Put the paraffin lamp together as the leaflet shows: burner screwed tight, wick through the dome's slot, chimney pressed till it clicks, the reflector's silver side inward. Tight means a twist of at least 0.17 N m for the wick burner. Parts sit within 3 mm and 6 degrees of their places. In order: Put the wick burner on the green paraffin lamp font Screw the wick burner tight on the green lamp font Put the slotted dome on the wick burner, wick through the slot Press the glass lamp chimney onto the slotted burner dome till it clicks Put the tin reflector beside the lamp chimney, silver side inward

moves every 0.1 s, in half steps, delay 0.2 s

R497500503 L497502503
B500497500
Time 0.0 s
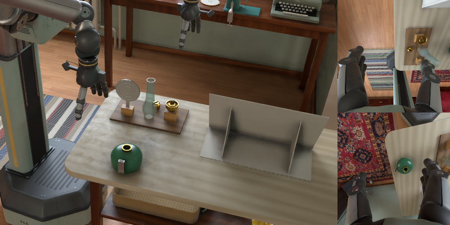C536 R445732575499600500536501593126t500425645i523574647m500574647r477574647e375632580 L530725692499600500464500407126t500576645i523426647m500426647r477426647e489647755

R501500504 B499489501
B499477503
B498466504
B498457505
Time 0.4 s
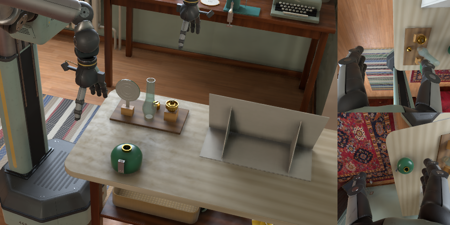C536 R444731572499600499536501593126t500425645i523574647m500574647r477574647e373632576 L529725689499600500465500407126t500576645i523426647m500426647r477426647e486647751

B497450506
B497445507
B497442507
B497442507
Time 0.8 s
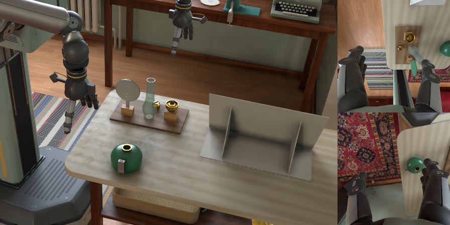C536 R437732552499600500534500594126t500425645i523574647m500574647r477574647e367633556 L520725670499600501466500406126t500576645i523426647m500426647r477426647e477647733

B497445506
B497447506
B497453506
B497461504
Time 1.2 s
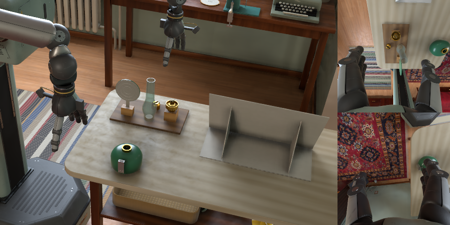C536 R432731534499600499532501595126t500425645i523574647m500574647r477574647e359633533 L512726654499600500468499405126t500576645i523426647m500426647r477426647e466647712

B498468500
B500476501
hold
hold
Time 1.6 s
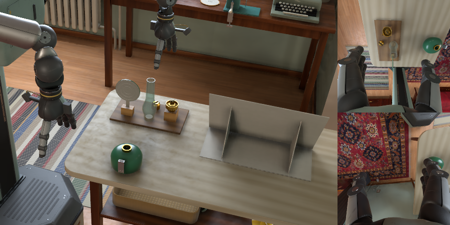C536 R428730523499600498531502595126t500425645i523574647m500574647r477574647e355635519 L507725644499600499469499405126t500576645i523426647m500426647r477426647e460647694

hold
hold
hold
hold
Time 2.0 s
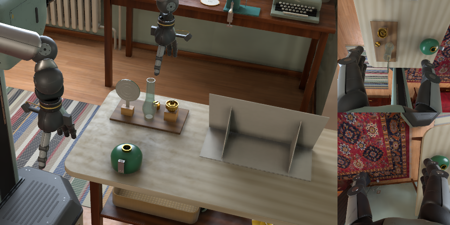C536 R426731520499600500531501595126t500425645i523574647m500574647r477574647e353636517 L505724641500600500469500405126t500576645i523426647m500426647r477426647e460646693

hold
hold
hold
hold
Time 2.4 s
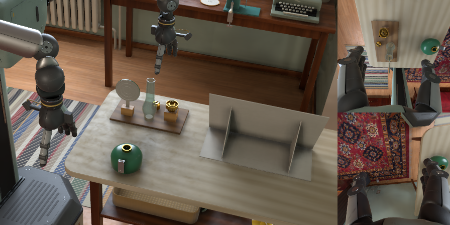C536 R427732520499600500531501595126t500425645i523574647m500574647r477574647e353636517 L506725640499600501469500405126t500576645i523426647m500426647r477426647e460646692

R494502500500536500500 L502520507500486500500t500498500i500502500m500502500r500502500e507510543
R497504497500574500500 L510544509500472500500t500495500i500505500m500505500r500505500e511516546
R499504496500586500500 L513552512500466500500t500491500i500508500m500508500r500508500e511518546
R499500496500588500500 L515550512500464500500t500490500i500510500m500510500r500510500e511518546
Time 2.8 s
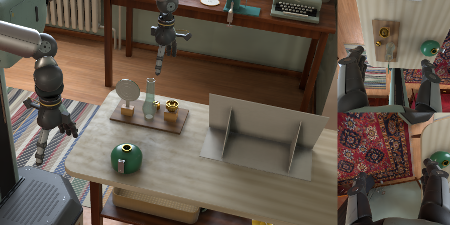C536 R426732521499600500555501583126t500425645i523574647m500574647r477574647e353638516 L507729642499600500479500402126t500574645i523428647m500428647r477428647e461647694

R497500495500588500500 L515548514500466500500t500490500i500511500m500511500r500511500e511520544
R496500493501582498500 L513548514501466498500t500492500i500511500m500511500r500511500e512522542
R488502482509560496500 L513550514501466498500t500493500i500511500m500511500r500511500e514530543
R478504467519540492500 L513550514500466500500t500494500i500511500m500511500r500511500e515536543
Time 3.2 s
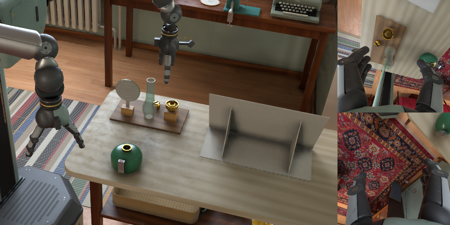C536 R426732520499600500595501532126t500425645i523574647m500574647r477574647e352641514 L510740645499600500506500400104t500562645i523441647m500441647r477441647e462651695

R473506460521530489500e461512492 L513550512498466499500t500494500i500511500m500511500r500511500e516538541
R472506457522528487500e458510495 L513548512501464498500t500493500i500510500m500510500r500510500
R475506462521528489500 L513548514501466498500t500492499i500504500m500504500r500504500
R476510465523528490500e463526492 L513550512500466500500t500491499i500503500m500503500r500503500
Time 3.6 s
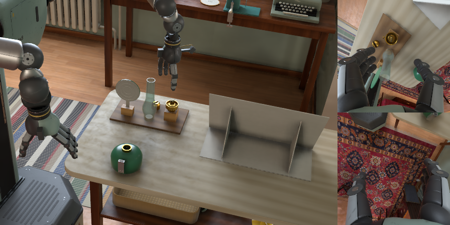C536 R422733514508599514599491505126t500425645i523574647m500574647r477574647e340649510 L514751649500600500532500405085t500556646i523454647m500454647r477454647e465657697

R478518467523526490500e462524496 L512552509500466500500i500500499m500500499r500500499
R478524467525524490500e464532495 L510552509501468498500t500495501i500505500m500505500r500505500
R479528472528520489500e470536494 L507544506501476498500t500501500i500501500m500501500r500501500
R479534476528520489500e466542495 L503538503500486500500t500498500e508538533
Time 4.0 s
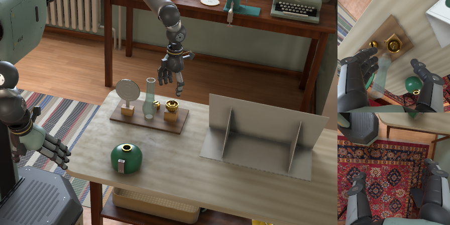C536 R417736507520594529597484483126t500425645i523574647m500574647r477574647e330660507 L517762652500600500555500416074t500548645i523456646m500456646r477456646e468665698

R482540481530520489500e466550495 L502524501t500497500i500501500m500501500r500501500
R489544487530520489500 Lt500486499i500506500m500506500r500506500
R496548491530518489500 Lt500499500i500499500m500499500r500499500
R501554496532514490500 Lt500498500i500499500m500499500r500499500
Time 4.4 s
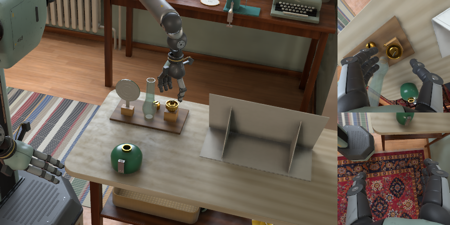C536 R414744504534583544591482463126t500425645i523574647m500574647r477574647e323671506 L517768652500600500560500420069t500545645i523459647m500459647r477459647e469670698

R508560502534512490500 Lt500503500i500497500m500497500r500497500
R515562506534512490500 Lt500502500i500498500m500498500r500498500
R522564512534510490500
R528564518534508490500
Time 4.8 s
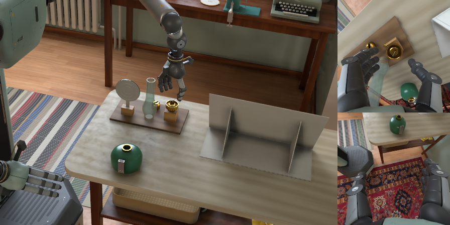C536 R415755505546567559585486450126t500425645i523574647m500574647r477574647e323680504 L517768652500600500560500420068t500544645i523458647m500458647r477458647e469670698

R540566529534506490500 L496500499
R552570538536502491500
R562566547533496492500
R569560553531494494500
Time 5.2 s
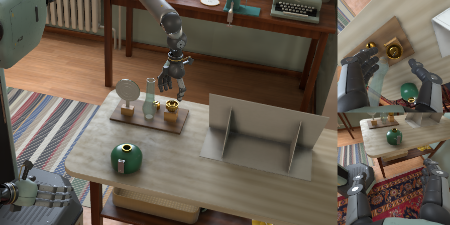C536 R424769513553546571582494443126t500425645i523574647m500574647r477574647e330697503 L517768652500600500560500420069t500544645i523457647m500457647r477457647e469670699

R572550556526490495500
R575538559520486495500
R583524563516482496500
R583514561511480497500
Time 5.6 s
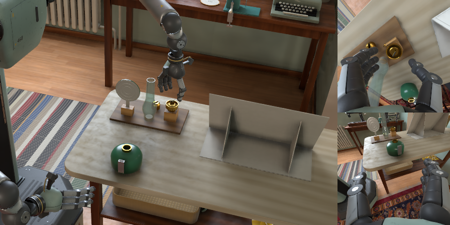C536 R440778528549528583586501449126t500425645i523574647m500574647r477574647e350715506 L517768652500600500560500420069t500544645i523457647m500457647r477457647e469670699

R580504556507480496500
R572498548503480497500e587494523
R559496536501484496500e569490520
R539498523501490498500e549496517
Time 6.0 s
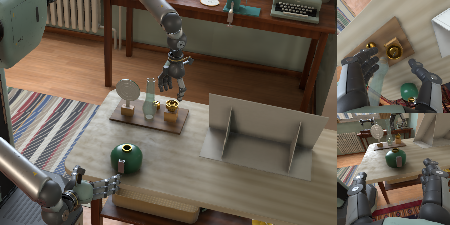C536 R457778541537521591593501462126t500425645i523574647m500574647r477574647e374716511 L517768652500600500560500420069t500544645i523457647m500457647r477457647e469670699

R520502509
R507504498500498500500
hold
hold
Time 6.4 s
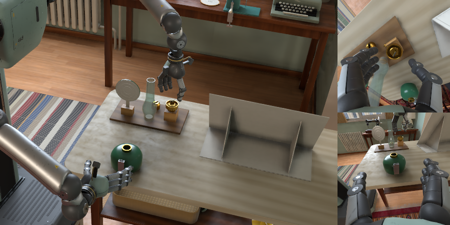C536 R462777545532521592594500467126t500425645i523574647m500574647r477574647e381715513 L517768652500600500560500420069t500544645i523457647m500457647r477457647e469670699

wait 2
R501508496 L497502497
R500510494 L497502495
hold
L497500497
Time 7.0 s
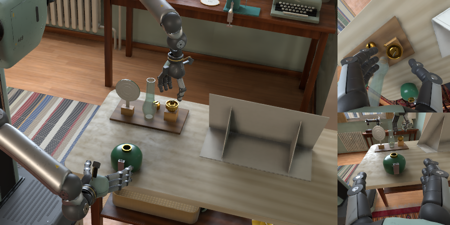C536 R462777545532521592594500467126t500425645i523574647m500574647r477574647e381715513 L517768652500600500560500420069t500544645i523457647m500457647r477457647e469670698

hold
hold
R509522515 L501522496
R514540535 L504544493
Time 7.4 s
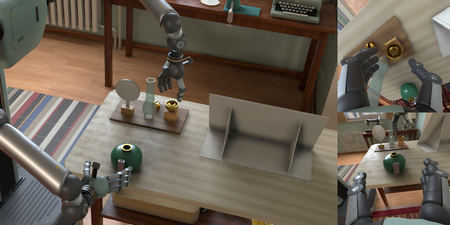C536 R462777544532521592594500467126t500425645i523574647m500574647r477574647e381715513 L517768652500600500560500420070t500544645i523457647m500457647r477457647e469670698

R517548544 L502548492
R519550546 L499542496t500498500i500502500m500502500r500502500
R515542539 L499532498i500501500m500501500r500501500
R509532527 L498524499t500489499i500506500m500506500r500506500
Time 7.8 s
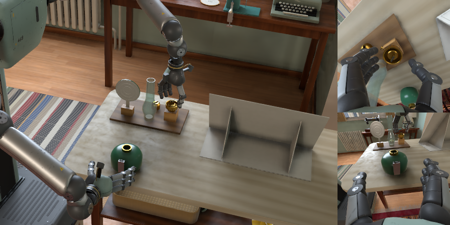C536 R466786554532521592595500467126t500425645i523574647m500574647r477574647e384722517 L518777651499600500560501420069t500544645i523457647m500457647r477457647e470676696

R507520514 L497514497t500498500i500502500m500502500r500502500
L497506497t500492500i500505500m500505500r500505500
R501506496 Lt500502500i500500499m500500499r500500499
Lt500499500i500502500m500502500r500502500
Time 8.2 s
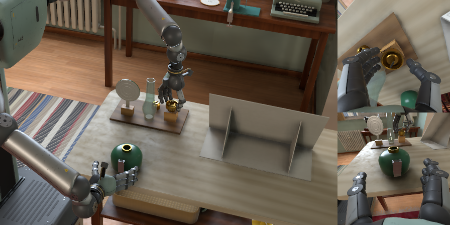C536 R467790558532521592594500467126t500425645i523574647m500574647r477574647e385725519 L518781651500600500560500420059t500538645i523461647m500461647r477461647e470678696

Lt500496500i500504500m500504500r500504500
Li500508500m500508500r500508500
Lt500495500i500505500m500505500r500505500
Lt500495500i500505500m500505500r500505500
Lt500495500i500505500m500499500r500505500
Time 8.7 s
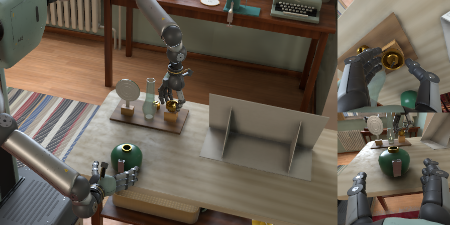C536 R467790558532521592594500467126t500425645i523574647m500574647r477574647e385725519 L518780651500600500560500420051t500535645i523467646m500466647r477467646e470678696

Lt500497499i500501500m500502500r500501500
Lt500487497i500506499m500508499r500506499
Lt500478493i500510498m500515497r500510498
Lt500476491i500512497m500517496r500512497
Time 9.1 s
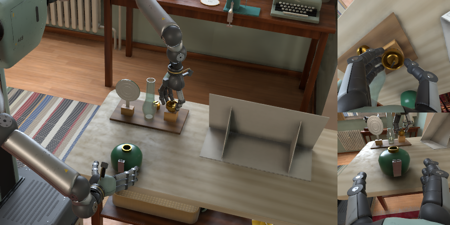C536 R467790558532521592594500467126t500425645i523574647m500574647r477574647e385725519 L518780651500600500560500420048t500531645i523471646m500466647r477471646e470678696

Lt500477492i500512497m500521495r500510497
Lt500481495i500510498m500518497r500507499
Lt500484496i500508498m500515497r500505499
Lt500486497i500507499m500514498r500504500
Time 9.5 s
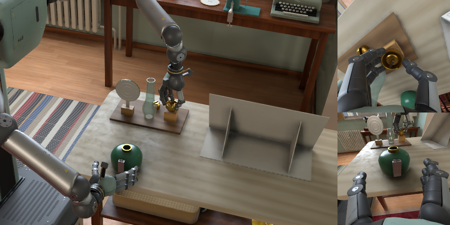C536 R467790558532521592594500467126t500425645i523574647m500574647r477574647e385725519 L518781651500600500560500420045t500528644i523474646m500465647r477475645e470678696

Lt500488497i500505499m500513498r500503499
Lt500489497i500504499r500502500
Lt500490498m500512498r500501500
Lt500491498i500503499
L497498497t500492498m500513498
L499488498r500501500
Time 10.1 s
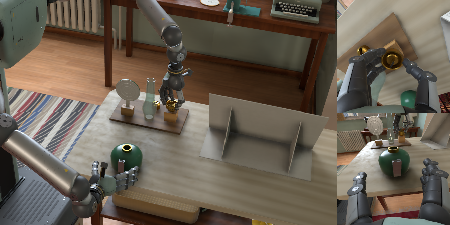C536 R467790558532521592594500467126t500425645i523574647m500574647r477574647e385725519 L518780651500600500560500420046t500529645i523474646m500465647r477475646e470678696

L498476499i500503500
L496466499
L497458497
L497452497
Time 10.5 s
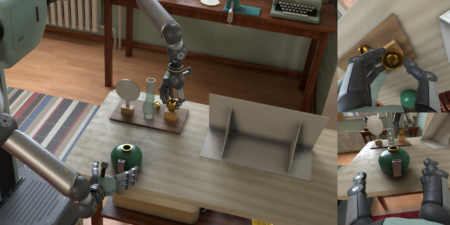C536 R467790558532521592594500467126t500425645i523574647m500574647r477574647e385725519 L518777651500600500560500420046t500530645i523474646m500466647r477475646e469675697

L497448497m500512498
L499456498t500492498i500502499
L498466499
L498482499
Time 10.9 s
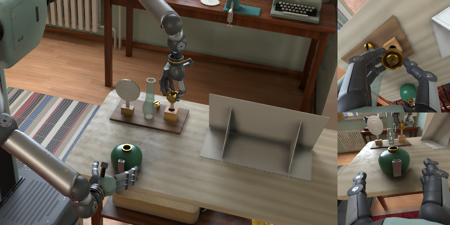C536 R467790558532521592594500467126t500425645i523574647m500574647r477574647e385725519 L518766651500600500560500420046t500530645i523474646m500466647r477475646e468669698

L499494498
hold
hold
R509514519 L496476499500504500500
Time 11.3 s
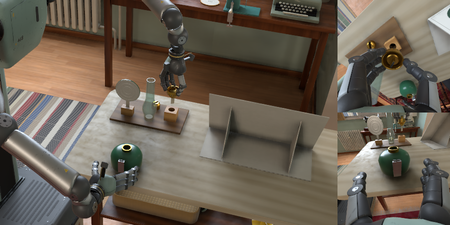C536 R467790558532521592594500467126t500425645i523574647m500574647r477574647e385725519 L518763651500600500560500420046t500530645i523474646m500466647r477475646e468668698

R516520541 L495452495500508500500
R521518555 L493450478500508500500
R520516557 L490462458500510500500
R519512553 L485478430500512500500
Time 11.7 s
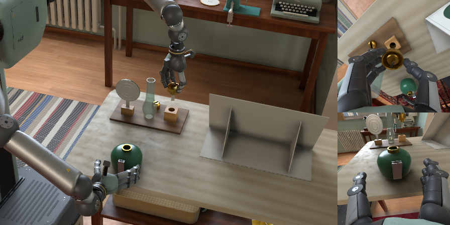C536 R469792565532521592594500467126t500425645i523574647m500574647r477574647e385728522 L518756651500600500557500418046t500530645i523474646m500466647r477475646e467663696

R515508543 L483490409500514500500
R514506535 L479500399500514500500
R508506525t500501500i500499500m500499500r500499500 L478506401501514498500
R505502514t500505500i500495500m500495500r500495500 L472510404501516498500
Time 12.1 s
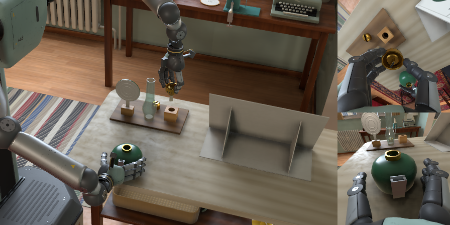C536 R473793576532521592594500467126t500425645i523574647m500574647r477574647e386732524 L515752634500600500549500413046t500530645i523474646m500466647r477475646e465663681

Rt500508500i500492500m500492500r500492500 L465510404500516500500
Rt500510500i500490500m500490500r500490500 L457508406500516500500
R499504498t500510500i500490500m500490500r500490500 L451510413501516498500
Rt500501501i500499500m500499500r500499500 L443510419500514500500
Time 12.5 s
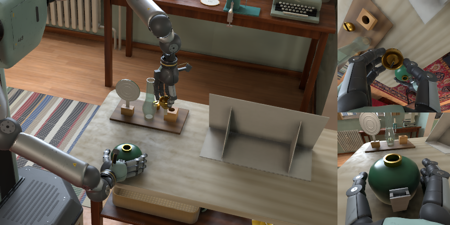C536 R474793579532521592594500467119t500431645i523567647m500567647r477567647e386733525 L508754613500600500538500408046t500530645i523474646m500466647r477475646e459667663

Rt500510503i500497502m500495502r500496502 L435510423498514499500
Rt500523504i500492503m500489503r500489503 L428510427498516499500
Rt500531503i500486503m500484503r500485503 L425510431500516500500
Rr500485503 L429512434500514500500
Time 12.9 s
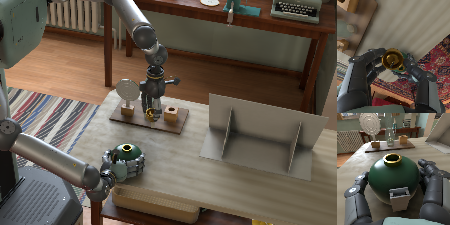C536 R474793579532521592594500467111t500435647i523562648m500564647r477564647e385733525 L494756596500600499527499404046t500530645i523474646m500466647r477475646e454668652

Rt500529500i500489500m500481502r500481502 L437516442500512500500
Rm500480502 L452520454500510500500
L471518470500506500500
Rm500481502 L486512484
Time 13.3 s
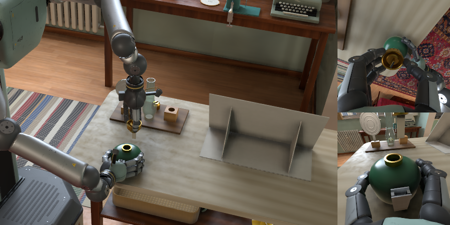C536 R474793579532521592594500467108t500438647i523557649m500564647r477563648e385733525 L478758584500600499517499401046t500530645i523474646m500466647r477475646e448670644

L496506493
hold
hold
L502502494502500501500
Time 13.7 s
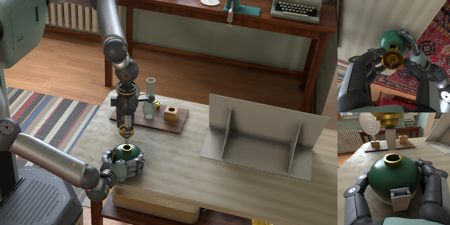C536 R474793579533521592594500467108t500437646i523556649m500563647r477563647e385733525 L475760581500600499515499401046t500530645i523474646m500466647r477475646e447671643

hold
L501502496
hold
L503502497
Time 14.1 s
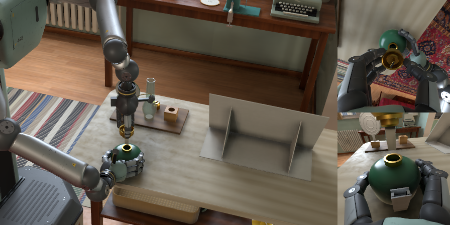C536 R474793579533521592594500467108t500437646i523556649m500563647r477563647e385733525 L475760581500600500515500401046t500530645i523474646m500466647r477475646e447671643

hold
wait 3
L503502495
hold
hold
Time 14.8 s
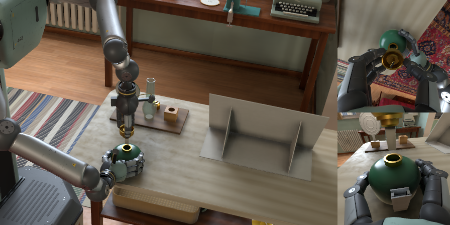C536 R474793579533521592594500467108t500437646i523556648m500563647r477563647e385733525 L476760581500600500515500401046t500530645i523474646m500466647r477475646e447671643

hold
L502520494
L502536494500498500500
L503542497
L503538497
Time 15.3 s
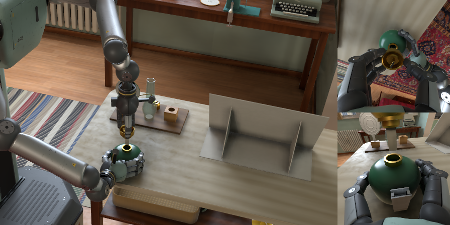C536 R474793579533521592594500467108t500437646i523556648m500563647r477563647e385733525 L476763581500600499515499401046t500530645i523474646m500466647r477475646e447673642

L502530494
L502520494
Rt500530501m500482502r500483502 L503516497
L501518496
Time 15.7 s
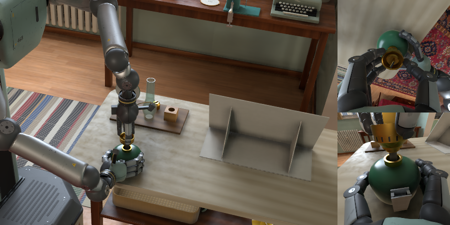C536 R474793579533521592594500467108t500437646i523556648m500563647r477563647e385733525 L476770581500600499516499401046t500530645i523474646m500466647r477475646e447677642

L501518496
L501516496
L503512497
hold
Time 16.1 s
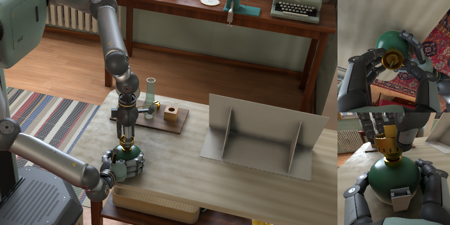C536 R474793579532521592594500467108t500438646i523556648m500563647r477563647e385733525 L476773581500600499516499401046t500530645i523474646m500466647r477475646e447679642

L502506494t500490498i500502500m500513497r500502499
hold
L502506494500506500500
L501506496501542498500
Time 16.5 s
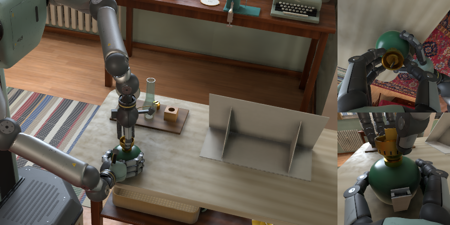C536 R474793579532521592594500467108t500438646i523556648m500564647r477563647e385733525 L476773581500600499516499401046t500530645i523474646m500466646r477475646e447679641

L501504496502580499500t500489498i500503500m500513498
L501504496502598501500
L501504498500602500500e529474539
L502504499500600500500t500490498e532482542
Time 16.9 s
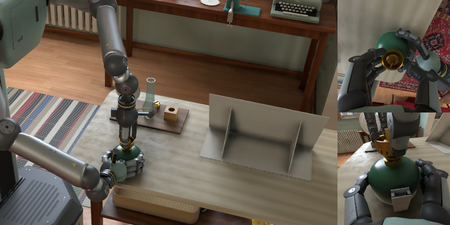C536 R474793579533521592594500467108t500438646i523556648m500564647r477563647e385733525 L475773581500600500476500403046t500530645i523474646m500466646r477475646e446676641

L502504499500598500500
L502502499501600498500t500491498i500502500m500512498r500501500
L502502499502594499500t500493499i500501500m500509499
L503502497502562501500t500498500m500503500r500501500
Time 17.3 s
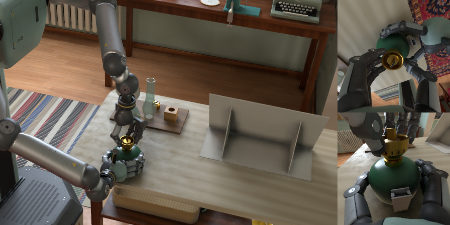C536 R474793579532521592594500467108t500438646i523557648m500564647r477563647e385733525 L475773582500600499415499447046t500530645i523474646m500466646r477475646e446672642

L503502497500524500500t500501500i500500499m500499500r500499500
Li500499500
L501504496500494500500m500499500r500498500
L502504494500454500500t500501500i500498500m500499500
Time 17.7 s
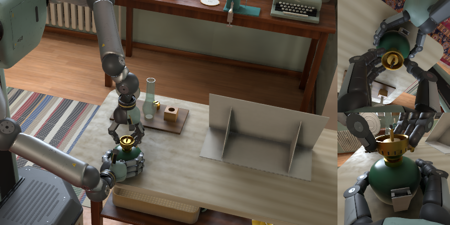C536 R474793579532521592594500467108t500438646i523557648m500564647r477563647e385733525 L475773582500600500401500483049t500532645i523474646m500465647r477475646e445670641

L502504494500414500500t500503500i500496500m500497500r500496500
L501504496502398501500t500507500i500491500m500493500r500491500
L501504496502396501500t500510499i500489500m500490499r500489500
L502502494500394500500t500507500m500494500r500490501
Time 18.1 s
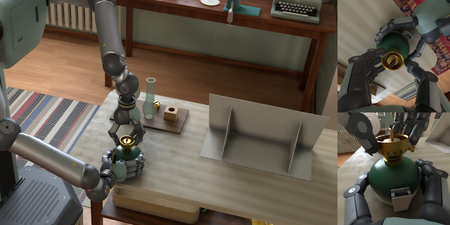C536 R474793579532521592594500467108t500438646i523557648m500564647r477563647e385733525 L475773581500600499418499443053t500533645i523471646m500463647r477472646e446674642

L503502495500394500500m500498500
L503504495500394500500m500502500
L504504493500394500500r500499500
L503504495502396501500m500503500e530504535
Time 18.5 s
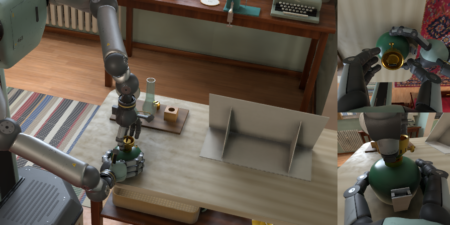C536 R474793579532521592594500467108t500438646i523557648m500564647r477563647e385733525 L476773581500600499484499401067t500541645i523462646m500456647r477461647e448680642

Rt500529501i500489501 L503504495502396501500m500503500e530494535
L503502495500396500500e533490540
L503502495499396502500e533490540
L503504495499396502500e533494540
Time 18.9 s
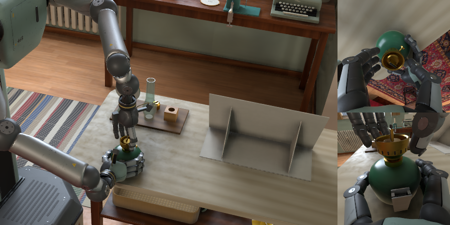C536 R474793579532521592594500467108t500438646i523557648m500564647r477563647e385733525 L476773581500600500561500420064t500541645i523461646m500459646r477461647e447681641

L501504496500394500500e529492539
L503504497502394501500e535490540
L503502497500396500500e531492539
L503504497500396500500e536494543
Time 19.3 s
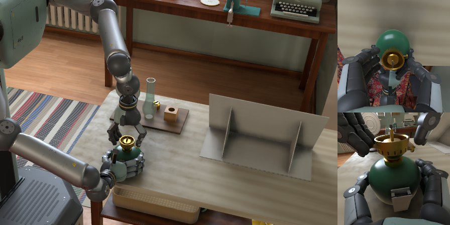C536 R474793579532521592594500467108t500438646i523557648m500564647r477563647e385733525 L476773581500600500599500489063t500541645i523461646m500460646r477461647e447681641

L502504499499396502500t500498500i500502500m500502500r500502500e536490545
L501504498499394502500t500495500i500505500m500505500r500505500e532490542
L501502496500394500500t500491500i500509500m500508500r500509500e534492542
L501502496500394500500t500489500i500506500m500511500r500506500e534494542
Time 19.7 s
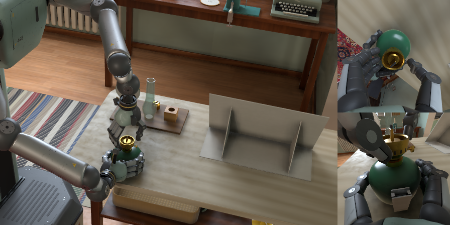C536 R474793579532521592594500467108t500438646i523557648m500564647r477563647e385733525 L477773581500600499578500563062t500541645i523462646m500461646r477461647e448681642

L501504498499402502500t500495500i500505500m500505500r500505500e534488544
L502504499499438502500t500495500i500504500m500501500r500505500
L501502496t500490497i500505499m500505499r500505499
L501502496502496501500t500479494i500509498m500512498r500510498
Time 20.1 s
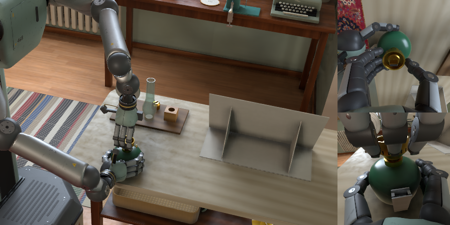C536 R474793579532521592594500467108t500438646i523557648m500564647r477563647e385733525 L476773582500600499515501599049t500534645i523469646m500467647r477468647e449681643

L502504494502508501500t500473490i500512497m500517496r500512496
Ri500488501r500484501 L502502492501546498500t500477492i500509498r500509497
L502502492501584498500t500478493i500509498m500518496r500506499
L502502492502602501500t500481495i500508499m500517497r500503500
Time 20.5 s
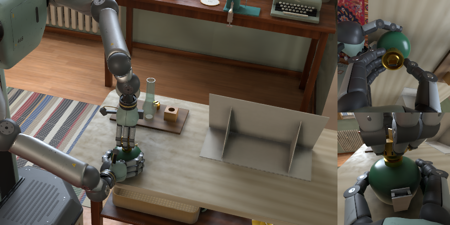C536 R474793579532521592594500467108t500438646i523557648m500564647r477563647e385733525 L477773582500600500517500598046t500530644i523474645m500467647r477477645e448680642

L500502492502606501500t500483495i500507499m500516497r500502500
L500502492501606498500t500485496i500506499m500514498r500501500
Rt500527501i500489501m500483502r500484502 L500502494501608498500t500486497i500505499m500513498e524472533
L500502494502606499500t500487497i500504499r500499500e526484534
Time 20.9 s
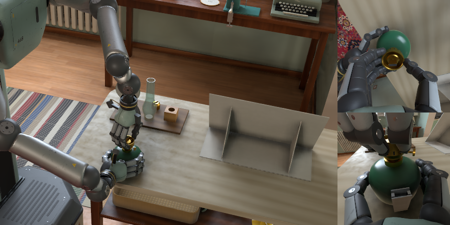C536 R474793579532521592594500467108t500438646i523557648m500564647r477563647e385733525 L477773582500600500580501559046t500530644i523474646m500467647r477477645e447676642

L500502494502604499500t500487497e526486534
L500502494501604498500t500488497i500503500m500512498e530488537
Rt500526501r500485502 L500502494501604498500e531486539
L499502496501606498500t500489497e530486537
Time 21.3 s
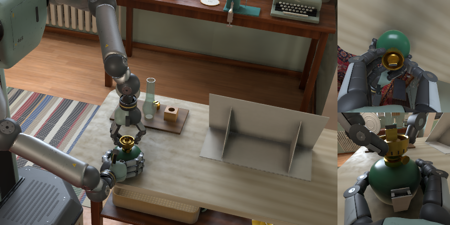C536 R474793579532521592594500467108t500438646i523557648m500564647r477563647e385733525 L476773581500600500599500484046t500531645i523474646m500467647r477476645e446675641

L499502496501606498500e530488537
Ri500490501m500484502 L499502496501604498500e530488537
Rt500525501 L499502496501604498500e531486539
L501502496500604500500e531484539
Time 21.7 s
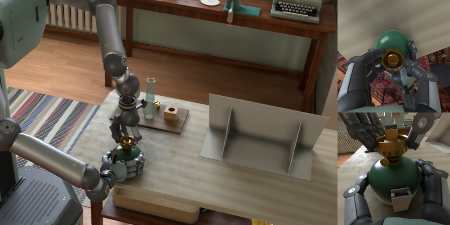C536 R474793579532521592594500467108t500438646i523557648m500564647r477563647e385733525 L476773581500600500556500417046t500531645i523474646m500467647r477476645e446675641

Rt500525502 L501502496500604500500e531484539
L501502498501604498500e533490540
L501502498501606498500e534490542
L501504498500604500500e532486542
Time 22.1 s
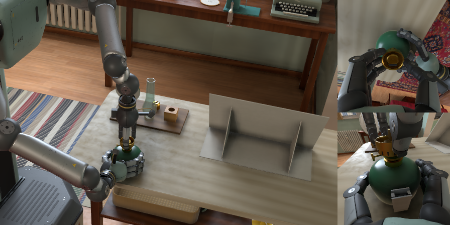C536 R474793579532521592594500467109t500438646i523557648m500564647r477563647e385733525 L476773581500600500481500402046t500531645i523474646m500467647r477476645e446675641

L502502499500602500500e531478541
L502502499500606500500
L502502499500600500500t500492498i500503499m500509498
L503502497500564500500t500497500i500501500m500503500
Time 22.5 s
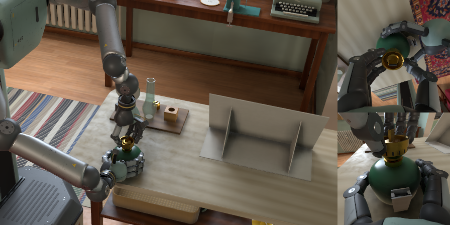C536 R474793579532521592594500467109t500438646i523557648m500564647r477563647e385733525 L475773582500600500416500445046t500531645i523474646m500467647r477476645e446673641

L501502496500526500500t500501500i500499500m500499500
Lr500499500
Rt500524502m500485502r500486502 Li500499500m500499500r500498500
Lt500501500i500498500m500499500
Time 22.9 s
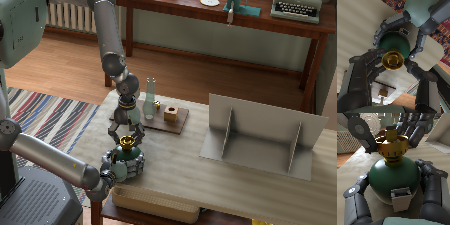C536 R474793579532521592594500467109t500438646i523557648m500564647r477563647e385733525 L475773582500600499401500483049t500532645i523473646m500465647r477476645e445670641

Lt500503500i500497500m500497500r500496500
Lt500507500i500491500m500493500r500490501
L503502497502490501500t500509500i500489500m500492500r500488501
L501504496502452501500t500507500m500495500r500489501
L499504496500412500500t500504500m500499499
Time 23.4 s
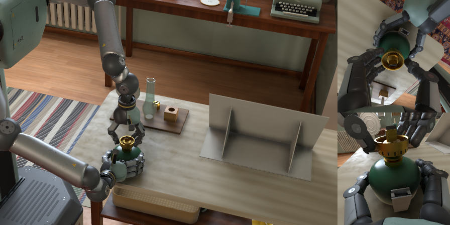C536 R474793579532521592594500467109t500438646i523557648m500564647r477563647e385733525 L476773582500600499402500482057t500536645i523468646m500461647r477469646e445671641

L503504497500396500500m500502500
L503502495500396500500
L502504494500394500500m500502500
L502504494502396501500
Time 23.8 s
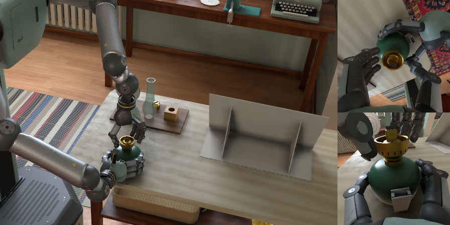C536 R474793579532521592594500467109t500438646i523557648m500564647r477563647e385733525 L476773581500600499433499426064t500541645i523461646m500459647r477461647e447676642

L503504495502396501500
L503504495500398500500
L503504495500398500500e533502540
L503502495500396500500e528494536
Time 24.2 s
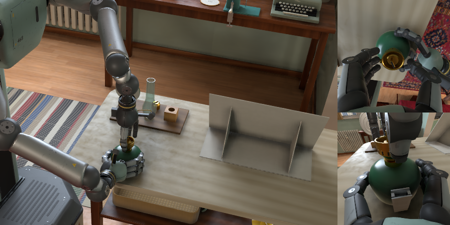C536 R474793579532521592594500467109t500438646i523557648m500564647r477563647e385733525 L476774581500600500507500400063t500541645i523461646m500460647r477461647e448682642

L502502494500396500500e528490536
L503504495499396502500e533488540
L503504497499394502500e529494539
L503504497500396500500e531492539
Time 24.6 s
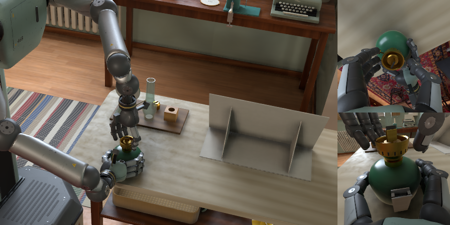C536 R474793579532521592594500467109t500438646i523557648m500564647r477563647e386733525 L476773581500600499577499436063t500541645i523461646m500460647r477461647e448682642

L503502497500394500500e529488539
L503502497499394502500e534490542
L501504496499396502500e534494542
L501504498502396501500t500498500i500502500m500502500r500502500e533492540
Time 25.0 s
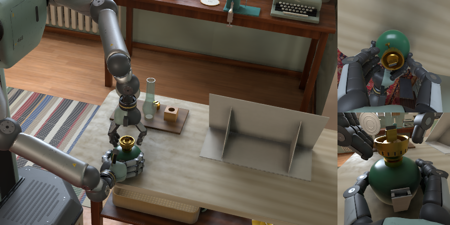C536 R474793579532521592594500467109t500438646i523557648m500564647r477563647e386732525 L477773581500600499599500511063t500541645i523461646m500460647r477461647e448681642

L502502499502394501500t500494500i500506500m500506500r500506500e533492540
L503502497500394500500t500491500i500509500m500509500r500509500e534490542
L501504496500396500500t500493500i500506500m500506500r500506500e536492543
L501504498499404502500t500492499i500504500m500504500r500504500e536492545
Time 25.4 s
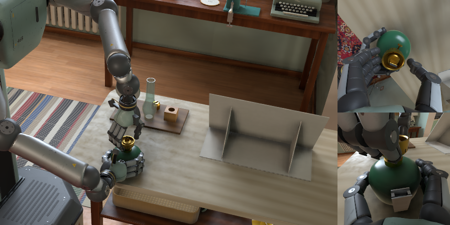C536 R474793579532521592594500467109t500438646i523557648m500564647r477563647e385733525 L477773581500600500562500579058t500538645i523464646m500463647r477464647e448681642

L503502497499444502500t500483496i500507499m500508499r500508499
L501502496t500474491i500513497m500514497r500513497
Lt500475491i500512497m500516496r500512497
L502502494500510500500t500474491i500512497m500521495r500511497
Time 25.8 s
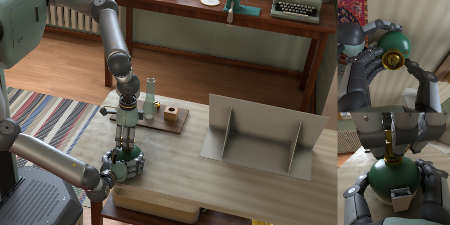C536 R474793579532521592594500467109t500438646i523557648m500564647r477563647e385733525 L476774582500600499511501599047t500531645i523471646m500467647r477471646e448682643

L502502492501550498500t500478493i500510498m500520496r500506499
L502502492502588499500t500481495i500509499m500519497r500504500
L500500492502604499500t500483496i500507499m500516497r500502500
L500502492501604498500t500485496i500505499m500514497r500501500
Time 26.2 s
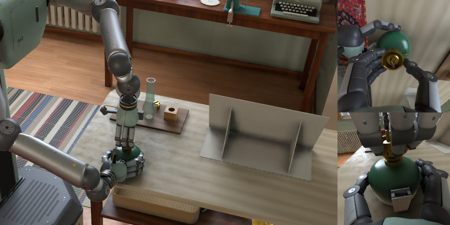C536 R474793579532521592594500467109t500438646i523557648m500564647r477563647e385733525 L477774582500600499535501594045t500529644i523474645m500466647r477477645e448680642

L500502492500606500500t500486496i500504499m500512498
L500502494502606501500t500487497i500503499m500511498r500499500e521472530
L500502494502606499500t500489497e525484531
L500502494501604498500t500490498i500502500m500512498r500499500e528490534
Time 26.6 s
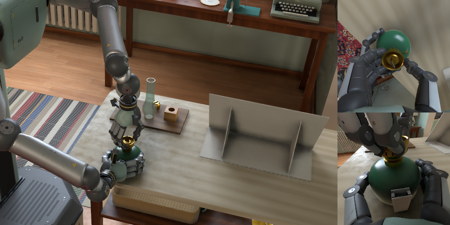C536 R474793579532521592594500467109t500438646i523557648m500564647r477563647e385733525 L477774581500600499591501540046t500530645i523474646m500467647r477477645e447676641

L499502496501604498500e530488537
L499502496501606498500e531486539
L499502496502606499500e530488537
L499502496502604499500e528484536
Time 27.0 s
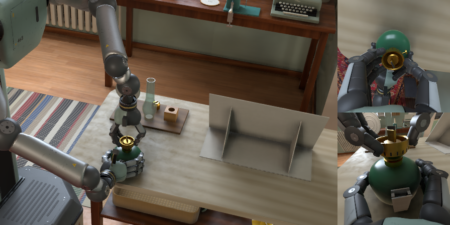C536 R474793579532521592594500467109t500438646i523557648m500564647r477563647e385733525 L476774581500600499593500462046t500531645i523473646m500467647r477476646e446676641

L499502496501606498500e531486539
L501502498500604500500e531484539
L501502498500604500500t500491498i500502500m500511498e531484539
L501502498501604498500e531486539
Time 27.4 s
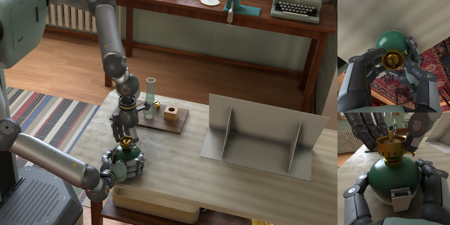C536 R474793579532521592594500467109t500438646i523557648m500564647r477563647e385733525 L476774581500600500537500407046t500531645i523473646m500467647r477476646e446675641

L501502498501606498500e533492540
L501502498501604498500e533490540
L502502499500604500500e531486539
L502502499500604500500e531486539
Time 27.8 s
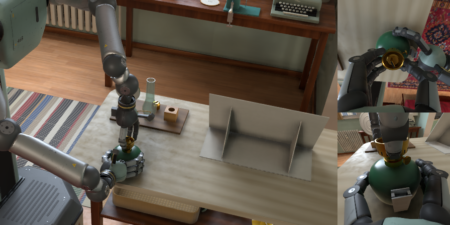C536 R474793579532521592594500467109t500438646i523557648m500564647r477563647e385733525 L475774581500600500459500409046t500531645i523473646m500467647r477476646e447675641

L502502499501604498500
L503502497501594498500t500494499i500501500m500508499
L503502497502560501500t500498500m500502500
L503502497502524501500t500501500i500499500m500499500
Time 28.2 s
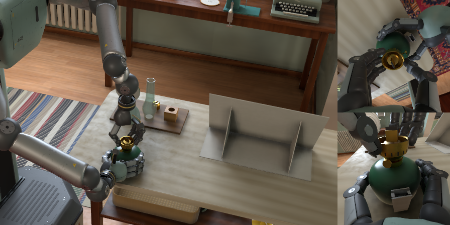C536 R474793579532521592594500467109t500438646i523557648m500564647r477563647e386733525 L475774582500600499407500464046t500531645i523473646m500467647r477476646e446673642

L501502496500506500500r500499500
Lt500501500i500498500m500499500r500498500
Lm500499500
Lt500503500i500496500m500496500r500495500
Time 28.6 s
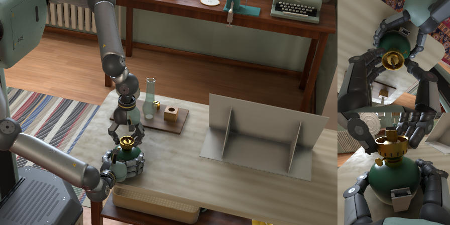C536 R474793579532521592594500467109t500438646i523557648m500564647r477563647e386733525 L475774582500600500401500483050t500533645i523473647m500465647r477475646e446672641

Lt500507500i500491500m500493500r500490501
L501504496500486500500t500509500i500489500m500493500r500488501
L501504496500446500500t500507500r500490501
L501504496500410500500m500499499
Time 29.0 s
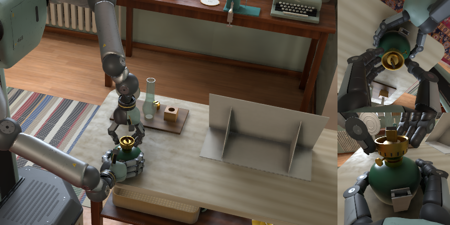C536 R474793579532521592594500467109t500438646i523557648m500564647r477563647e386733525 L475774582500600499402500482057t500536645i523467647m500461647r477469646e446672642

L503502495500396500500i500498500m500501500r500497500
L503502495502396501500m500502500
L502504494502394501500m500502500
L502504492500394500500
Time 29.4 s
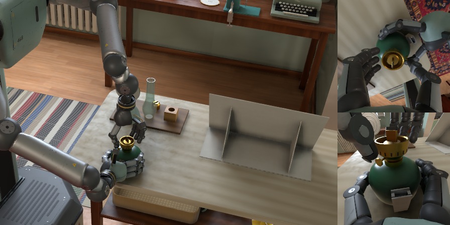C536 R474793579532521592594500467109t500438646i523557648m500564647r477563647e385733525 L476774581500600499434500425065t500541645i523461647m500459647r477461647e447677642

L503504495500396500500
L503504495500394500500e535502540
L503502495500396500500e533492540
L502502494499396502500e531490539
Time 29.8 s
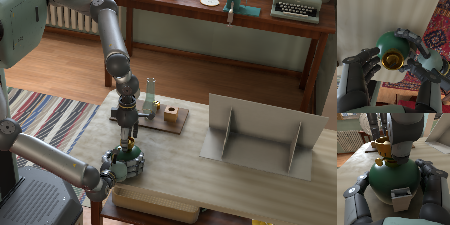C536 R474793579532521592594500467109t500438646i523557648m500564647r477563647e385733525 L476774581500600499509499400063t500541645i523461647m500460647r477461647e448682642

L503504495499394502500e528492536
L503504497502394501500e528492534
L503504497500396500500e529492539
Re505500503 L503504497500396500500e533492540
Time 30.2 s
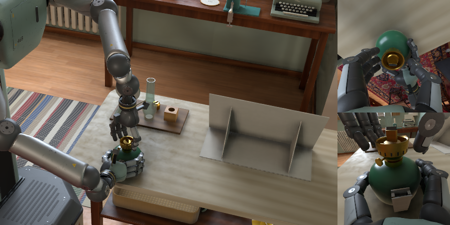C536 R474793579532521592594500467109t500438646i523557648m500564647r477563647e385733525 L476774581500600499578500437063t500541645i523461647m500460647r477461647e447682641

L503502497499396502500e534490542
L503502497499394502500e534492542
L502504499500394500500e532494542
Rt500523502i500489502 L503502497500394500500t500498500i500502500m500502500r500502500e534492542
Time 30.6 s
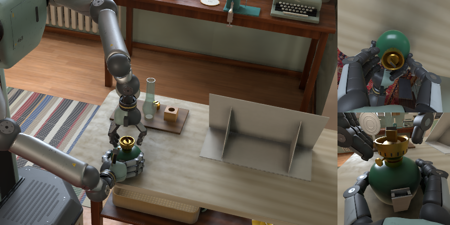C536 R474793579532521592594500467109t500438646i523557648m500564647r477563647e385733524 L476774581500600499599500512063t500541645i523461647m500460647r477461647e448682642

L501504496499396502500t500494500i500506500m500506500r500506500e532492542
Re507504506 L501504498499396502500t500491500i500509500m500509500r500509500e531490539
L501502498502394501500t500496500i500502500m500502500r500502500e533490540
Rt500525501i500488501m500484502r500485502 L503500497500408500500t500490498i500505499m500505499r500505499e534490542
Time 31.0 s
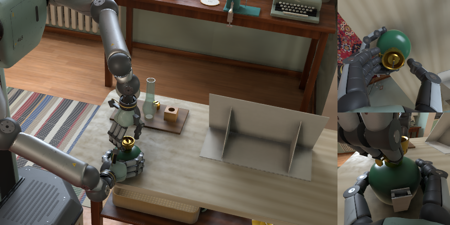C536 R474793579533521592594500467109t500438646i523557649m500564647r477563647e385733524 L476774581500600499560501580058t500539645i523464647m500463647r477464647e448682642

L501506496500448500500t500481495i500510498m500510498r500510498
Lt500471491i500516497m500517497r500516497
Lt500473491m500517497
L502502494500514500500t500474491i500511498m500520496r500511498
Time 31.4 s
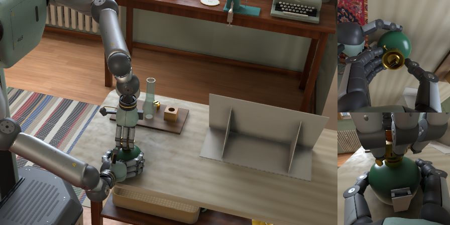C536 R474793579533521592594500467109t500438646i523556649m500564647r477563647e385732525 L477774582500600500511500599047t500531644i523472646m500467646r477472646e448682642

L502502492502554501500t500477493i500510498r500506499
L502502492502590501500t500481494i500508498m500516497r500503499
L500502492500604500500t500484496i500506499m500514498r500501500
Rt500524502i500489501m500485502 L500502492501604498500t500486496i500505499m500512498r500501500
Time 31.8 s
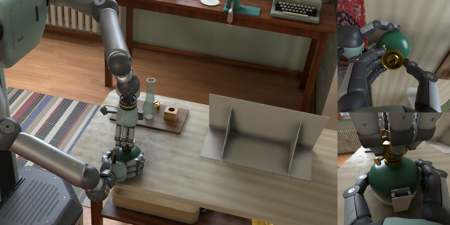C536 R474793579533521592594500467108t500438646i523556649m500564647r477563647e385732525 L477774582500600500537500593045t500530644i523474646m500467646r477478645e448680642

L500502494502606499500t500487497i500504499m500514498r500500501
L500502494502606499500t500488497m500514498e521474530
L500502494502606499500i500504499m500513498e528484536
L499504496500604500500t500489497i500503499r500500499
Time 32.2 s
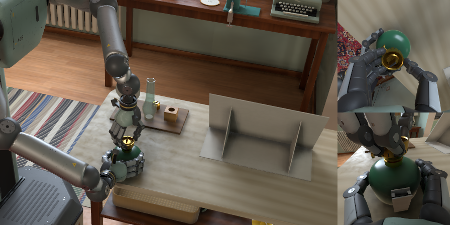C536 R474793579532521592594500467109t500438646i523556649m500564647r477563647e385733525 L477774581500600500593500538046t500530645i523474646m500466647r477477646e446676641

L499504496502606501500m500512498e530488537
L499502496502602499500t500490498i500502500r500499500e528494534
L499504496501604498500t500489498e530490537
L499504496501604498500t500488497i500503499r500501500e533490540
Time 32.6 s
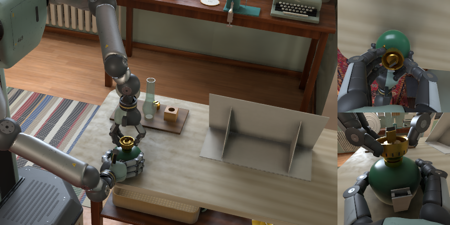C536 R474793579532521592594500467109t500438646i523556649m500564647r477563647e385733525 L476774581499600500592500460046t500531645i523474646m500467647r477476645e446676641

L501504496501606498500e533490540
L501504496501604498500i500503499e531486539
L501502498501604498500r500501500e531484539
L501502498501604498500t500489498e531484539
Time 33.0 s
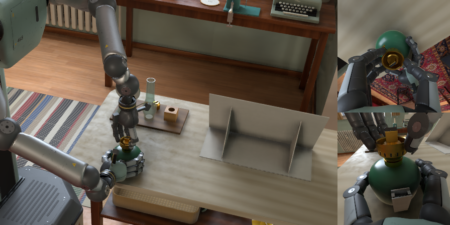C536 R474793579532521592594500467109t500438646i523556649m500564647r477563647e385733525 L476774581500600500535500406046t500531645i523474646m500467647r477476646e446676641

L502504499500604500500e531484539
L502502499500604500500e531486539
L502504499501606498500e531486539
L503504497501606498500e531486539
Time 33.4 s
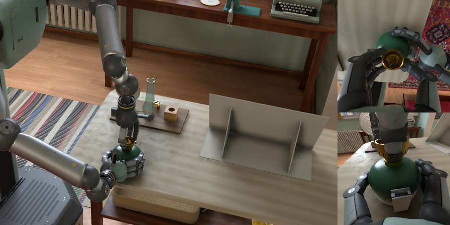C536 R474793579532521592594500467109t500438646i523556649m500564647r477563647e385733525 L475774581500600500458499409046t500531645i523474646m500467647r477476646e446675641

L503502497501604498500t500490498
L503502497500592500500t500493499i500502500m500508499r500501500
L503502497502558501500t500498500i500501500m500502500r500500499
L503502497502522501500t500501500i500499500m500499500r500499500
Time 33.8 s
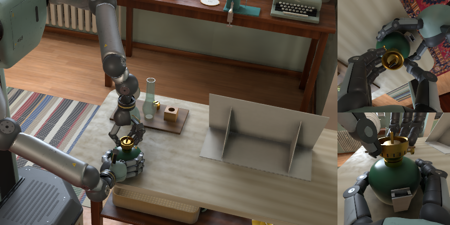C536 R474793579532521592594500467109t500438646i523556649m500564647r477563647e385733525 L475774582500600499406500466046t500531645i523474646m500467647r477476646e446672641

hold
Lt500501500i500498500m500499500r500498501
L501504496i500498500m500499500r500498500
Lt500503500i500496500m500496500r500495500
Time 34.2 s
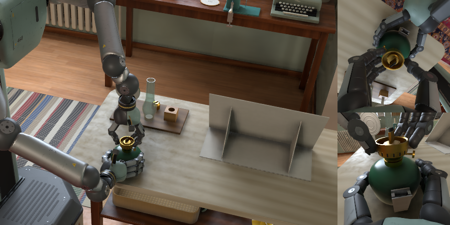C536 R474793579532521592594500467109t500438646i523556649m500564647r477563647e385733525 L476774582500600500402500483050t500533645i523473646m500465647r477475646e445672641

Lt500508499i500491500m500493499r500489500
Lt500509500i500490501m500492500r500488501
Lt500507500m500495500
Lt500503500m500499500r500494500
L501502496500480500500i500498500m500502500
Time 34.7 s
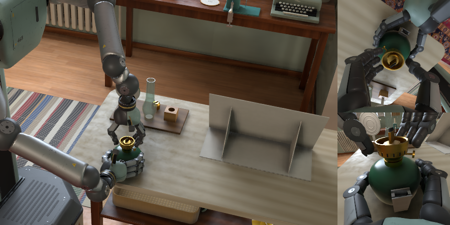C536 R474793579532521592594500467109t500438646i523556649m500564647r477563647e385733525 L476774582500600500402500482063t500539645i523464646m500459647r477464646e445672641

L501502496500436500500m500503500
L503504495500404500500i500499500
L503504495500394500500
L503502495500392500500
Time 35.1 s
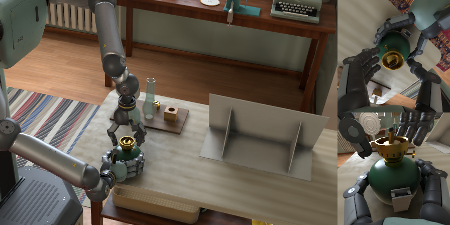C536 R474793579532521592594500467109t500438646i523556649m500564647r477563647e385733525 L475774581500600500412499452064t500541645i523461647m500459647r477460646e447675642

L503502495500392500500
L503504495500392500500
L503504497502394501500
L503504497502394501500e528500534
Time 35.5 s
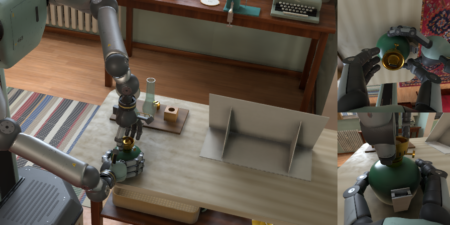C536 R474793579532521592594500467109t500438646i523556649m500564647r477563647e385733525 L476774581500600499475499403063t500541645i523461647m500460647r477460646e448681642

L503502495500392500500e533494540
L502502494500392500500e533490540
L503504497499392502500e529490539
L501504496499392502500e534492542
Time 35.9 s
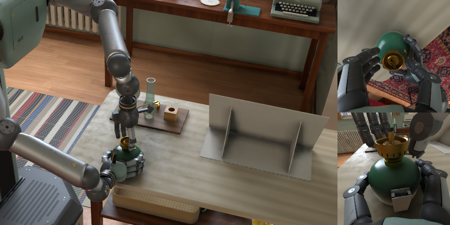C536 R474793579532521592594500467109t500438646i523556649m500564647r477563647e385733525 L476774581500600499554499416063t500541645i523461647m500460647r477460646e448682642

L503502497500392500500e534492542
L501502496500394500500e529490539
L501502496499394502500e532490542
L502504499499392502500e532492542
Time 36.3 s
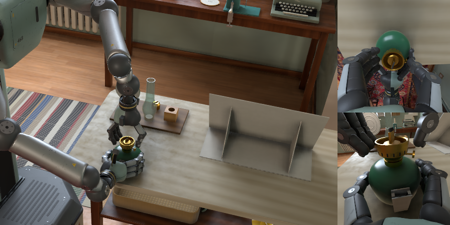C536 R474793579532521592594500467109t500438646i523556649m500564647r477563647e385733525 L477774581500600499598499483063t500541645i523461647m500460647r477460646e448682642

L502502499502392501500e535494540
L501502496500394500500t500497500i500503500m500503500r500503500e529492539
L499504496500392500500t500493500i500507500m500507500r500507500e534494542
L501502496499394502500t500490500i500510500m500510500r500510500e532492542
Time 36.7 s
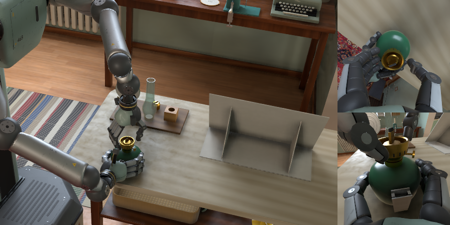C536 R474793579532521592594500467109t500438646i523556649m500564647r477563647e385732525 L476774582500600500580500560063t500541645i523461647m500460647r477460646e448682642

L501504496499392502500t500498500i500501500m500501500r500501500e529490539
L501502496500412500500t500488498i500506499m500506499r500506500
L501504496500454500500t500480495i500509498m500511498r500509499
Lt500470490i500516496m500518496r500516497
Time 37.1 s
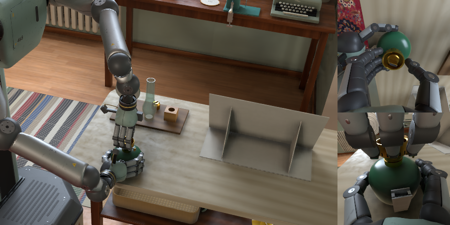C536 R474793579532521592594500467109t500438646i523556649m500564647r477563647e385732525 L476774582500600500513500599052t500535645i523467647m500466647r477467646e449682643

Lt500474491i500513497
L502502492502522501500i500511498m500521496r500510498
L502502492502562499500t500480494i500508499m500517497r500505499
L502502492501592498500t500483495i500506499m500515497r500503499
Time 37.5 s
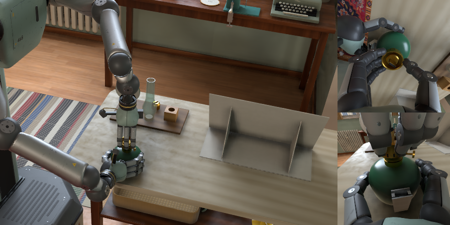C536 R474793579532521592594500467109t500438646i523556649m500564647r477563647e386732525 L476774582500600499503501600045t500529644i523475645m500466647r477476645e448682642

L502502494500602500500t500485496i500504499m500513498r500502500
L502502494502602501500t500487497i500503500m500512498r500501500
L502502494502604499500t500488497r500501500
L502502494501602498500t500489498i500503500m500513498r500501500
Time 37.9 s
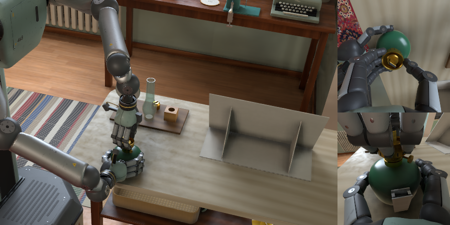C536 R474793579532521592594500467109t500438646i523556649m500564647r477563647e385732525 L476774582500600499564501577046t500530644i523475646m500466647r477475646e448678642

L502502494501602498500t500490498e526478536
L502502494502602499500i500502499m500512498r500501500e526490534
L502502494502600499500t500491498m500511499r500499500e528494534
L501504496501602498500i500501500m500510499
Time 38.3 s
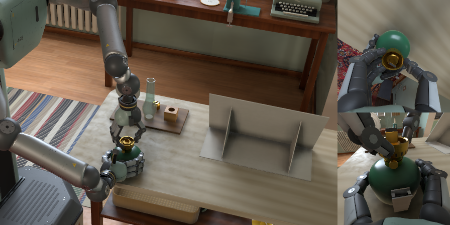C536 R474793579532521592594500467109t500438646i523556649m500564647r477563647e385733525 L476774581500600499600500509046t500530645i523475646m500467647r477475646e447676641

L501504496500600500500t500492498i500501500m500511498e528482536
L501504496502602499500e528492534
L501502496502602499500t500491498r500501500e530492537
L501504496501600498500t500485496i500505499m500514497r500504499e531486539
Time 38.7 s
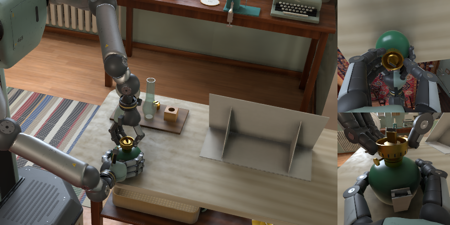C536 R474793579532521592594500467109t500438646i523556649m500564647r477563647e385733525 L476774581500600500577500437047t500531645i523474646m500466647r477474646e446676641

L501504496501602498500t500475492i500510498m500519496r500509498e531486539
L501502496500602500500t500471489i500512497m500522495r500511497e531486539
L501502496500600500500t500471489e531486539
L503502497501600498500t500471489i500511497m500523495e533490540
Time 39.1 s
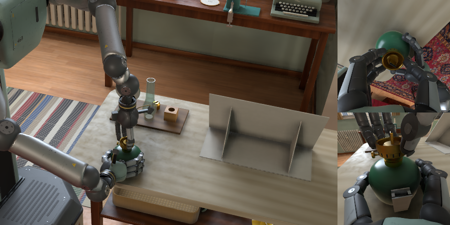C536 R474793579532521592594500467109t500438646i523556649m500564647r477563647e385733525 L476774581500600500510500401045t500530645i523476646m500467647r477476646e446676641

L502502499501602498500e533490540
L502502499501602498500t500472490
L502502499500602500500
L502502499502592501500e522472533
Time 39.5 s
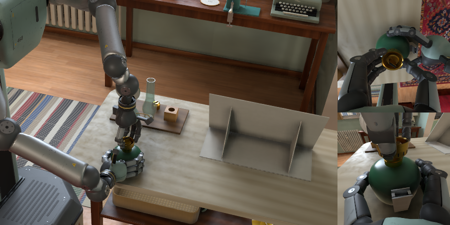C536 R474793579532521592594500467109t500438646i523556649m500564647r477563647e385733525 L476774581500600500438500421045t500529645i523476646m500467647r477476646e446675641

L503502497500574500500
L503502497500550500500
L503502497500522500500
hold
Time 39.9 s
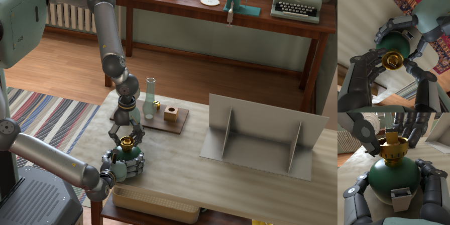C536 R475793579533521592594500466109t500438646i523557649m500564647r477563647e385733525 L476774582500600500404500472045t500530645i523476646m500467647r477476645e445672641

hold
Rt500523501i500489501 Lt500484496i500507498m500513498r500505499
L502500494t500499500i500501500m500501500r500501500
Lt500501500i500499500m500499500r500499500
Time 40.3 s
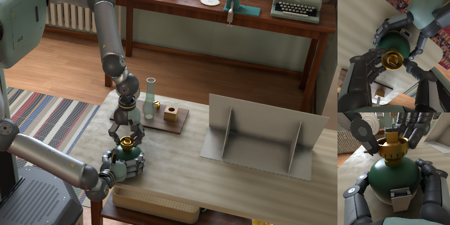C536 R475793579534521592594500465109t500438646i523557649m500564646r477563647e384733524 L476774582500600500403500475046t500530645i523476646m500466647r477476646e445672641

hold
Lt500500499i500499500m500499500r500499500
L501498498i500498500m500499500
L501474498501490498500t500503500i500495500m500496500r500496500
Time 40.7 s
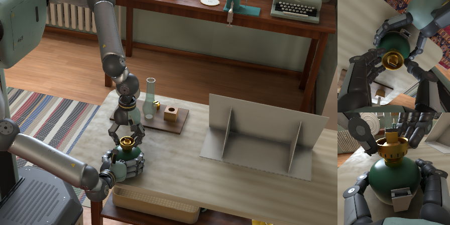C536 R474793579533521592594500466109t500438646i523557649m500564646r477563647e385733525 L476774581500600499403500476050t500533645i523474646m500464647r477474646e445671641

L502448499500476500500t500502500i500496500m500498500r500495500
L506434510502470501500t500501500i500496500m500500499r500495500
L508434525502466501500m500502499
Rt500522502i500490501 L513442545500464500500i500498500m500503499
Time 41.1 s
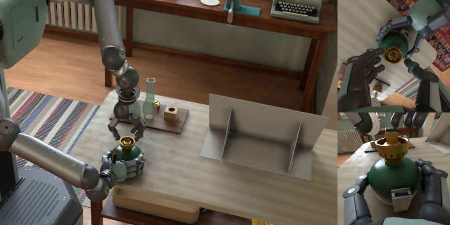C536 R474793579533521592594500467109t500438646i523557649m500564646r477563647e385733525 L476764583500600500407500463054t500534645i523470646m500462647r477470646e446665643

L519456563500464500500m500503500
L520468572501464502500m500503500
L520476573501464502500m500503500
L519480575502464501500
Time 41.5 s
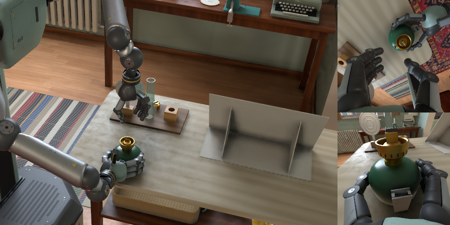C536 R474793579533521592594500467109t500438646i523557649m500564646r477563647e385733525 L480753596500600499421500439050t500534645i523469646m500466647r477469646e453656657

L521482578502464501500
L521482578500464500500
L521482576500464500500
L521482576502464501500
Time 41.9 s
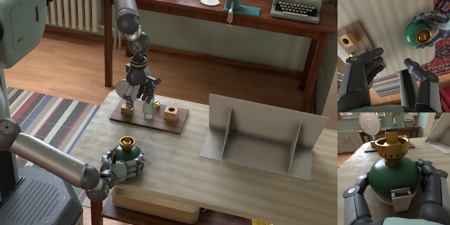C536 R474793579533521592594500467109t500438646i523557649m500564646r477563647e385733525 L485748613500600499441500419049t500534645i523468646m500467647r477469646e459652674

L520482573501466502500
L521482576500464500500
L521482578500464500500
L521482578502464501500
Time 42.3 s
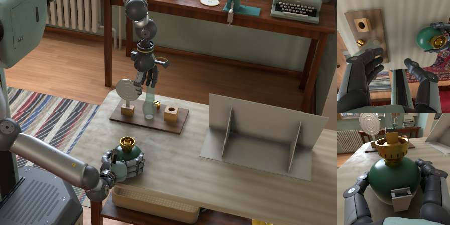C536 R474793579533521592594500467109t500438646i523557649m500564646r477563647e385733525 L490744630500600499465499406049t500534645i523468646m500467647r477469646e462650691

L521482576502464501500e494494602
L519482575502464501500e485484597
L519484577500464500500e483488595
L521494578500464500500e485502595
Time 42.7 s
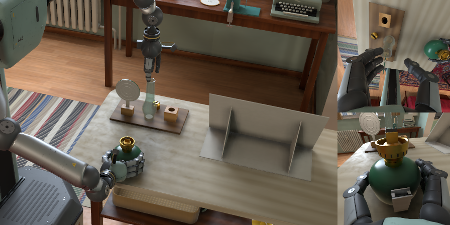C536 R474793579533521592594500467109t500438646i523557649m500564646r477563647e385733525 L495740648500600500493500400049t500534645i523468646m500467647r477469646e461647706

L519508575502464501500
L516532564502464501500
L514556549500466500500
L507574529500468500500
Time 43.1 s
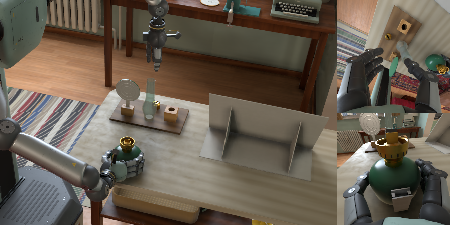C536 R474793579533521592594500467109t500438646i523557649m500564646r477563647e385733525 L500742665500600500520500402049t500534645i523468646m500467647r477469646e459649719

L501584511502472501500
L500594500500484500500
L499600498
L498598499
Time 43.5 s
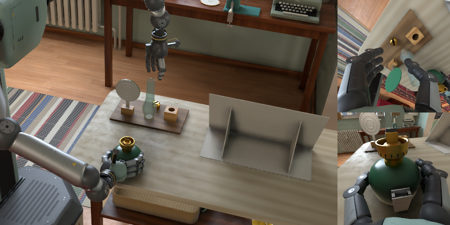C536 R474793579533521592594500467109t500438646i523557649m500564646r477563647e385733525 L501760669499600500539500408049t500534645i523468646m500467647r477469646e463659721

L499586498501500498500
L499570498
L499550498
L497524497
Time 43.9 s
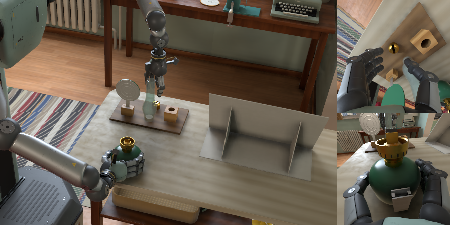C536 R474793579533521592594500467109t500438646i523557649m500564646r477563647e385733525 L501780669500600500539500408049t500534645i523468646m500467647r477469646e467670719

hold
L497500497
hold
hold
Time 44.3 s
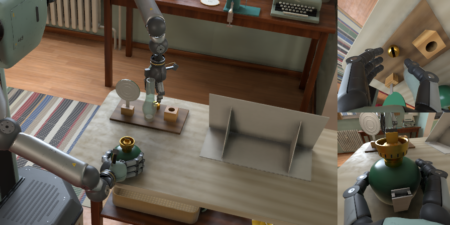C536 R474793579533521592594500467109t500438646i523557649m500564646r477563647e385733525 L501783669500600500539500408049t500534645i523468646m500467646r477469646e467672719

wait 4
L496500499
hold
hold
hold
L502516499
L507534498
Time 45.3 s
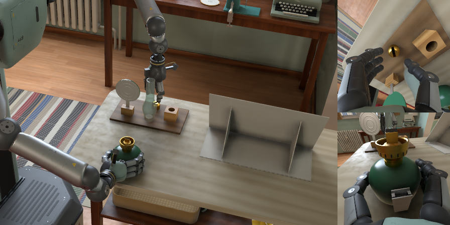C536 R474793579533521592594500467109t500438646i523557649m500564646r477563647e385733525 L501782669500600500539500408049t500534645i523468646m500467647r477469646e467672719

L504538499
L501530498t500499500i500501500m500502500r500501500
L497526497i500500501m500501500r500500501
L499522498t500492499i500504500m500504500r500503500e497528526
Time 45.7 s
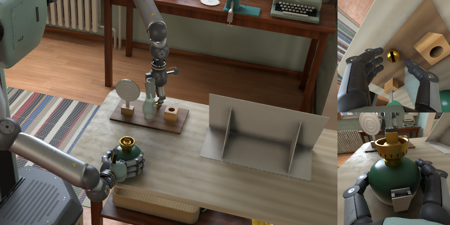C536 R474793579533521592594500467109t500438646i523557649m500564646r477563647e385733525 L502790669500600500539500408049t500534645i523468646m500468647r477469646e468676717

L499514498t500499500i500501500m500501500r500500501
Lt500497500i500502500m500502500r500502500
Lt500489498i500507499m500507499r500507499
Lt500499500i500501500m500501500r500502500
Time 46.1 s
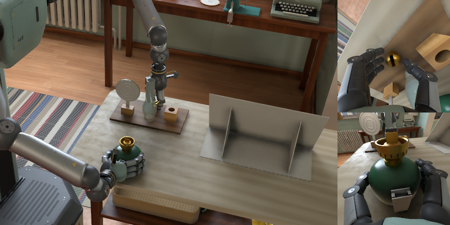C536 R474793579533521592594500467109t500438646i523557649m500564646r477563647e385733525 L502793669500600500539500408043t500530645i523470647m500470647r477470647e468679717

Lt500497500i500504500m500504500r500504500
Lt500498501i500504500m500504500r500504500
hold
Lt500496500i500502500m500502500r500502500
Lt500486495i500506498m500507498r500506498
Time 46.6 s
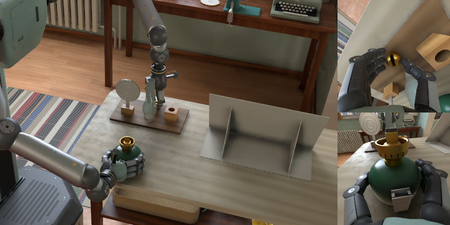C536 R474793579533521592594500467109t500438646i523557649m500564646r477563647e385733525 L502793669500600500539500408033t500526645i523476646m500475646r477475646e468679718

L496492499t500478491i500510497m500512497r500510497
L496478499t500483493i500508498m500511497r500508498
L497464497t500489497i500505499m500514497r500505499
L497450495t500499502i500501501m500505500r500501501
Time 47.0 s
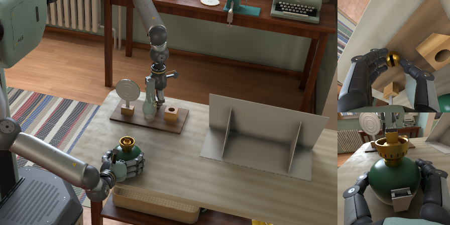C536 R474793579533521592594500467109t500438646i523557649m500564646r477563647e385733525 L502791669500600500539500408021t500515641i523483644m500476646r477483644e468678718

L499446498t500515506i500493502m500494502r500493502
L497454497i500492502r500493502
L497468497
L499486498i500497501r500497501
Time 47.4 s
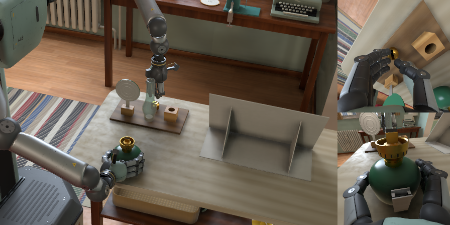C536 R474793579533521592594500467109t500438646i523557649m500564646r477563647e385733525 L502781669500600500539500408014t500514642i523483645m500483645r477482645e467672720

hold
hold
hold
L495518497t500504500i500497500m500496500r500496500
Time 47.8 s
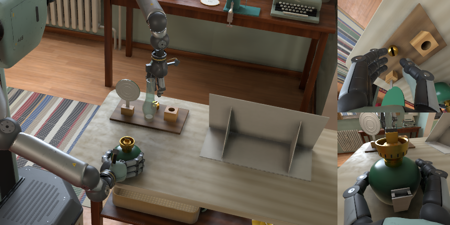C536 R474793579533521592594500467109t500438646i523557649m500564646r477563647e385733525 L502777669500600500539500408027t500523645i523478647m500479646r477478646e466671721

L493536496t500508500i500493500m500492500r500493500
L493544496t500510500i500490500m500490500r500490500
L495542497
L497542497
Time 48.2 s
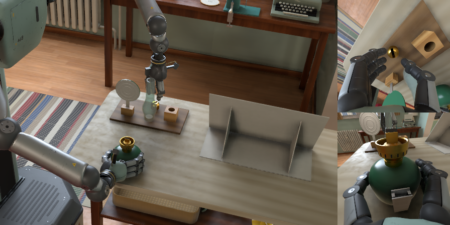C536 R474793579533521592594500467109t500438646i523557649m500564646r477563647e385733525 L501784669500600500539500408039t500529645i523472647m500472646r477472647e467675720

L497540497
L497534497
L498526499
L498514499
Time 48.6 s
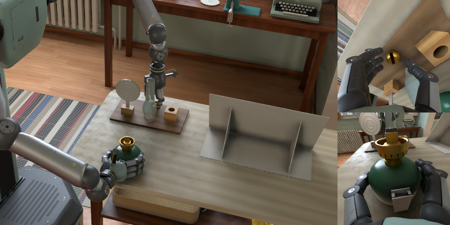C536 R474793579533521592594500467109t500438646i523557649m500564646r477563647e385733525 L501792669500600500539500408048t500533645i523468647m500468646r477468647e468680718

hold
L497500497
hold
Lt500499500i500502500m500501500r500502500
Li500501500m500500501r500501500
L495500497t500493499i500504499m500503500r500504499
Lt500499500i500501500m500501500r500501500
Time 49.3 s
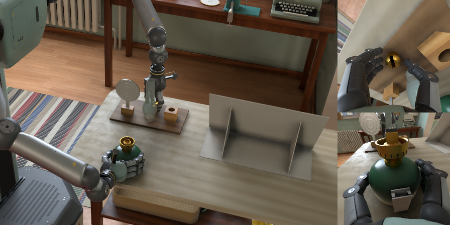C536 R474793579533521592594500467109t500438646i523557649m500564646r477563647e385733525 L501794669500600500539500408047t500533645i523468647m500468646r477469647e468681718

Lt500496500i500504500m500504500r500504500
Lt500496500i500504500m500505500r500504500
Li500505500r500505500
Lt500496500i500505500m500505500r500505500
Lt500496500i500505500m500505500r500504500
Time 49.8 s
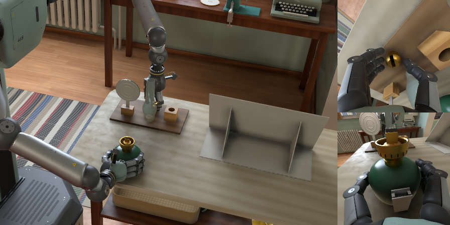C536 R474793579533521592594500467109t500438646i523557649m500564646r477563647e385733525 L501794669500600500539500408039t500529645i523472646m500472647r477473646e468681718

Lt500492498i500504499m500504499r500503499
Lt500482494i500508498m500509497r500508498
Lt500475490i500511497m500514496r500511497
L499498498t500481493i500508498m500514496r500509498
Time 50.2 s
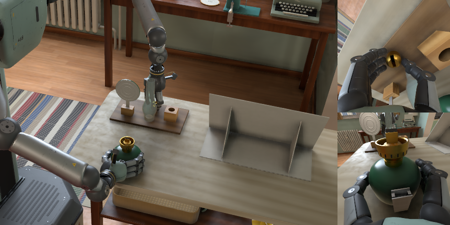C536 R474793579533521592594500467109t500438646i523557649m500564646r477563647e385733525 L501794669500600500539500408033t500525644i523478646m500475647r477477646e468681718

L499486498t500486496i500506499m500518496r500506499
L497470497t500492498i500503499m500516496r500501500
L497456497t500496499i500500501m500514497r500498501e490474530
L498448499t500498500i500498501m500512498r500496502
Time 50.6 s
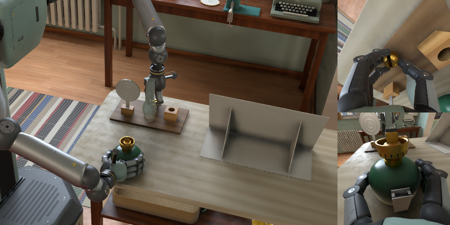C536 R474793579533521592594500467109t500438646i523557649m500564646r477563647e385733525 L501792669500600500539500408030t500518643i523484645m500471647r477485644e468679719

L499448498t500499500i500496501m500511498r500495501
L497458497t500501500i500495501m500509498r500496501
L497478497t500501500
Lm500507499r500498501
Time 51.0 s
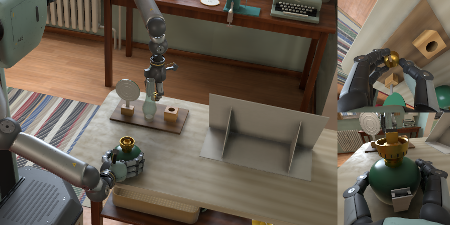C536 R474793579533521592594500467109t500438646i523557649m500564646r477563647e385733525 L501781669500600499539499408031t500521644i523482646m500472647r477482646e467672720

L499500498t500499500m500507498
Lt500496499i500501500m500509498r500500499
L498496499t500495499r500501500
L499470498500506500500
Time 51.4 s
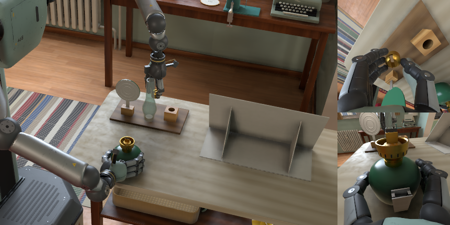C536 R474793579533521592594500467109t500438646i523557649m500564646r477563647e385733525 L501779669500600500539500408032t500524645i523479646m500474647r477480646e467671720

L497440497500512500500
L497414497500518500500m500507499
L497398497502522501500t500496499m500506499
L497390497502524501500i500499500r500499500
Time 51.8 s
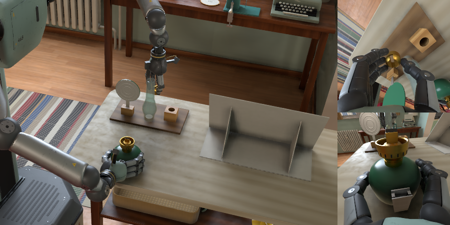C536 R474793579533521592594500467109t500438646i523557649m500564646r477563647e385733525 L501770669500600499533499406032t500524645i523480646m500475647r477480646e465665722

L496392493500524500500t500498500e472448528
L490408475499522502500m500506499e476452512
L486424453499522502500i500499500r500499500e480450491
L478460426502520501500m500505499e491466473
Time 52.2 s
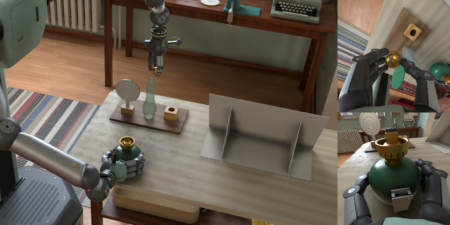C536 R474793579533521592594499467109t500438646i523557649m500564646r477563647e385733525 L500746668500600499516499401032t500524645i523480646m500474647r477480646e460652721

L474490402502522499500
L470514393500524500500t500498499r500499500
L469524397500522500500
L469530397500522500500
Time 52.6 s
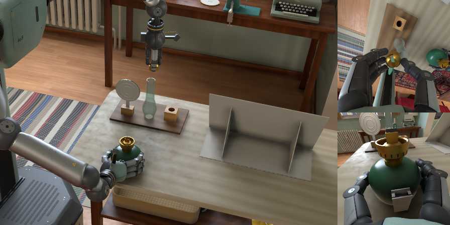C536 R474793579533521592594500467109t500438646i523557649m500564646r477563647e385733525 L496739651500600500499500400032t500525645i523479646m500475647r477479646e460647705

L470530395500524500500t500496499m500506498
L470530395500524500500t500494499i500501500m500507498r500502500
L472530395498524499500t500493498r500502499
L472530395498524499500i500502499
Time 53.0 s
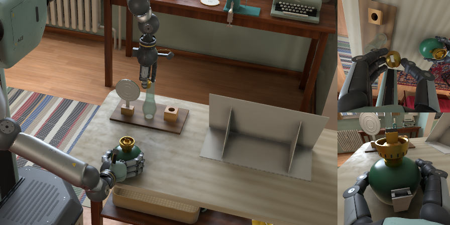C536 R474793579533521592594500467109t500438646i523557649m500564646r477563647e385733525 L489745628499600501481500402032t500525645i523479646m500475647r477478646e461651685

L471530397500522500500i500501500
L472532395500522500500t500495499
L471532397499524498500t500496499
L474534402499522498500
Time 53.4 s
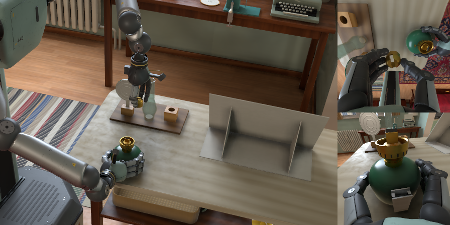C536 R474793579533521592594500467109t500438646i523557649m500564646r477563647e385733525 L482752606499600500464500407031t500524645i523480646m500475647r477481646e456657663

L476534411500520500500
L485534432500514500500
L491534456499508498500m500506498
L499522479499504498500
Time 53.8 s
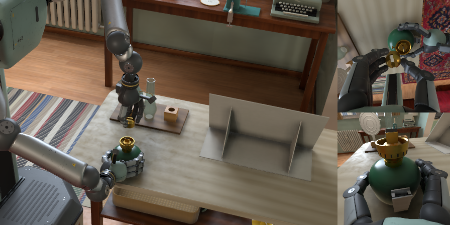C536 R474793579533521592594500467109t500438646i523557649m500564646r477563647e385733525 L476759585499600500449500414032t500524645i523480646m500475647r477481645e447665645

hold
hold
Lm500508498
hold
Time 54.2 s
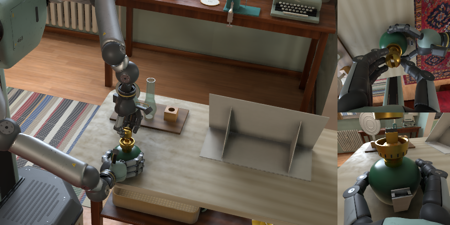C536 R474793579533521592594500467109t500438646i523556649m500564646r477563647e385733525 L475763582500600500447499415032t500524645i523480646m500475647r477481645e446667643

hold
L501502496
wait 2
L502514494502498499500
L502524492502496499500
L502530494502496499500
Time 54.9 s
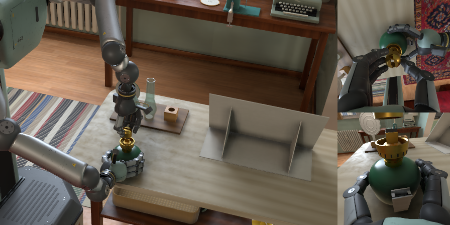C536 R474793579533521592594500467109t500438646i523557649m500564646r477563647e385733525 L475763582500600500447500415032t500524645i523480646m500475647r477481645e446668643

L501528496501496498500
L503522497
L503518497
L501516496
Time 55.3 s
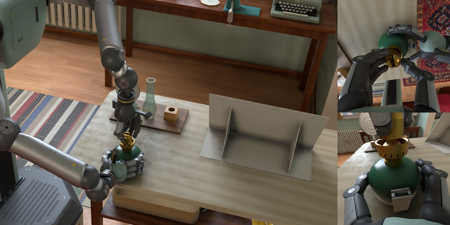C536 R474793579533521592594500467109t500438646i523556649m500564646r477563647e385733525 L475769581501600500450501414032t500524645i523480646m500475647r477481645e446671642

L501516496
hold
Lm500506499
Lt500495499
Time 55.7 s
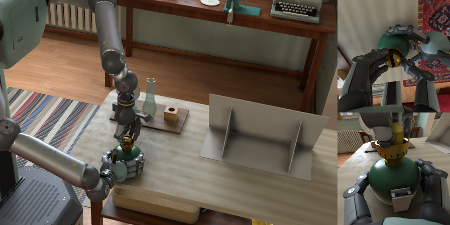C536 R474793579533521592594499467109t500438646i523557649m500564646r477563647e385733525 L475771581501600500450501414031t500524645i523480646m500475646r477481645e446673641

Lt500494499
L503504497502500501500t500496499m500505499
Lt500499500m500502500
Lt500501500m500499500
Li500499500r500499500
Lt500501500i500498500m500498500r500498500
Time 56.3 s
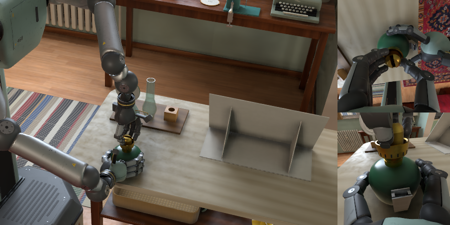C536 R474793579533521592594499467109t500438646i523557649m500564646r477563647e385733525 L475771581501600501450501414032t500525645i523480646m500475646r477480645e446673641

hold
Lt500503499i500495500m500495500r500496500
L501504496t500507499i500488500m500490500r500492500
Lt500511499i500483500m500485500r500489500
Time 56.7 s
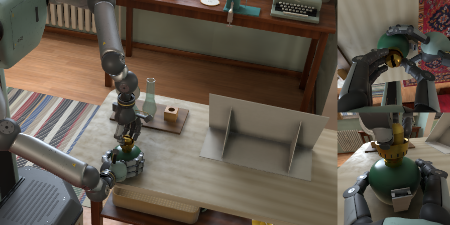C536 R474793579533521592594500467109t500438646i523556649m500564646r477563647e385733525 L475771581501600501450501414034t500526645i523480646m500475646r477479646e446673641

Lt500508500i500487501m500484501r500490501
Li500495501m500490501
Lm500500501
L501498496m500505500
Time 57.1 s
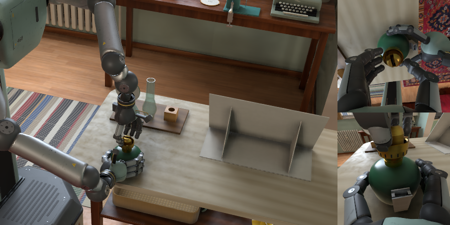C536 R474793579533521592594500467109t500438646i523556649m500564646r477563647e385733525 L475771581501600501450501414056t500535644i523465646m500461646r477468646e446673641

L501478496i500501500m500506500r500499500
L502456501t500503500i500498500m500501500r500496500
L506448516
L511448536
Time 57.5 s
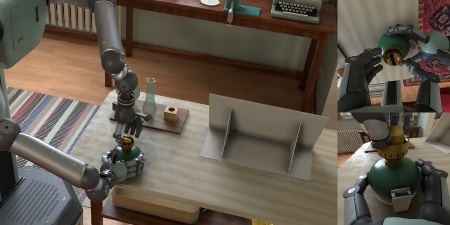C536 R474793579533521592594500467109t500438646i523556649m500564646r477563647e385733525 L475767581501600501450501414054t500536645i523465647m500464647r477467646e446669642

L518454558
L521460578499500502500
L523468587
L525472587
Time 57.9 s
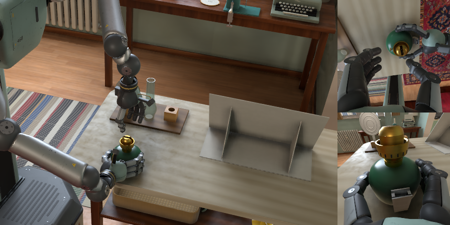C536 R474793579533521592594500467109t500438646i523556649m500564646r477563647e385733525 L478756592501600501450501414057t500538645i523464647m500463647r477463646e453659656

L525474587
L522474589
L522474589
L524474589
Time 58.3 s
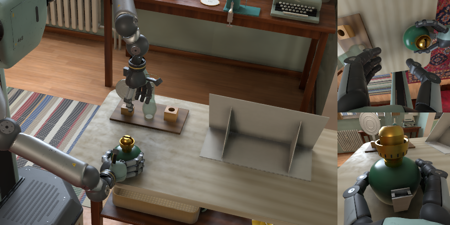C536 R474793579533521592594500467109t500438646i523556649m500564646r477563647e385733525 L484750612501600500450500414057t500538645i523464647m500463647r477463646e459651675

L524476591
L524476589
L523482587499500502500
L519490577
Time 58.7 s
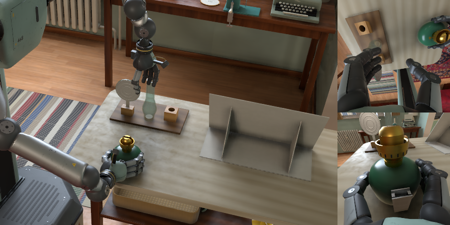C536 R474793579533521592594500467109t500438646i523556649m500564646r477563647e385733525 L490744633501600500449500414057t500538645i523464647m500463647r477463646e460646694

L514504555
L508516533
L503512513
hold
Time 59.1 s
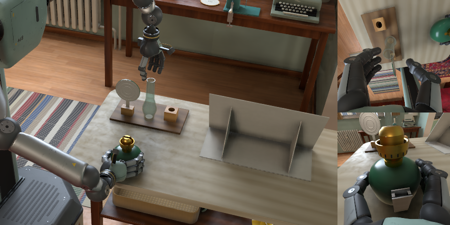C536 R474793579533521592594499467109t500438646i523556649m500564646r477563647e385733525 L494743648500600499449499414057t500538645i523464647m500463647r477463646e460646706

hold
hold
hold
L499502498
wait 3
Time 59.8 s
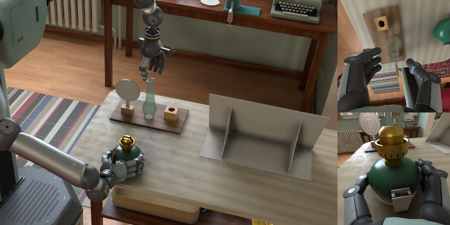C536 R474793579533521592594500467109t500438646i523556649m500564646r477563647e385733525 L494744649500600499449499414057t500538645i523464647m500463647r477463646e460646706

L503522497
L505544495
L503560497
L499562498
L499554498
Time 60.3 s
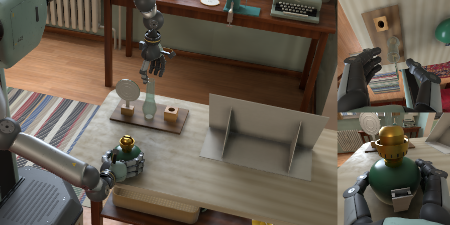C536 R474793579533521592594500467109t500438646i523556649m500564646r477563647e385733525 L495750649499600500449499414057t500538645i523464647m500463647r477463646e462651705

L499542498t500498500i500502500m500502500r500502500
L499532498i500501500m500501500r500501500
L499524498t500490499i500505499m500505499r500505500
L499514498t500498500i500502500m500503500r500503500
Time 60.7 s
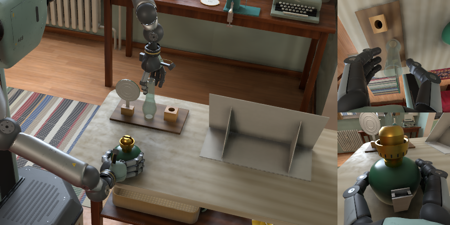C536 R474793579533521592594500467109t500438646i523556649m500564646r477563647e385733525 L495761649500600500449499414057t500538645i523464647m500464647r477464646e465657704

Lt500493499i500504499m500505499r500504499
Lt500502501i500500501m500500501r500501500
Lt500499501i500501500m500501500r500501500
Lt500497500i500504500m500504500r500504500
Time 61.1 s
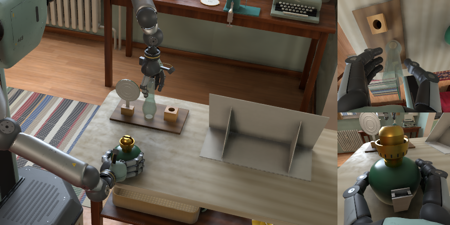C536 R474793579533521592594499467109t500438646i523556649m500564646r477563647e385733525 L495764649500600499449499414048t500533644i523467647m500468647r477468646e465658704

Lt500492500i500508500m500508500r500508500
Lt500489500i500511500m500511500r500511500
Lt500497500i500501500m500501500r500501500
Lt500488497i500506499m500506499r500505499
Lt500479492i500510497m500511496r500510497
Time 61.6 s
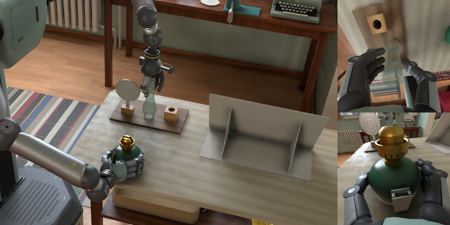C536 R474793579533521592594499467109t500438646i523556649m500564646r477563647e385733525 L495764649500600499449499414033t500526645i523475647m500475647r477475646e465658704

Lt500472488i500516495m500517495r500515496
L499498498t500477490m500518495
L499484498t500481492i500508498m500524493r500508498
L497468497t500484494i500502501m500522495r500506499
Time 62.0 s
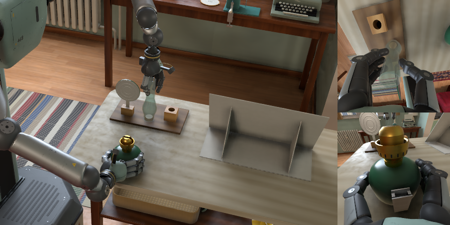C536 R474793579533521592594500467109t500438646i523556649m500564646r477563647e385733525 L495764649500600500449499414029t500517642i523486643m500471647r477484644e465657704

L497454497t500487495i500498501m500519495r500505499
L497446497t500490497i500497502m500518496r500503500
L499450498t500493498i500496502m500516497r500501500
L499458498t500495499i500495502m500515497r500501500
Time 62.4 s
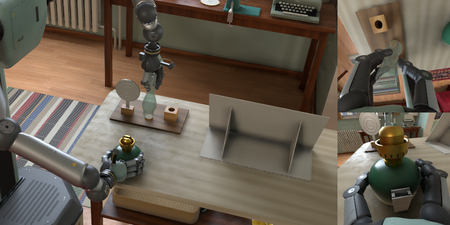C536 R474793579533521592594499467109t500438646i523556649m500564646r477563647e385733525 L495756649500600499449499414029t500517643i523488644m500471648r477485644e463652705

L499476498t500497499i500495501m500513497r500499500
Lt500498500m500512498r500497501
Lt500499500i500497501m500510498r500495501
Lt500499500r500496501
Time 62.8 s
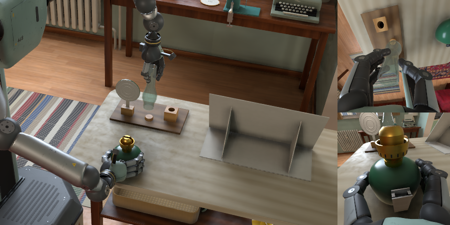C536 R474793579533521592594499467109t500438646i523556649m500564646r477563647e385733525 L495749649500600499449499414030t500519644i523483645m500472648r477484645e462650706

R500504500 Lt500499500i500498501
R501504502500498500500 Lm500508498 B500500498
R504504507500496500500 Lt500498499 B500500495
R509504515 B500500492
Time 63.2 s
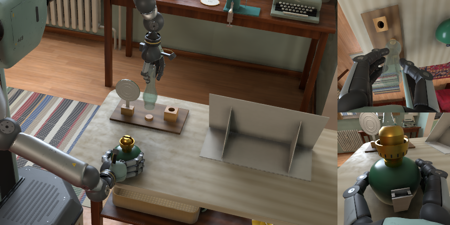C536 R474793579533521592594499467109t500438646i523556649m500564646r477563647e385733525 L495749649500600499449499414031t500522645i523481646m500474648r477480646e462650705

R511504520500494500500 Lr500499500 B500500489
R514504526500492500500 Lt500495499m500508498 B500500486
R517504531500492500500 L501500498t500493498i500501499m500509498r500501500 B500500483
R520504534499492502500 Lt500492497 B500500481
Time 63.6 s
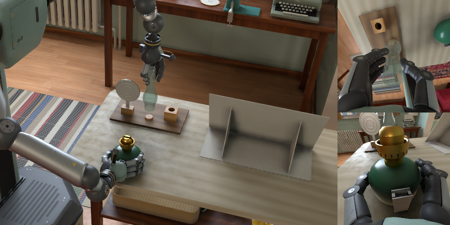C536 R474793579532521592595499467109t500438646i523556649m500564646r477563647e386732526 L495749644500600499447499415031t500523645i523481646m500475647r477480646e464650702

R521504539499492502500 Lm500509497 B500499480
R521504539500490500500 Li500501500m500510498r500502500 B500499479
R523504539502490501500 Lt500493498i500501500m500511497 B500499478
R523504537500492500500 Lt500493498m500512497 B500500478
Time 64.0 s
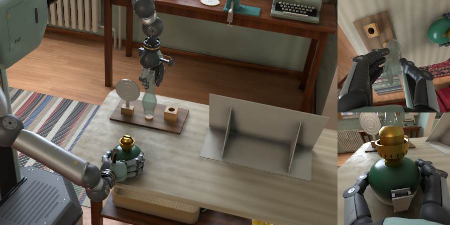C536 R474793579532521592595499467109t500438646i523556649m500564646r477563647e388731530 L494749636500600500442499419030t500522645i523482645m500474647r477481646e467650694

R524504535499492502500t500521502i500491501r500484503 Li500501500 B500500480
R524504533499492502500 B500500481
R525504531500494500500 Lt500494499m500511497 B500500482
R524504525500494500500 B500500484
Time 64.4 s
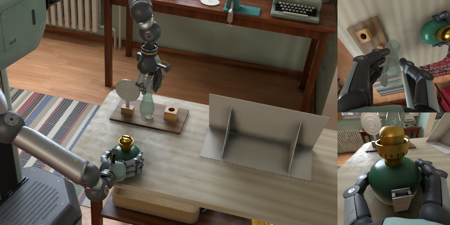C536 R473793579532521593595500468109t500438646i523556649m500564646r477563647e389730534 L492748626500600500437500423030t500522644i523483645m500474648r477482646e470650687

R524504519499494502500t500523502m500484502 Lt500495499m500510497 B500501487
R519504515 Li500499500m500509498r500499500 B500501490
R514506510502498501500 Lt500496499 B500501493
Lt500497499i500498500m500508498r500498500 B500500496
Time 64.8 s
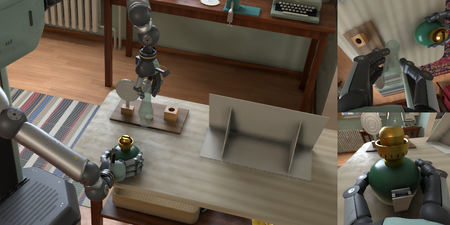C536 R474793579532521592595500468109t500438646i523556649m500564647r477563647e391729538 L491748620500600500433500425030t500522645i523483645m500474647r477482646e471651682

R505506495
hold
Lt500495498m500509497
Lt500493498i500501500m500510497r500502500
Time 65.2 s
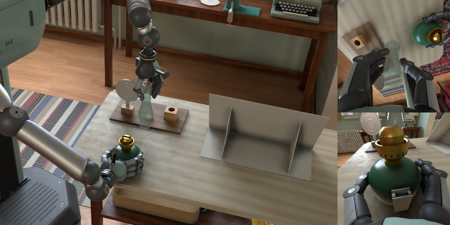C536 R474793579532520592595499467108t500438646i523556649m500564647r477563647e391729539 L491748618500600499433499426031t500523645i523481646m500474647r477481646e472651681

Lt500491498i500502500
Lt500490497m500511497r500503499
Lt500491497
Lt500493498m500510498r500501500
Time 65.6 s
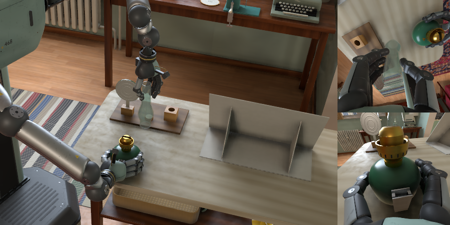C536 R474793579532521592595499467108t500437646i523556649m500563647r477563647e391729539 L491748619500600499433499426030t500522645i523482645m500475647r477482646e472651681

Lt500495498i500499500m500509498r500499500
L501502496t500496499r500498501
L501484496500496500500t500497499m500509498
L499460496501490498500
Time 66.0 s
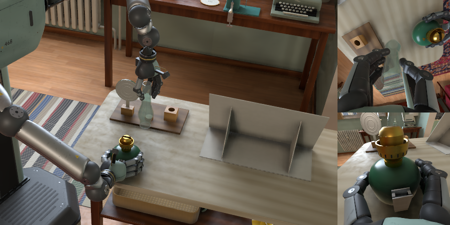C536 R474793579532521592595499467108t500437646i523556649m500563647r477563647e391729539 L491748618500600499433499426030t500522645i523483645m500474647r477483645e472651681

L496446482501486498500m500510497
L489448464502482499500t500495499
L479456439502480499500
L472464416503478497500t500493498
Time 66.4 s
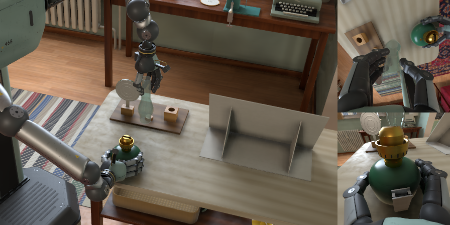C536 R474793579532521592595499467108t500437646i523556649m500564647r477563647e391729539 L490739616501600499439500421030t500523645i523482646m500475647r477481646e469646679

L469472407503476497500t500493498m500509498e469474444
L467478405502476499500e462472438
R505506495500500500500 L469482407502476499500t500494498
R505506497 L472488412503478497500
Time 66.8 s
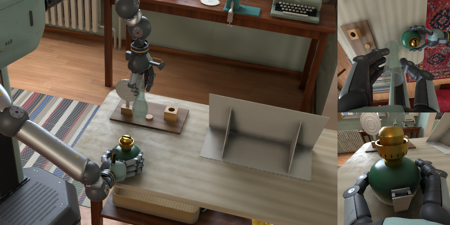C536 R474793579532520592595499467108t500437646i523556649m500563647r477563647e391729539 L483731599503600502454503411030t500523645i523482646m500475647r477481646e461642661

L477502430501484498500e472490464
L486512451500490500500
L495512474
L501508488
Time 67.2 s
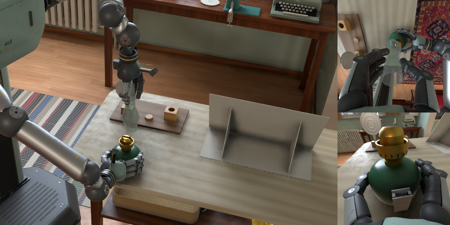C536 R474793579532521592595499467108t500437646i523556649m500564647r477563647e391729539 L477730582504600503467504406030t500522645i523482646m500475647r477481646e452643645

hold
hold
hold
hold
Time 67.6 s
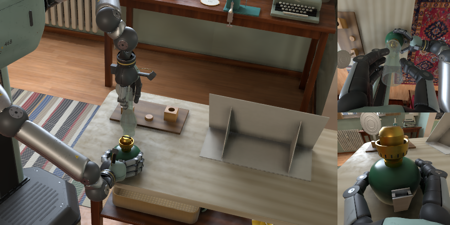C536 R474793579532521592595499467108t500437646i523556649m500564647r477563647e391729539 L476731581504600503468504405030t500522645i523482646m500475647r477481646e452644644

hold
hold
hold
L505504495
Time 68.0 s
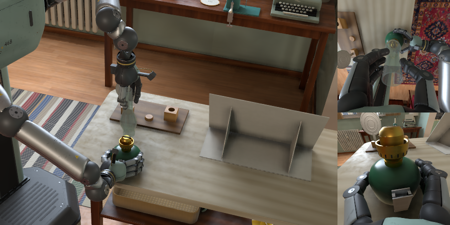C536 R474793579532521592595499467108t500437646i523556649m500564646r477563647e391729539 L476731581504600503468504405030t500522645i523482646m500475647r477481646e452644645

L508504494
hold
hold
L499514502497500503500
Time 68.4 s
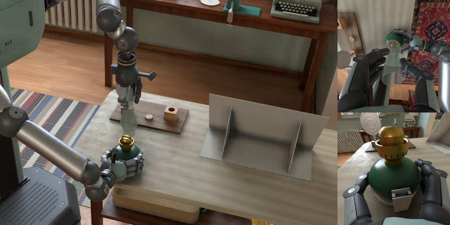C536 R474793579532521592595499467108t500437646i523556649m500564646r477563647e391729539 L477731580504600503468504405030t500522645i523482646m500475647r477481646e452644644

L497522505492500506500
L499516504
L501504498498500501500
L500502494499500502500
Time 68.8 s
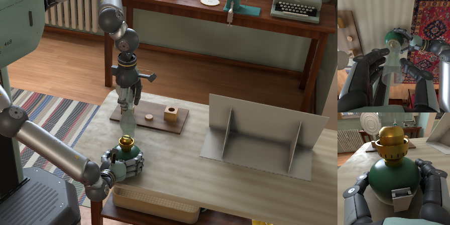C536 R474793579532521592595499467108t500437646i523556649m500563647r477563647e391729539 L476734582501600500468500405030t500522645i523482646m500475647r477481646e456645649

hold
hold
hold
L503506495501500502500
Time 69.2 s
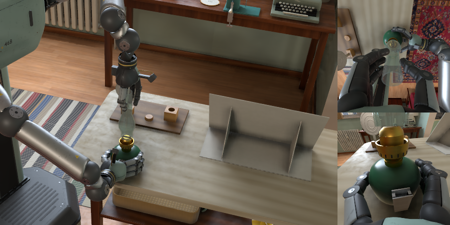C536 R474793579532521592595499467108t500437646i523556649m500564647r477563647e391729539 L476734581500600499468499405030t500522645i523482646m500475647r477481646e456645649

L503512495503500505500
L503518495
L503522497
L501522496
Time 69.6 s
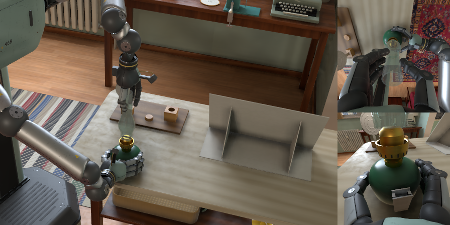C536 R474793579532521592595499467108t500437646i523556649m500564647r477563647e391729539 L476735581498600500468499405030t500522645i523482646m500475647r477481646e456647648

L503520497
L503518495
L503518497
L501518496
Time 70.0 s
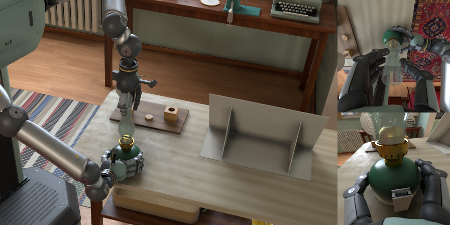C536 R474793579532521592595499467108t500437646i523556649m500564647r477563647e391729539 L476739582498600500468499405030t500522645i523482646m500475647r477481646e458649648

L501518496
hold
L503510497
Rm500483503r500485502 Lt500493498i500501500m500510498r500501500
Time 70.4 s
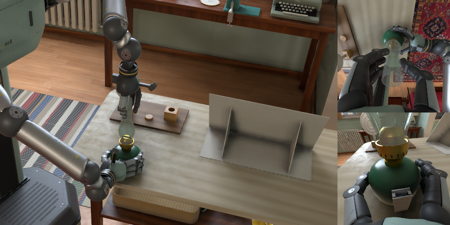C536 R474793579532521592595499467108t500438646i523556649m500564646r477563647e391729539 L476741581498600500468499405030t500522645i523482646m500475647r477481646e458650648

hold
Lt500492498
hold
Rt500525502i500491501 Lt500493498m500509498
L503504497
L503500497
L503498495t500494499
L503496495m500510498
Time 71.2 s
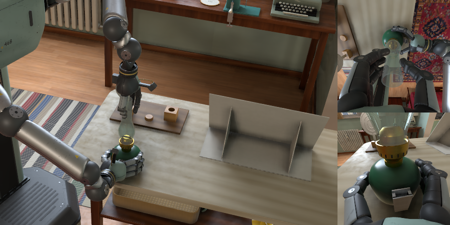C536 R474793579532521592594499467108t500438646i523556649m500564647r477563647e391729539 L476741582498600500468499405030t500522645i523483645m500475647r477482646e458650648

hold
Lt500494498i500499500m500509498r500499500
Lt500495498m500508498
Lt500497499i500498501m500507498r500498500
Rt500519502i500493501m500487502r500488502 Lt500498499m500505498
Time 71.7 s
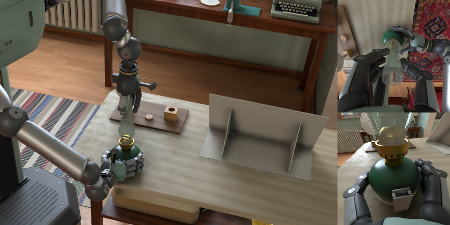C536 R474793579532521592595499467108t500438646i523556649m500564647r477563647e391729539 L476741581498600500468499405031t500523645i523482646m500475647r477481646e458649647

R503506495t500506501i500498500m500496501r500496501 Lt500499500i500500501m500502500r500500501
R504506493t500499500i500501500m500501500r500501500 L501502496t500499500i500501499m500499500r500501500
Lt500501500i500500499r500501500
Rt500499500i500501500m500501500r500501500 Lm500499500r500499500
Ri500501500m500501500r500501500 Lt500501500i500498500m500499500r500498500
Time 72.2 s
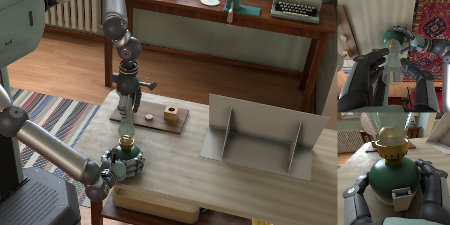C536 R474793579532521592595499467112t500435645i523557649m500565647r477565647e391729539 L476740581498600500468499405033t500524646i523482645m500473648r477481646e458649648

Rt500498500i500503500m500503500r500503500 L503500497t500503500i500496500m500497500r500496500
Rt500492500i500509500m500506500r500507500 L503476495503500505500t500506500i500492501m500494500r500492500
Rt500489500i500513499m500507500r500507500 L505448495504500507500t500509499i500489501m500492499r500489500
Rt500493500i500512498r500505500 L505428497506500510500t500511499i500487501m500491499r500487500
R502508492t500496499i500508498r500502500 L505420503507498514500t500498499i500501500m500504499r500501500
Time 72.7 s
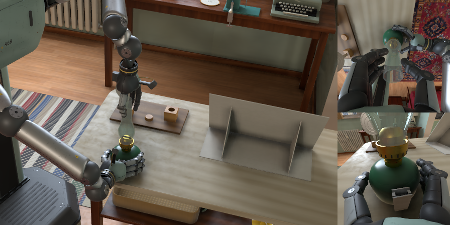C536 R474793579532521592595499467122t500431645i523563649m500570647r477570647e391729539 L476736581496600501468500405040t500528646i523477646m500469648r477476646e456647646

R497508472m500501500r500501500 L507436522507498514500t500495500i500504500m500508500e482448528
R491510448 L511464546507500512500m500510500e502450554
R486508436t500499500 L512498571507500514500r500503500e531468578
R485508430 L516524587508500517500
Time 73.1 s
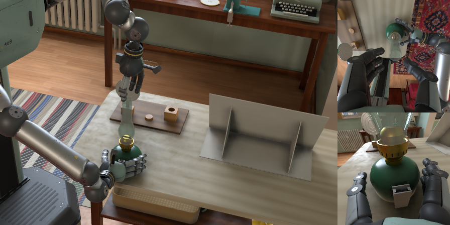C536 R473793575532521592595499467126t500425645i523573647m500574646r477574647e391728538 L476721586487599505469501405041t500529645i523473646m500471647r477473646e450639647

R486506428i500501500 L518540589508500517500
R486504426 L514546587509500515500
R485496424 L513548586509500515500
R485488424 L513546586508500517500
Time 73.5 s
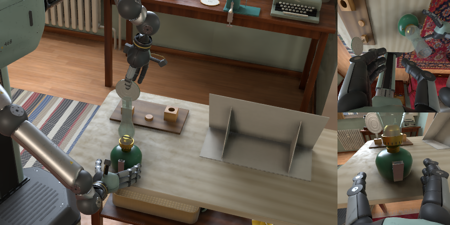C536 R468793561532521592595499468126t500424645i523574647m500574646r477574647e391727537 L479726606476597510469502405035t500527645i523475646m500474647r477475646e459639660

R485486422500502500500 L514548588508500517500
R489486425 L514548588509500515500
R494490436 L514548588509498515500
R498496452 L514548587509498515500
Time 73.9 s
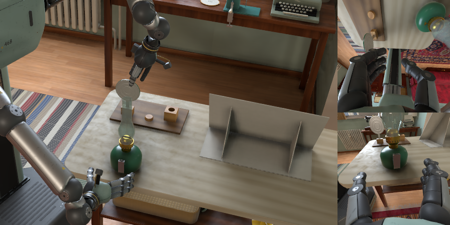C536 R462788546533521592594499467126t500424645i523574647m500574646r477574647e389726535 L481736626465592515468503405035t500527645i523475646m500475647r477475646e465643671

R504502470 L514548582509500515500
L514546574507500514500
L511540553506500510500
L508532533
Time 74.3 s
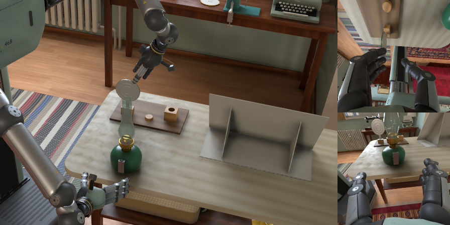C536 R460786539533521592594499467126t500424645i523574647m500574646r477574647e389726534 L483746645455587520468505405035t500527645i523475646m500475647r477475646e469648677

L505518514501500502500
L501508502
hold
hold
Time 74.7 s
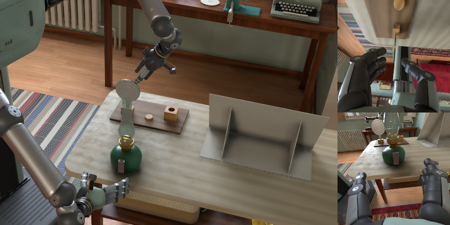C536 R460785539533521592594499467126t500424645i523574647m500574646r477574647e389726534 L484751652451585521469505405035t500527645i523475646m500475647r477475646e471651679

hold
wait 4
R514512487e497488489
Re494486484
R514512487 L503502497
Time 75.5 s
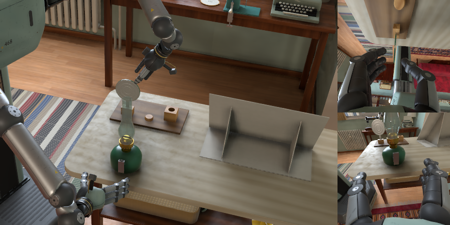C536 R460785539533521592594499467126t500424645i523574647m500574646r477574647e388726534 L484751652451585521468505405035t500527645i523475646m500475647r477475646e471651679

hold
hold
hold
L489520501
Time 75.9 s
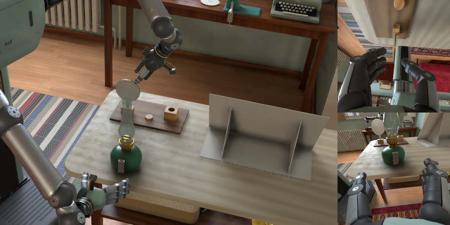C536 R461786539533521592594499467126t500424645i523574647m500574646r477574647e388727534 L484751652451585521468505405035t500527645i523475646m500475647r477475646e471651679

L476536504502496499500t500498500i500501500m500502500r500501500
R511510488 L476540506t500495500i500505500m500506500r500505500
L480538505t500495500
L484534504t500495500i500505500m500506500
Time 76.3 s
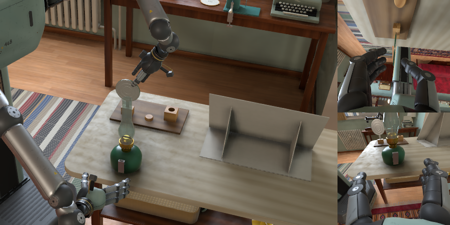C536 R461786539533521592594499467126t500424645i523574647m500574646r477574647e388727534 L480757654451585521470507405032t500525645i523476646m500476647r477476646e473654683

L489526503t500499500i500501500m500501500r500500501
L494516498t500493498i500503499m500504499r500503499
Lt500498500i500501500m500501500r500501500
Lt500497499m500502499r500502499
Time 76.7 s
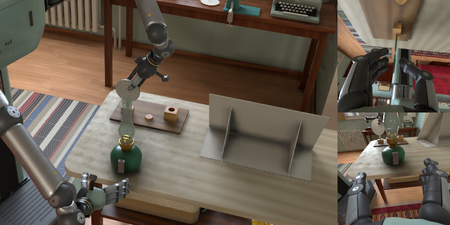C536 R460786539533521592594499467126t500424645i523574647m500574646r477574647e388727534 L477762655451585521470506405023t500521645i523480646m500481647r477479647e475657686

Lt500493498i500504499m500505499r500504499
L502502499t500498500i500502500m500503500r500502500
Lt500497501i500504501m500504501r500504501
Lt500498502i500503501m500503501r500503501
Lt500497501i500504500m500505500r500504500
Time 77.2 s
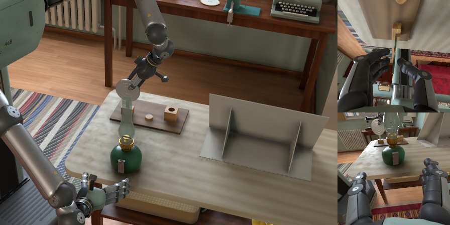C536 R460786539533521592594499467126t500424645i523574647m500574646r477574647e388727534 L477762655451585521470506405013t500516644i523483646m500485646r477483646e475657686

Lt500496500i500505500m500506500r500505500
Lt500495500i500505500m500506500r500505500
Lt500495500i500505500m500505500r500505500
Lt500495500i500505500m500505500r500505500
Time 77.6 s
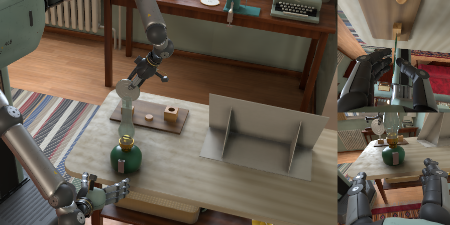C536 R460786539533521592594499467126t500424645i523574647m500574646r477574647e388727534 L477762655451585521470506405006t500513645i523487647m500490647r477487647e475657686

Lt500495500i500505500r500505500
L503500497t500500499i500505500m500501499r500505500
L503490497t500493496i500503498m500506497r500503498
L502478499t500482491i500508496m500511495r500508496
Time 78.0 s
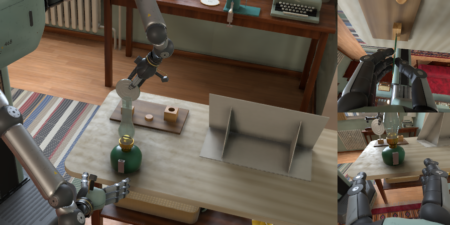C536 R460786539533521592594499467126t500424645i523574647m500574646r477574647e388727534 L477762655451585521470506405000t500510646i523492647m500493648r477492647e475657686

L501472498t500473484i500512494m500515493r500511494
L501472496t500473484i500512494m500515493r500512494
L501468496i500513493m500516492
L501464496
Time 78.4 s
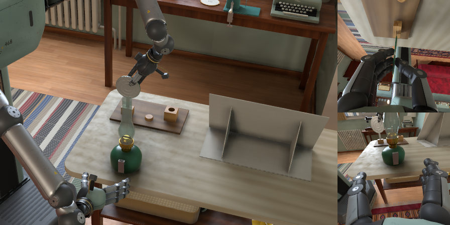C536 R460786539533521592594499467126t500424645i523574647m500574646r477574647e388727534 L477757655451585521470506405000t500508644i523494646m500494647r477493646e473653687

L503464497
L502470499
L503482497
L501496496
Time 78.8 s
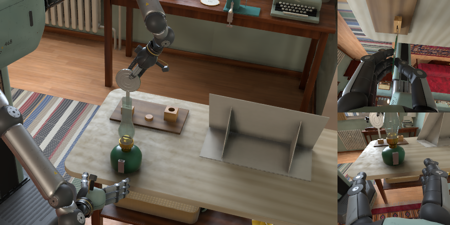C536 R460786539533521592594499467126t500424645i523574647m500574646r477574647e388727534 L477749655452585521470506405000t500508644i523494646m500494647r477493646e471649687

hold
hold
L497490487500486500500
L492480475500472500500
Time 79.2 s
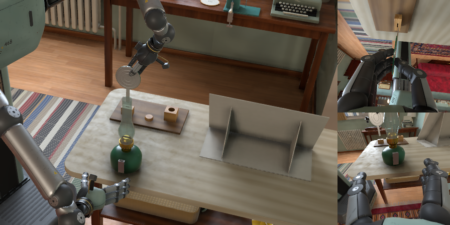C536 R460786539533521592594499467126t500424645i523574647m500574646r477574647e388727534 L477747655451585521470506405000t500508644i523494646m500494647r477493646e471648687

L488480468499466498500
L485484463500464494500
L485484461500464492500
L485486461500464492500
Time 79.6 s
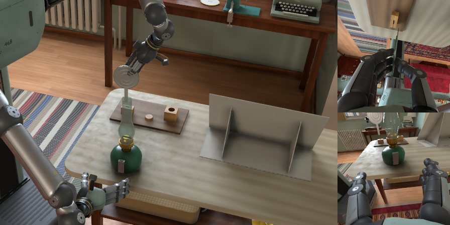C536 R460786539533521592594499467126t500424645i523574647m500574646r477574647e388727534 L474743649450586510490506401000t500508644i523494646m500494647r477493646e471649696

L484486459501464490500
L484488461503464488500
L484488461504466486500
L484488461505466487500
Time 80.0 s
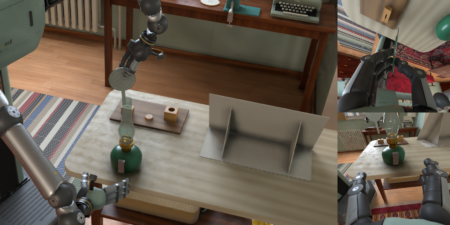C536 R460786539533521592594499467126t500424645i523574647m500574646r477574647e388727534 L471740641455590498518506402000t500508644i523494646m500494647r477493646e472652704

L484488461505466487500
L484490461505466487500
L484488459507466487500
L486488459507466487500
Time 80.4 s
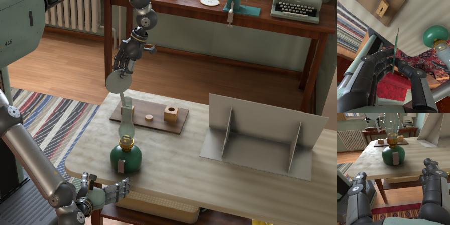C536 R460786539533521592594499467126t500424645i523574647m500574646r477574647e388727534 L467737633467594491543507410000t500508644i523494646m500494647r477493646e471652706

L486488457509466488500
L488490458511466490500
L489488456511464490500e493480488
L491488456510464492500
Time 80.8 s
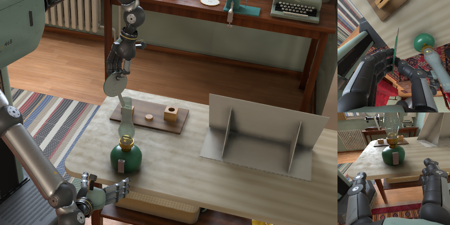C536 R460786539533521592594499467126t500424645i523574647m500574646r477574647e388727534 L463734624479597490565507425000t500508644i523494646m500494647r477493646e471649699

L493488457508466492500
R512512487500502500500 L493488455508466494500
L494488453507464496500e488482482
L498488454507464498500e481470485
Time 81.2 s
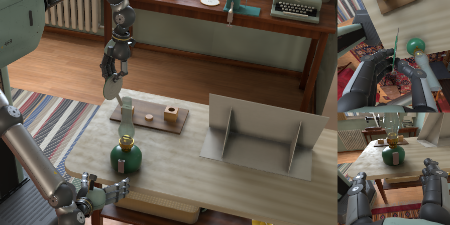C536 R460786539533521592594499467126t500424645i523574647m500574646r477574647e388726534 L461731616487599493584507446000t500508644i523494646m500494647r477493646e469645688

L500488454504462499500e486476490
Re494484484 L500488454502462501500
R513510491 L502488455500464500500
L504488453498464501500
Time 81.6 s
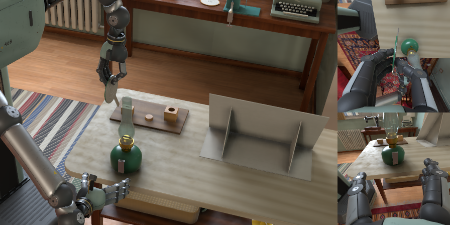C536 R460786539533522592594499466126t500424645i523574647m500574646r477574647e388726533 L460728606491599494596507472000t500508644i523494646m500494647r477493646e466641678

L506488454494464500500
L505490456494464500500
L505488456492464500500
L507488456490466499500
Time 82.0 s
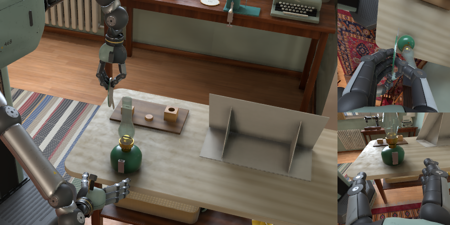C536 R461786539533522592594499466126t500424645i523574647m500574646r477574647e388726533 L461724597493599489600507499000t500508644i523494646m500494647r477493646e465642673

L509490459488466499500
L509492459488464497500
L509490459486464496500e504496524
L509490459487466495500
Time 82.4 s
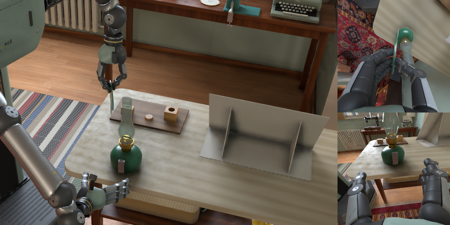C536 R461786539533522592594499466126t500424645i523574647m500574646r477574647e388726533 L462722588498598480596507526000t500508644i523494646m500494647r477493646e466644671

L509492459487468495500
L509496459487466493500
L509500457487466493500
L509504457487466493500
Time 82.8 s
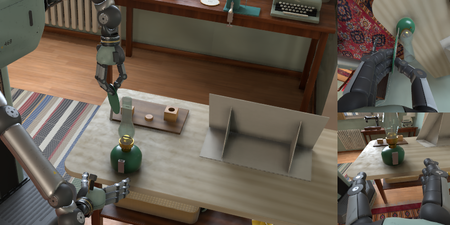C536 R461786539533522592594499466126t500424645i523574647m500574646r477574647e388726533 L464719579508595471587508549000t500508644i523494646m500494647r477493646e465644668

L507512458488466491500
L506520460488466489500t500475485i500512495m500517492r500513494
L507528467490466489500
L505534472492466490500
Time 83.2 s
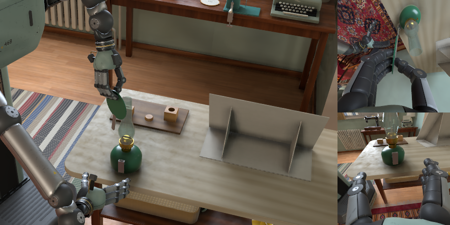C536 R461786539533522592594499466126t500424645i523574647m500574646r477574647e388726533 L465720571523591466571508570000t500508644i523494646m500494647r477493646e463645660

L504542478494464492500e490502477
L500546484494464492500e480492474
L501546490496464493500e474486473
L500546494498464493500e471488470
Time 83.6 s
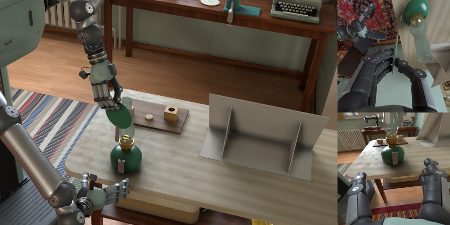C536 R461786539533522592594499466126t500424645i523574647m500574646r477574647e388726533 L466728566537588469551508586000t500508644i523494646m500494647r477494646e458647650

L500546494499464496500e469492467
L502548494501468498500e479504472
L503548497501480498500
L503544497
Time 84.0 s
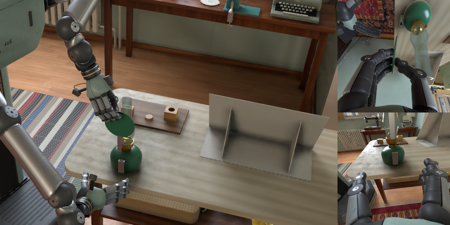C536 R461786539533522592594499466126t500424645i523574647m500574646r477574647e388726533 L466737565548585480526508596000t500508644i523494646m500494647r477494646e450648638

L501528496
hold
hold
hold
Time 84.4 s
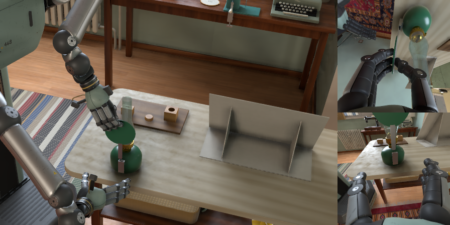C536 R461786539533522592594499466126t500424645i523574647m500574646r477574647e388726533 L466744566550585483520508598000t500508644i523494646m500494647r477494646e450651636

hold
hold
hold
L507508498502502501500
L509512498
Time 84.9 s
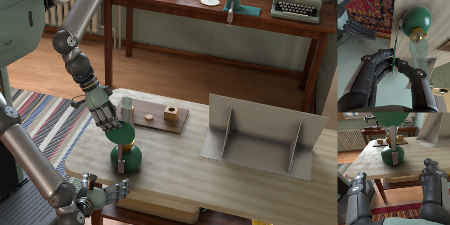C536 R461786539533522592594499466126t500424645i523574647m500574646r477574647e387726533 L466744566550585482520508598000t500508644i523494646m500494647r477494646e450651636

L507518498
L505520497
L501522496
R509510488 L501524496
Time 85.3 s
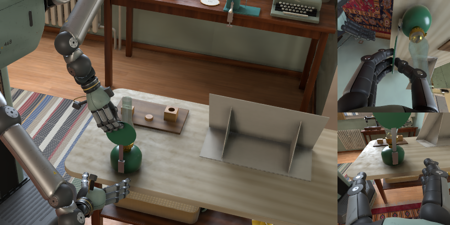C536 R461786539533522592594499466126t500424645i523574647m500574646r477574647e387726533 L467747566550585483521507597000t500508644i523494646m500494647r477494646e451653636

L501530496
L501534496
L501534496
L501530496
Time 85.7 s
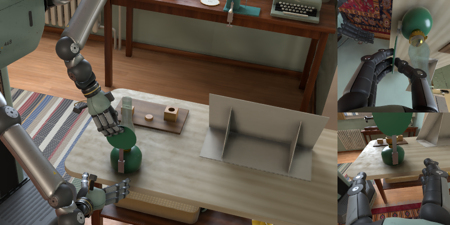C536 R461786539533522592594499466126t500424645i523574647m500574646r477574647e387726533 L467752566550585483521508597000t500508644i523493646m500494647r477494646e451657635

L502522494e508494510
L501520496
hold
L501508496
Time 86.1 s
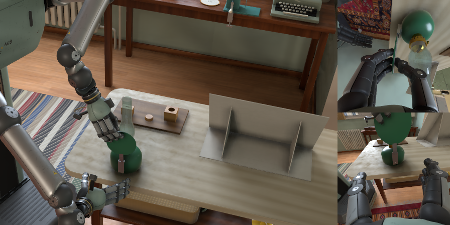C536 R461786539533522592594499466126t500424645i523574647m500574646r477574647e388726533 L467757566550585483521507597000t500508644i523494646m500494647r477493646e451659633

hold
Lt500476486i500513494
Lt500481490i500510495m500513494r500510495
Lt500493497i500503498m500505498r500503498
Lt500501500i500499500m500499500r500499500
hold
Lt500501500i500499500m500499500r500499500
Li500499500
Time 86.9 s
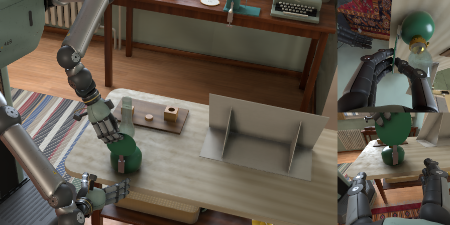C536 R461786539533522592594499466126t500424645i523574647m500574646r477574647e388726533 L467758566550585482521508597000t500510645i523492646m500492647r477492646e451659633

Lt500502500i500497500m500497500r500497500
Lt500507499i500493500m500492499r500493500
Lt500509499i500493500
Lt500507500
Lt500503500
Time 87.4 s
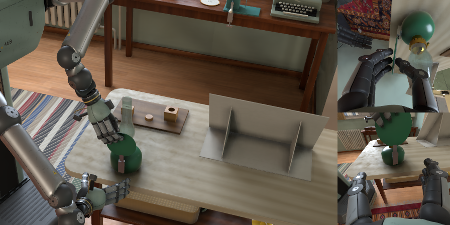C536 R461786539533522592594499466126t500424645i523574647m500574646r477574647e388726533 L467758566550585483521508597010t500515644i523487646m500487646r477487646e451659633

Lt500501501
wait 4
L501502496
L492488500
L483472502
L479464503
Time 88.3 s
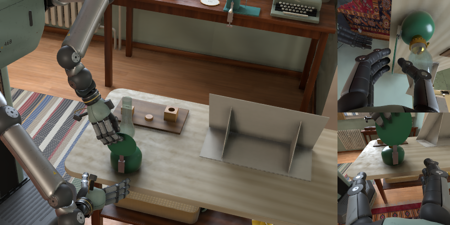C536 R461786539533522592594499466126t500424645i523574647m500574646r477574647e388726533 L467757566550585483521508597017t500518645i523484646m500484646r477484646e451658634

L476462504
L471466507
L464468509t500502500i500498500m500498500r500497500e488450522
L451468512t500505500i500494500m500495500r500494500e476440519
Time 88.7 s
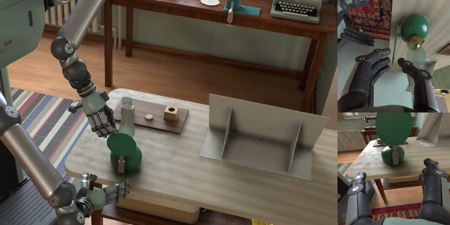C536 R461786539533522592594499466126t500424645i523574647m500574646r477574647e388726533 L462748568550585482521508597017t500518645i523484646m500484646r477484646e450652636

L440466515t500509500i500491500m500491500r500491500e466432518
L436468516t500511500i500489500m500489500r500489500e462434517
L440474517502500501500t500512500i500488500m500488500r500488500e460436518
L453480513t500510500i500490500m500491500r500490500e470450521
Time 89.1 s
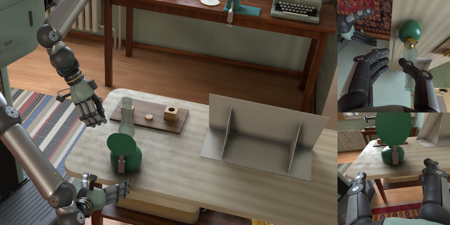C536 R461786539533522592594499466126t500424645i523574647m500574646r477574647e388726533 L450740572550585482522508597027t500523645i523478646m500478646r477478646e441641636

L469486508m500494500e487468519
L483494502i500497500
hold
hold
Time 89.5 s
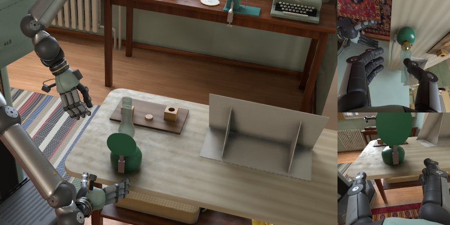C536 R460786539533522592594499466126t500424645i523574647m500574646r477574647e388726533 L440736576550585482522507597048t500534645i523468647m500468646r477467646e435635636

hold
hold
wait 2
L499504496
hold
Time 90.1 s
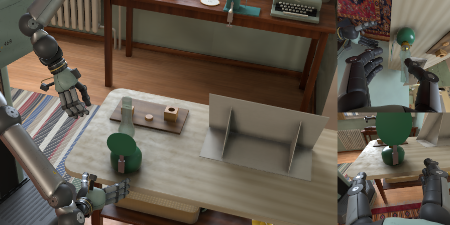C536 R461786539533522592594499466126t500424645i523574647m500574646r477574647e388726533 L440736576550585483522507597050t500535645i523467647m500467646r477467646e435635636

hold
hold
hold
hold
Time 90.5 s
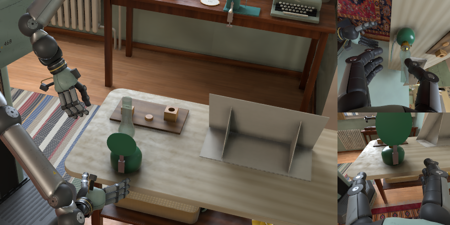C536 R461786539533522592594499466126t500424645i523574647m500574646r477574647e388726533 L440736576550585483522507597050t500535645i523467647m500467646r477467646e435635636

hold
hold
hold
hold
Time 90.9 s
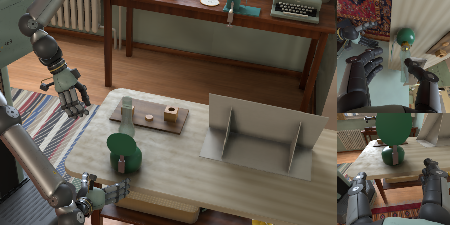C536 R461786539533522592594499466126t500424645i523574647m500574646r477574647e388726533 L440736576550585483522507597050t500535645i523467647m500467646r477467646e435635636

hold
hold
hold
hold
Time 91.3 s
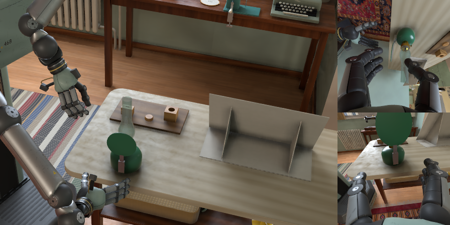C536 R461786539533522592594499466126t500424645i523574647m500574646r477574647e388726533 L440736576550585483522507597050t500535645i523467647m500467646r477467646e435635636

done
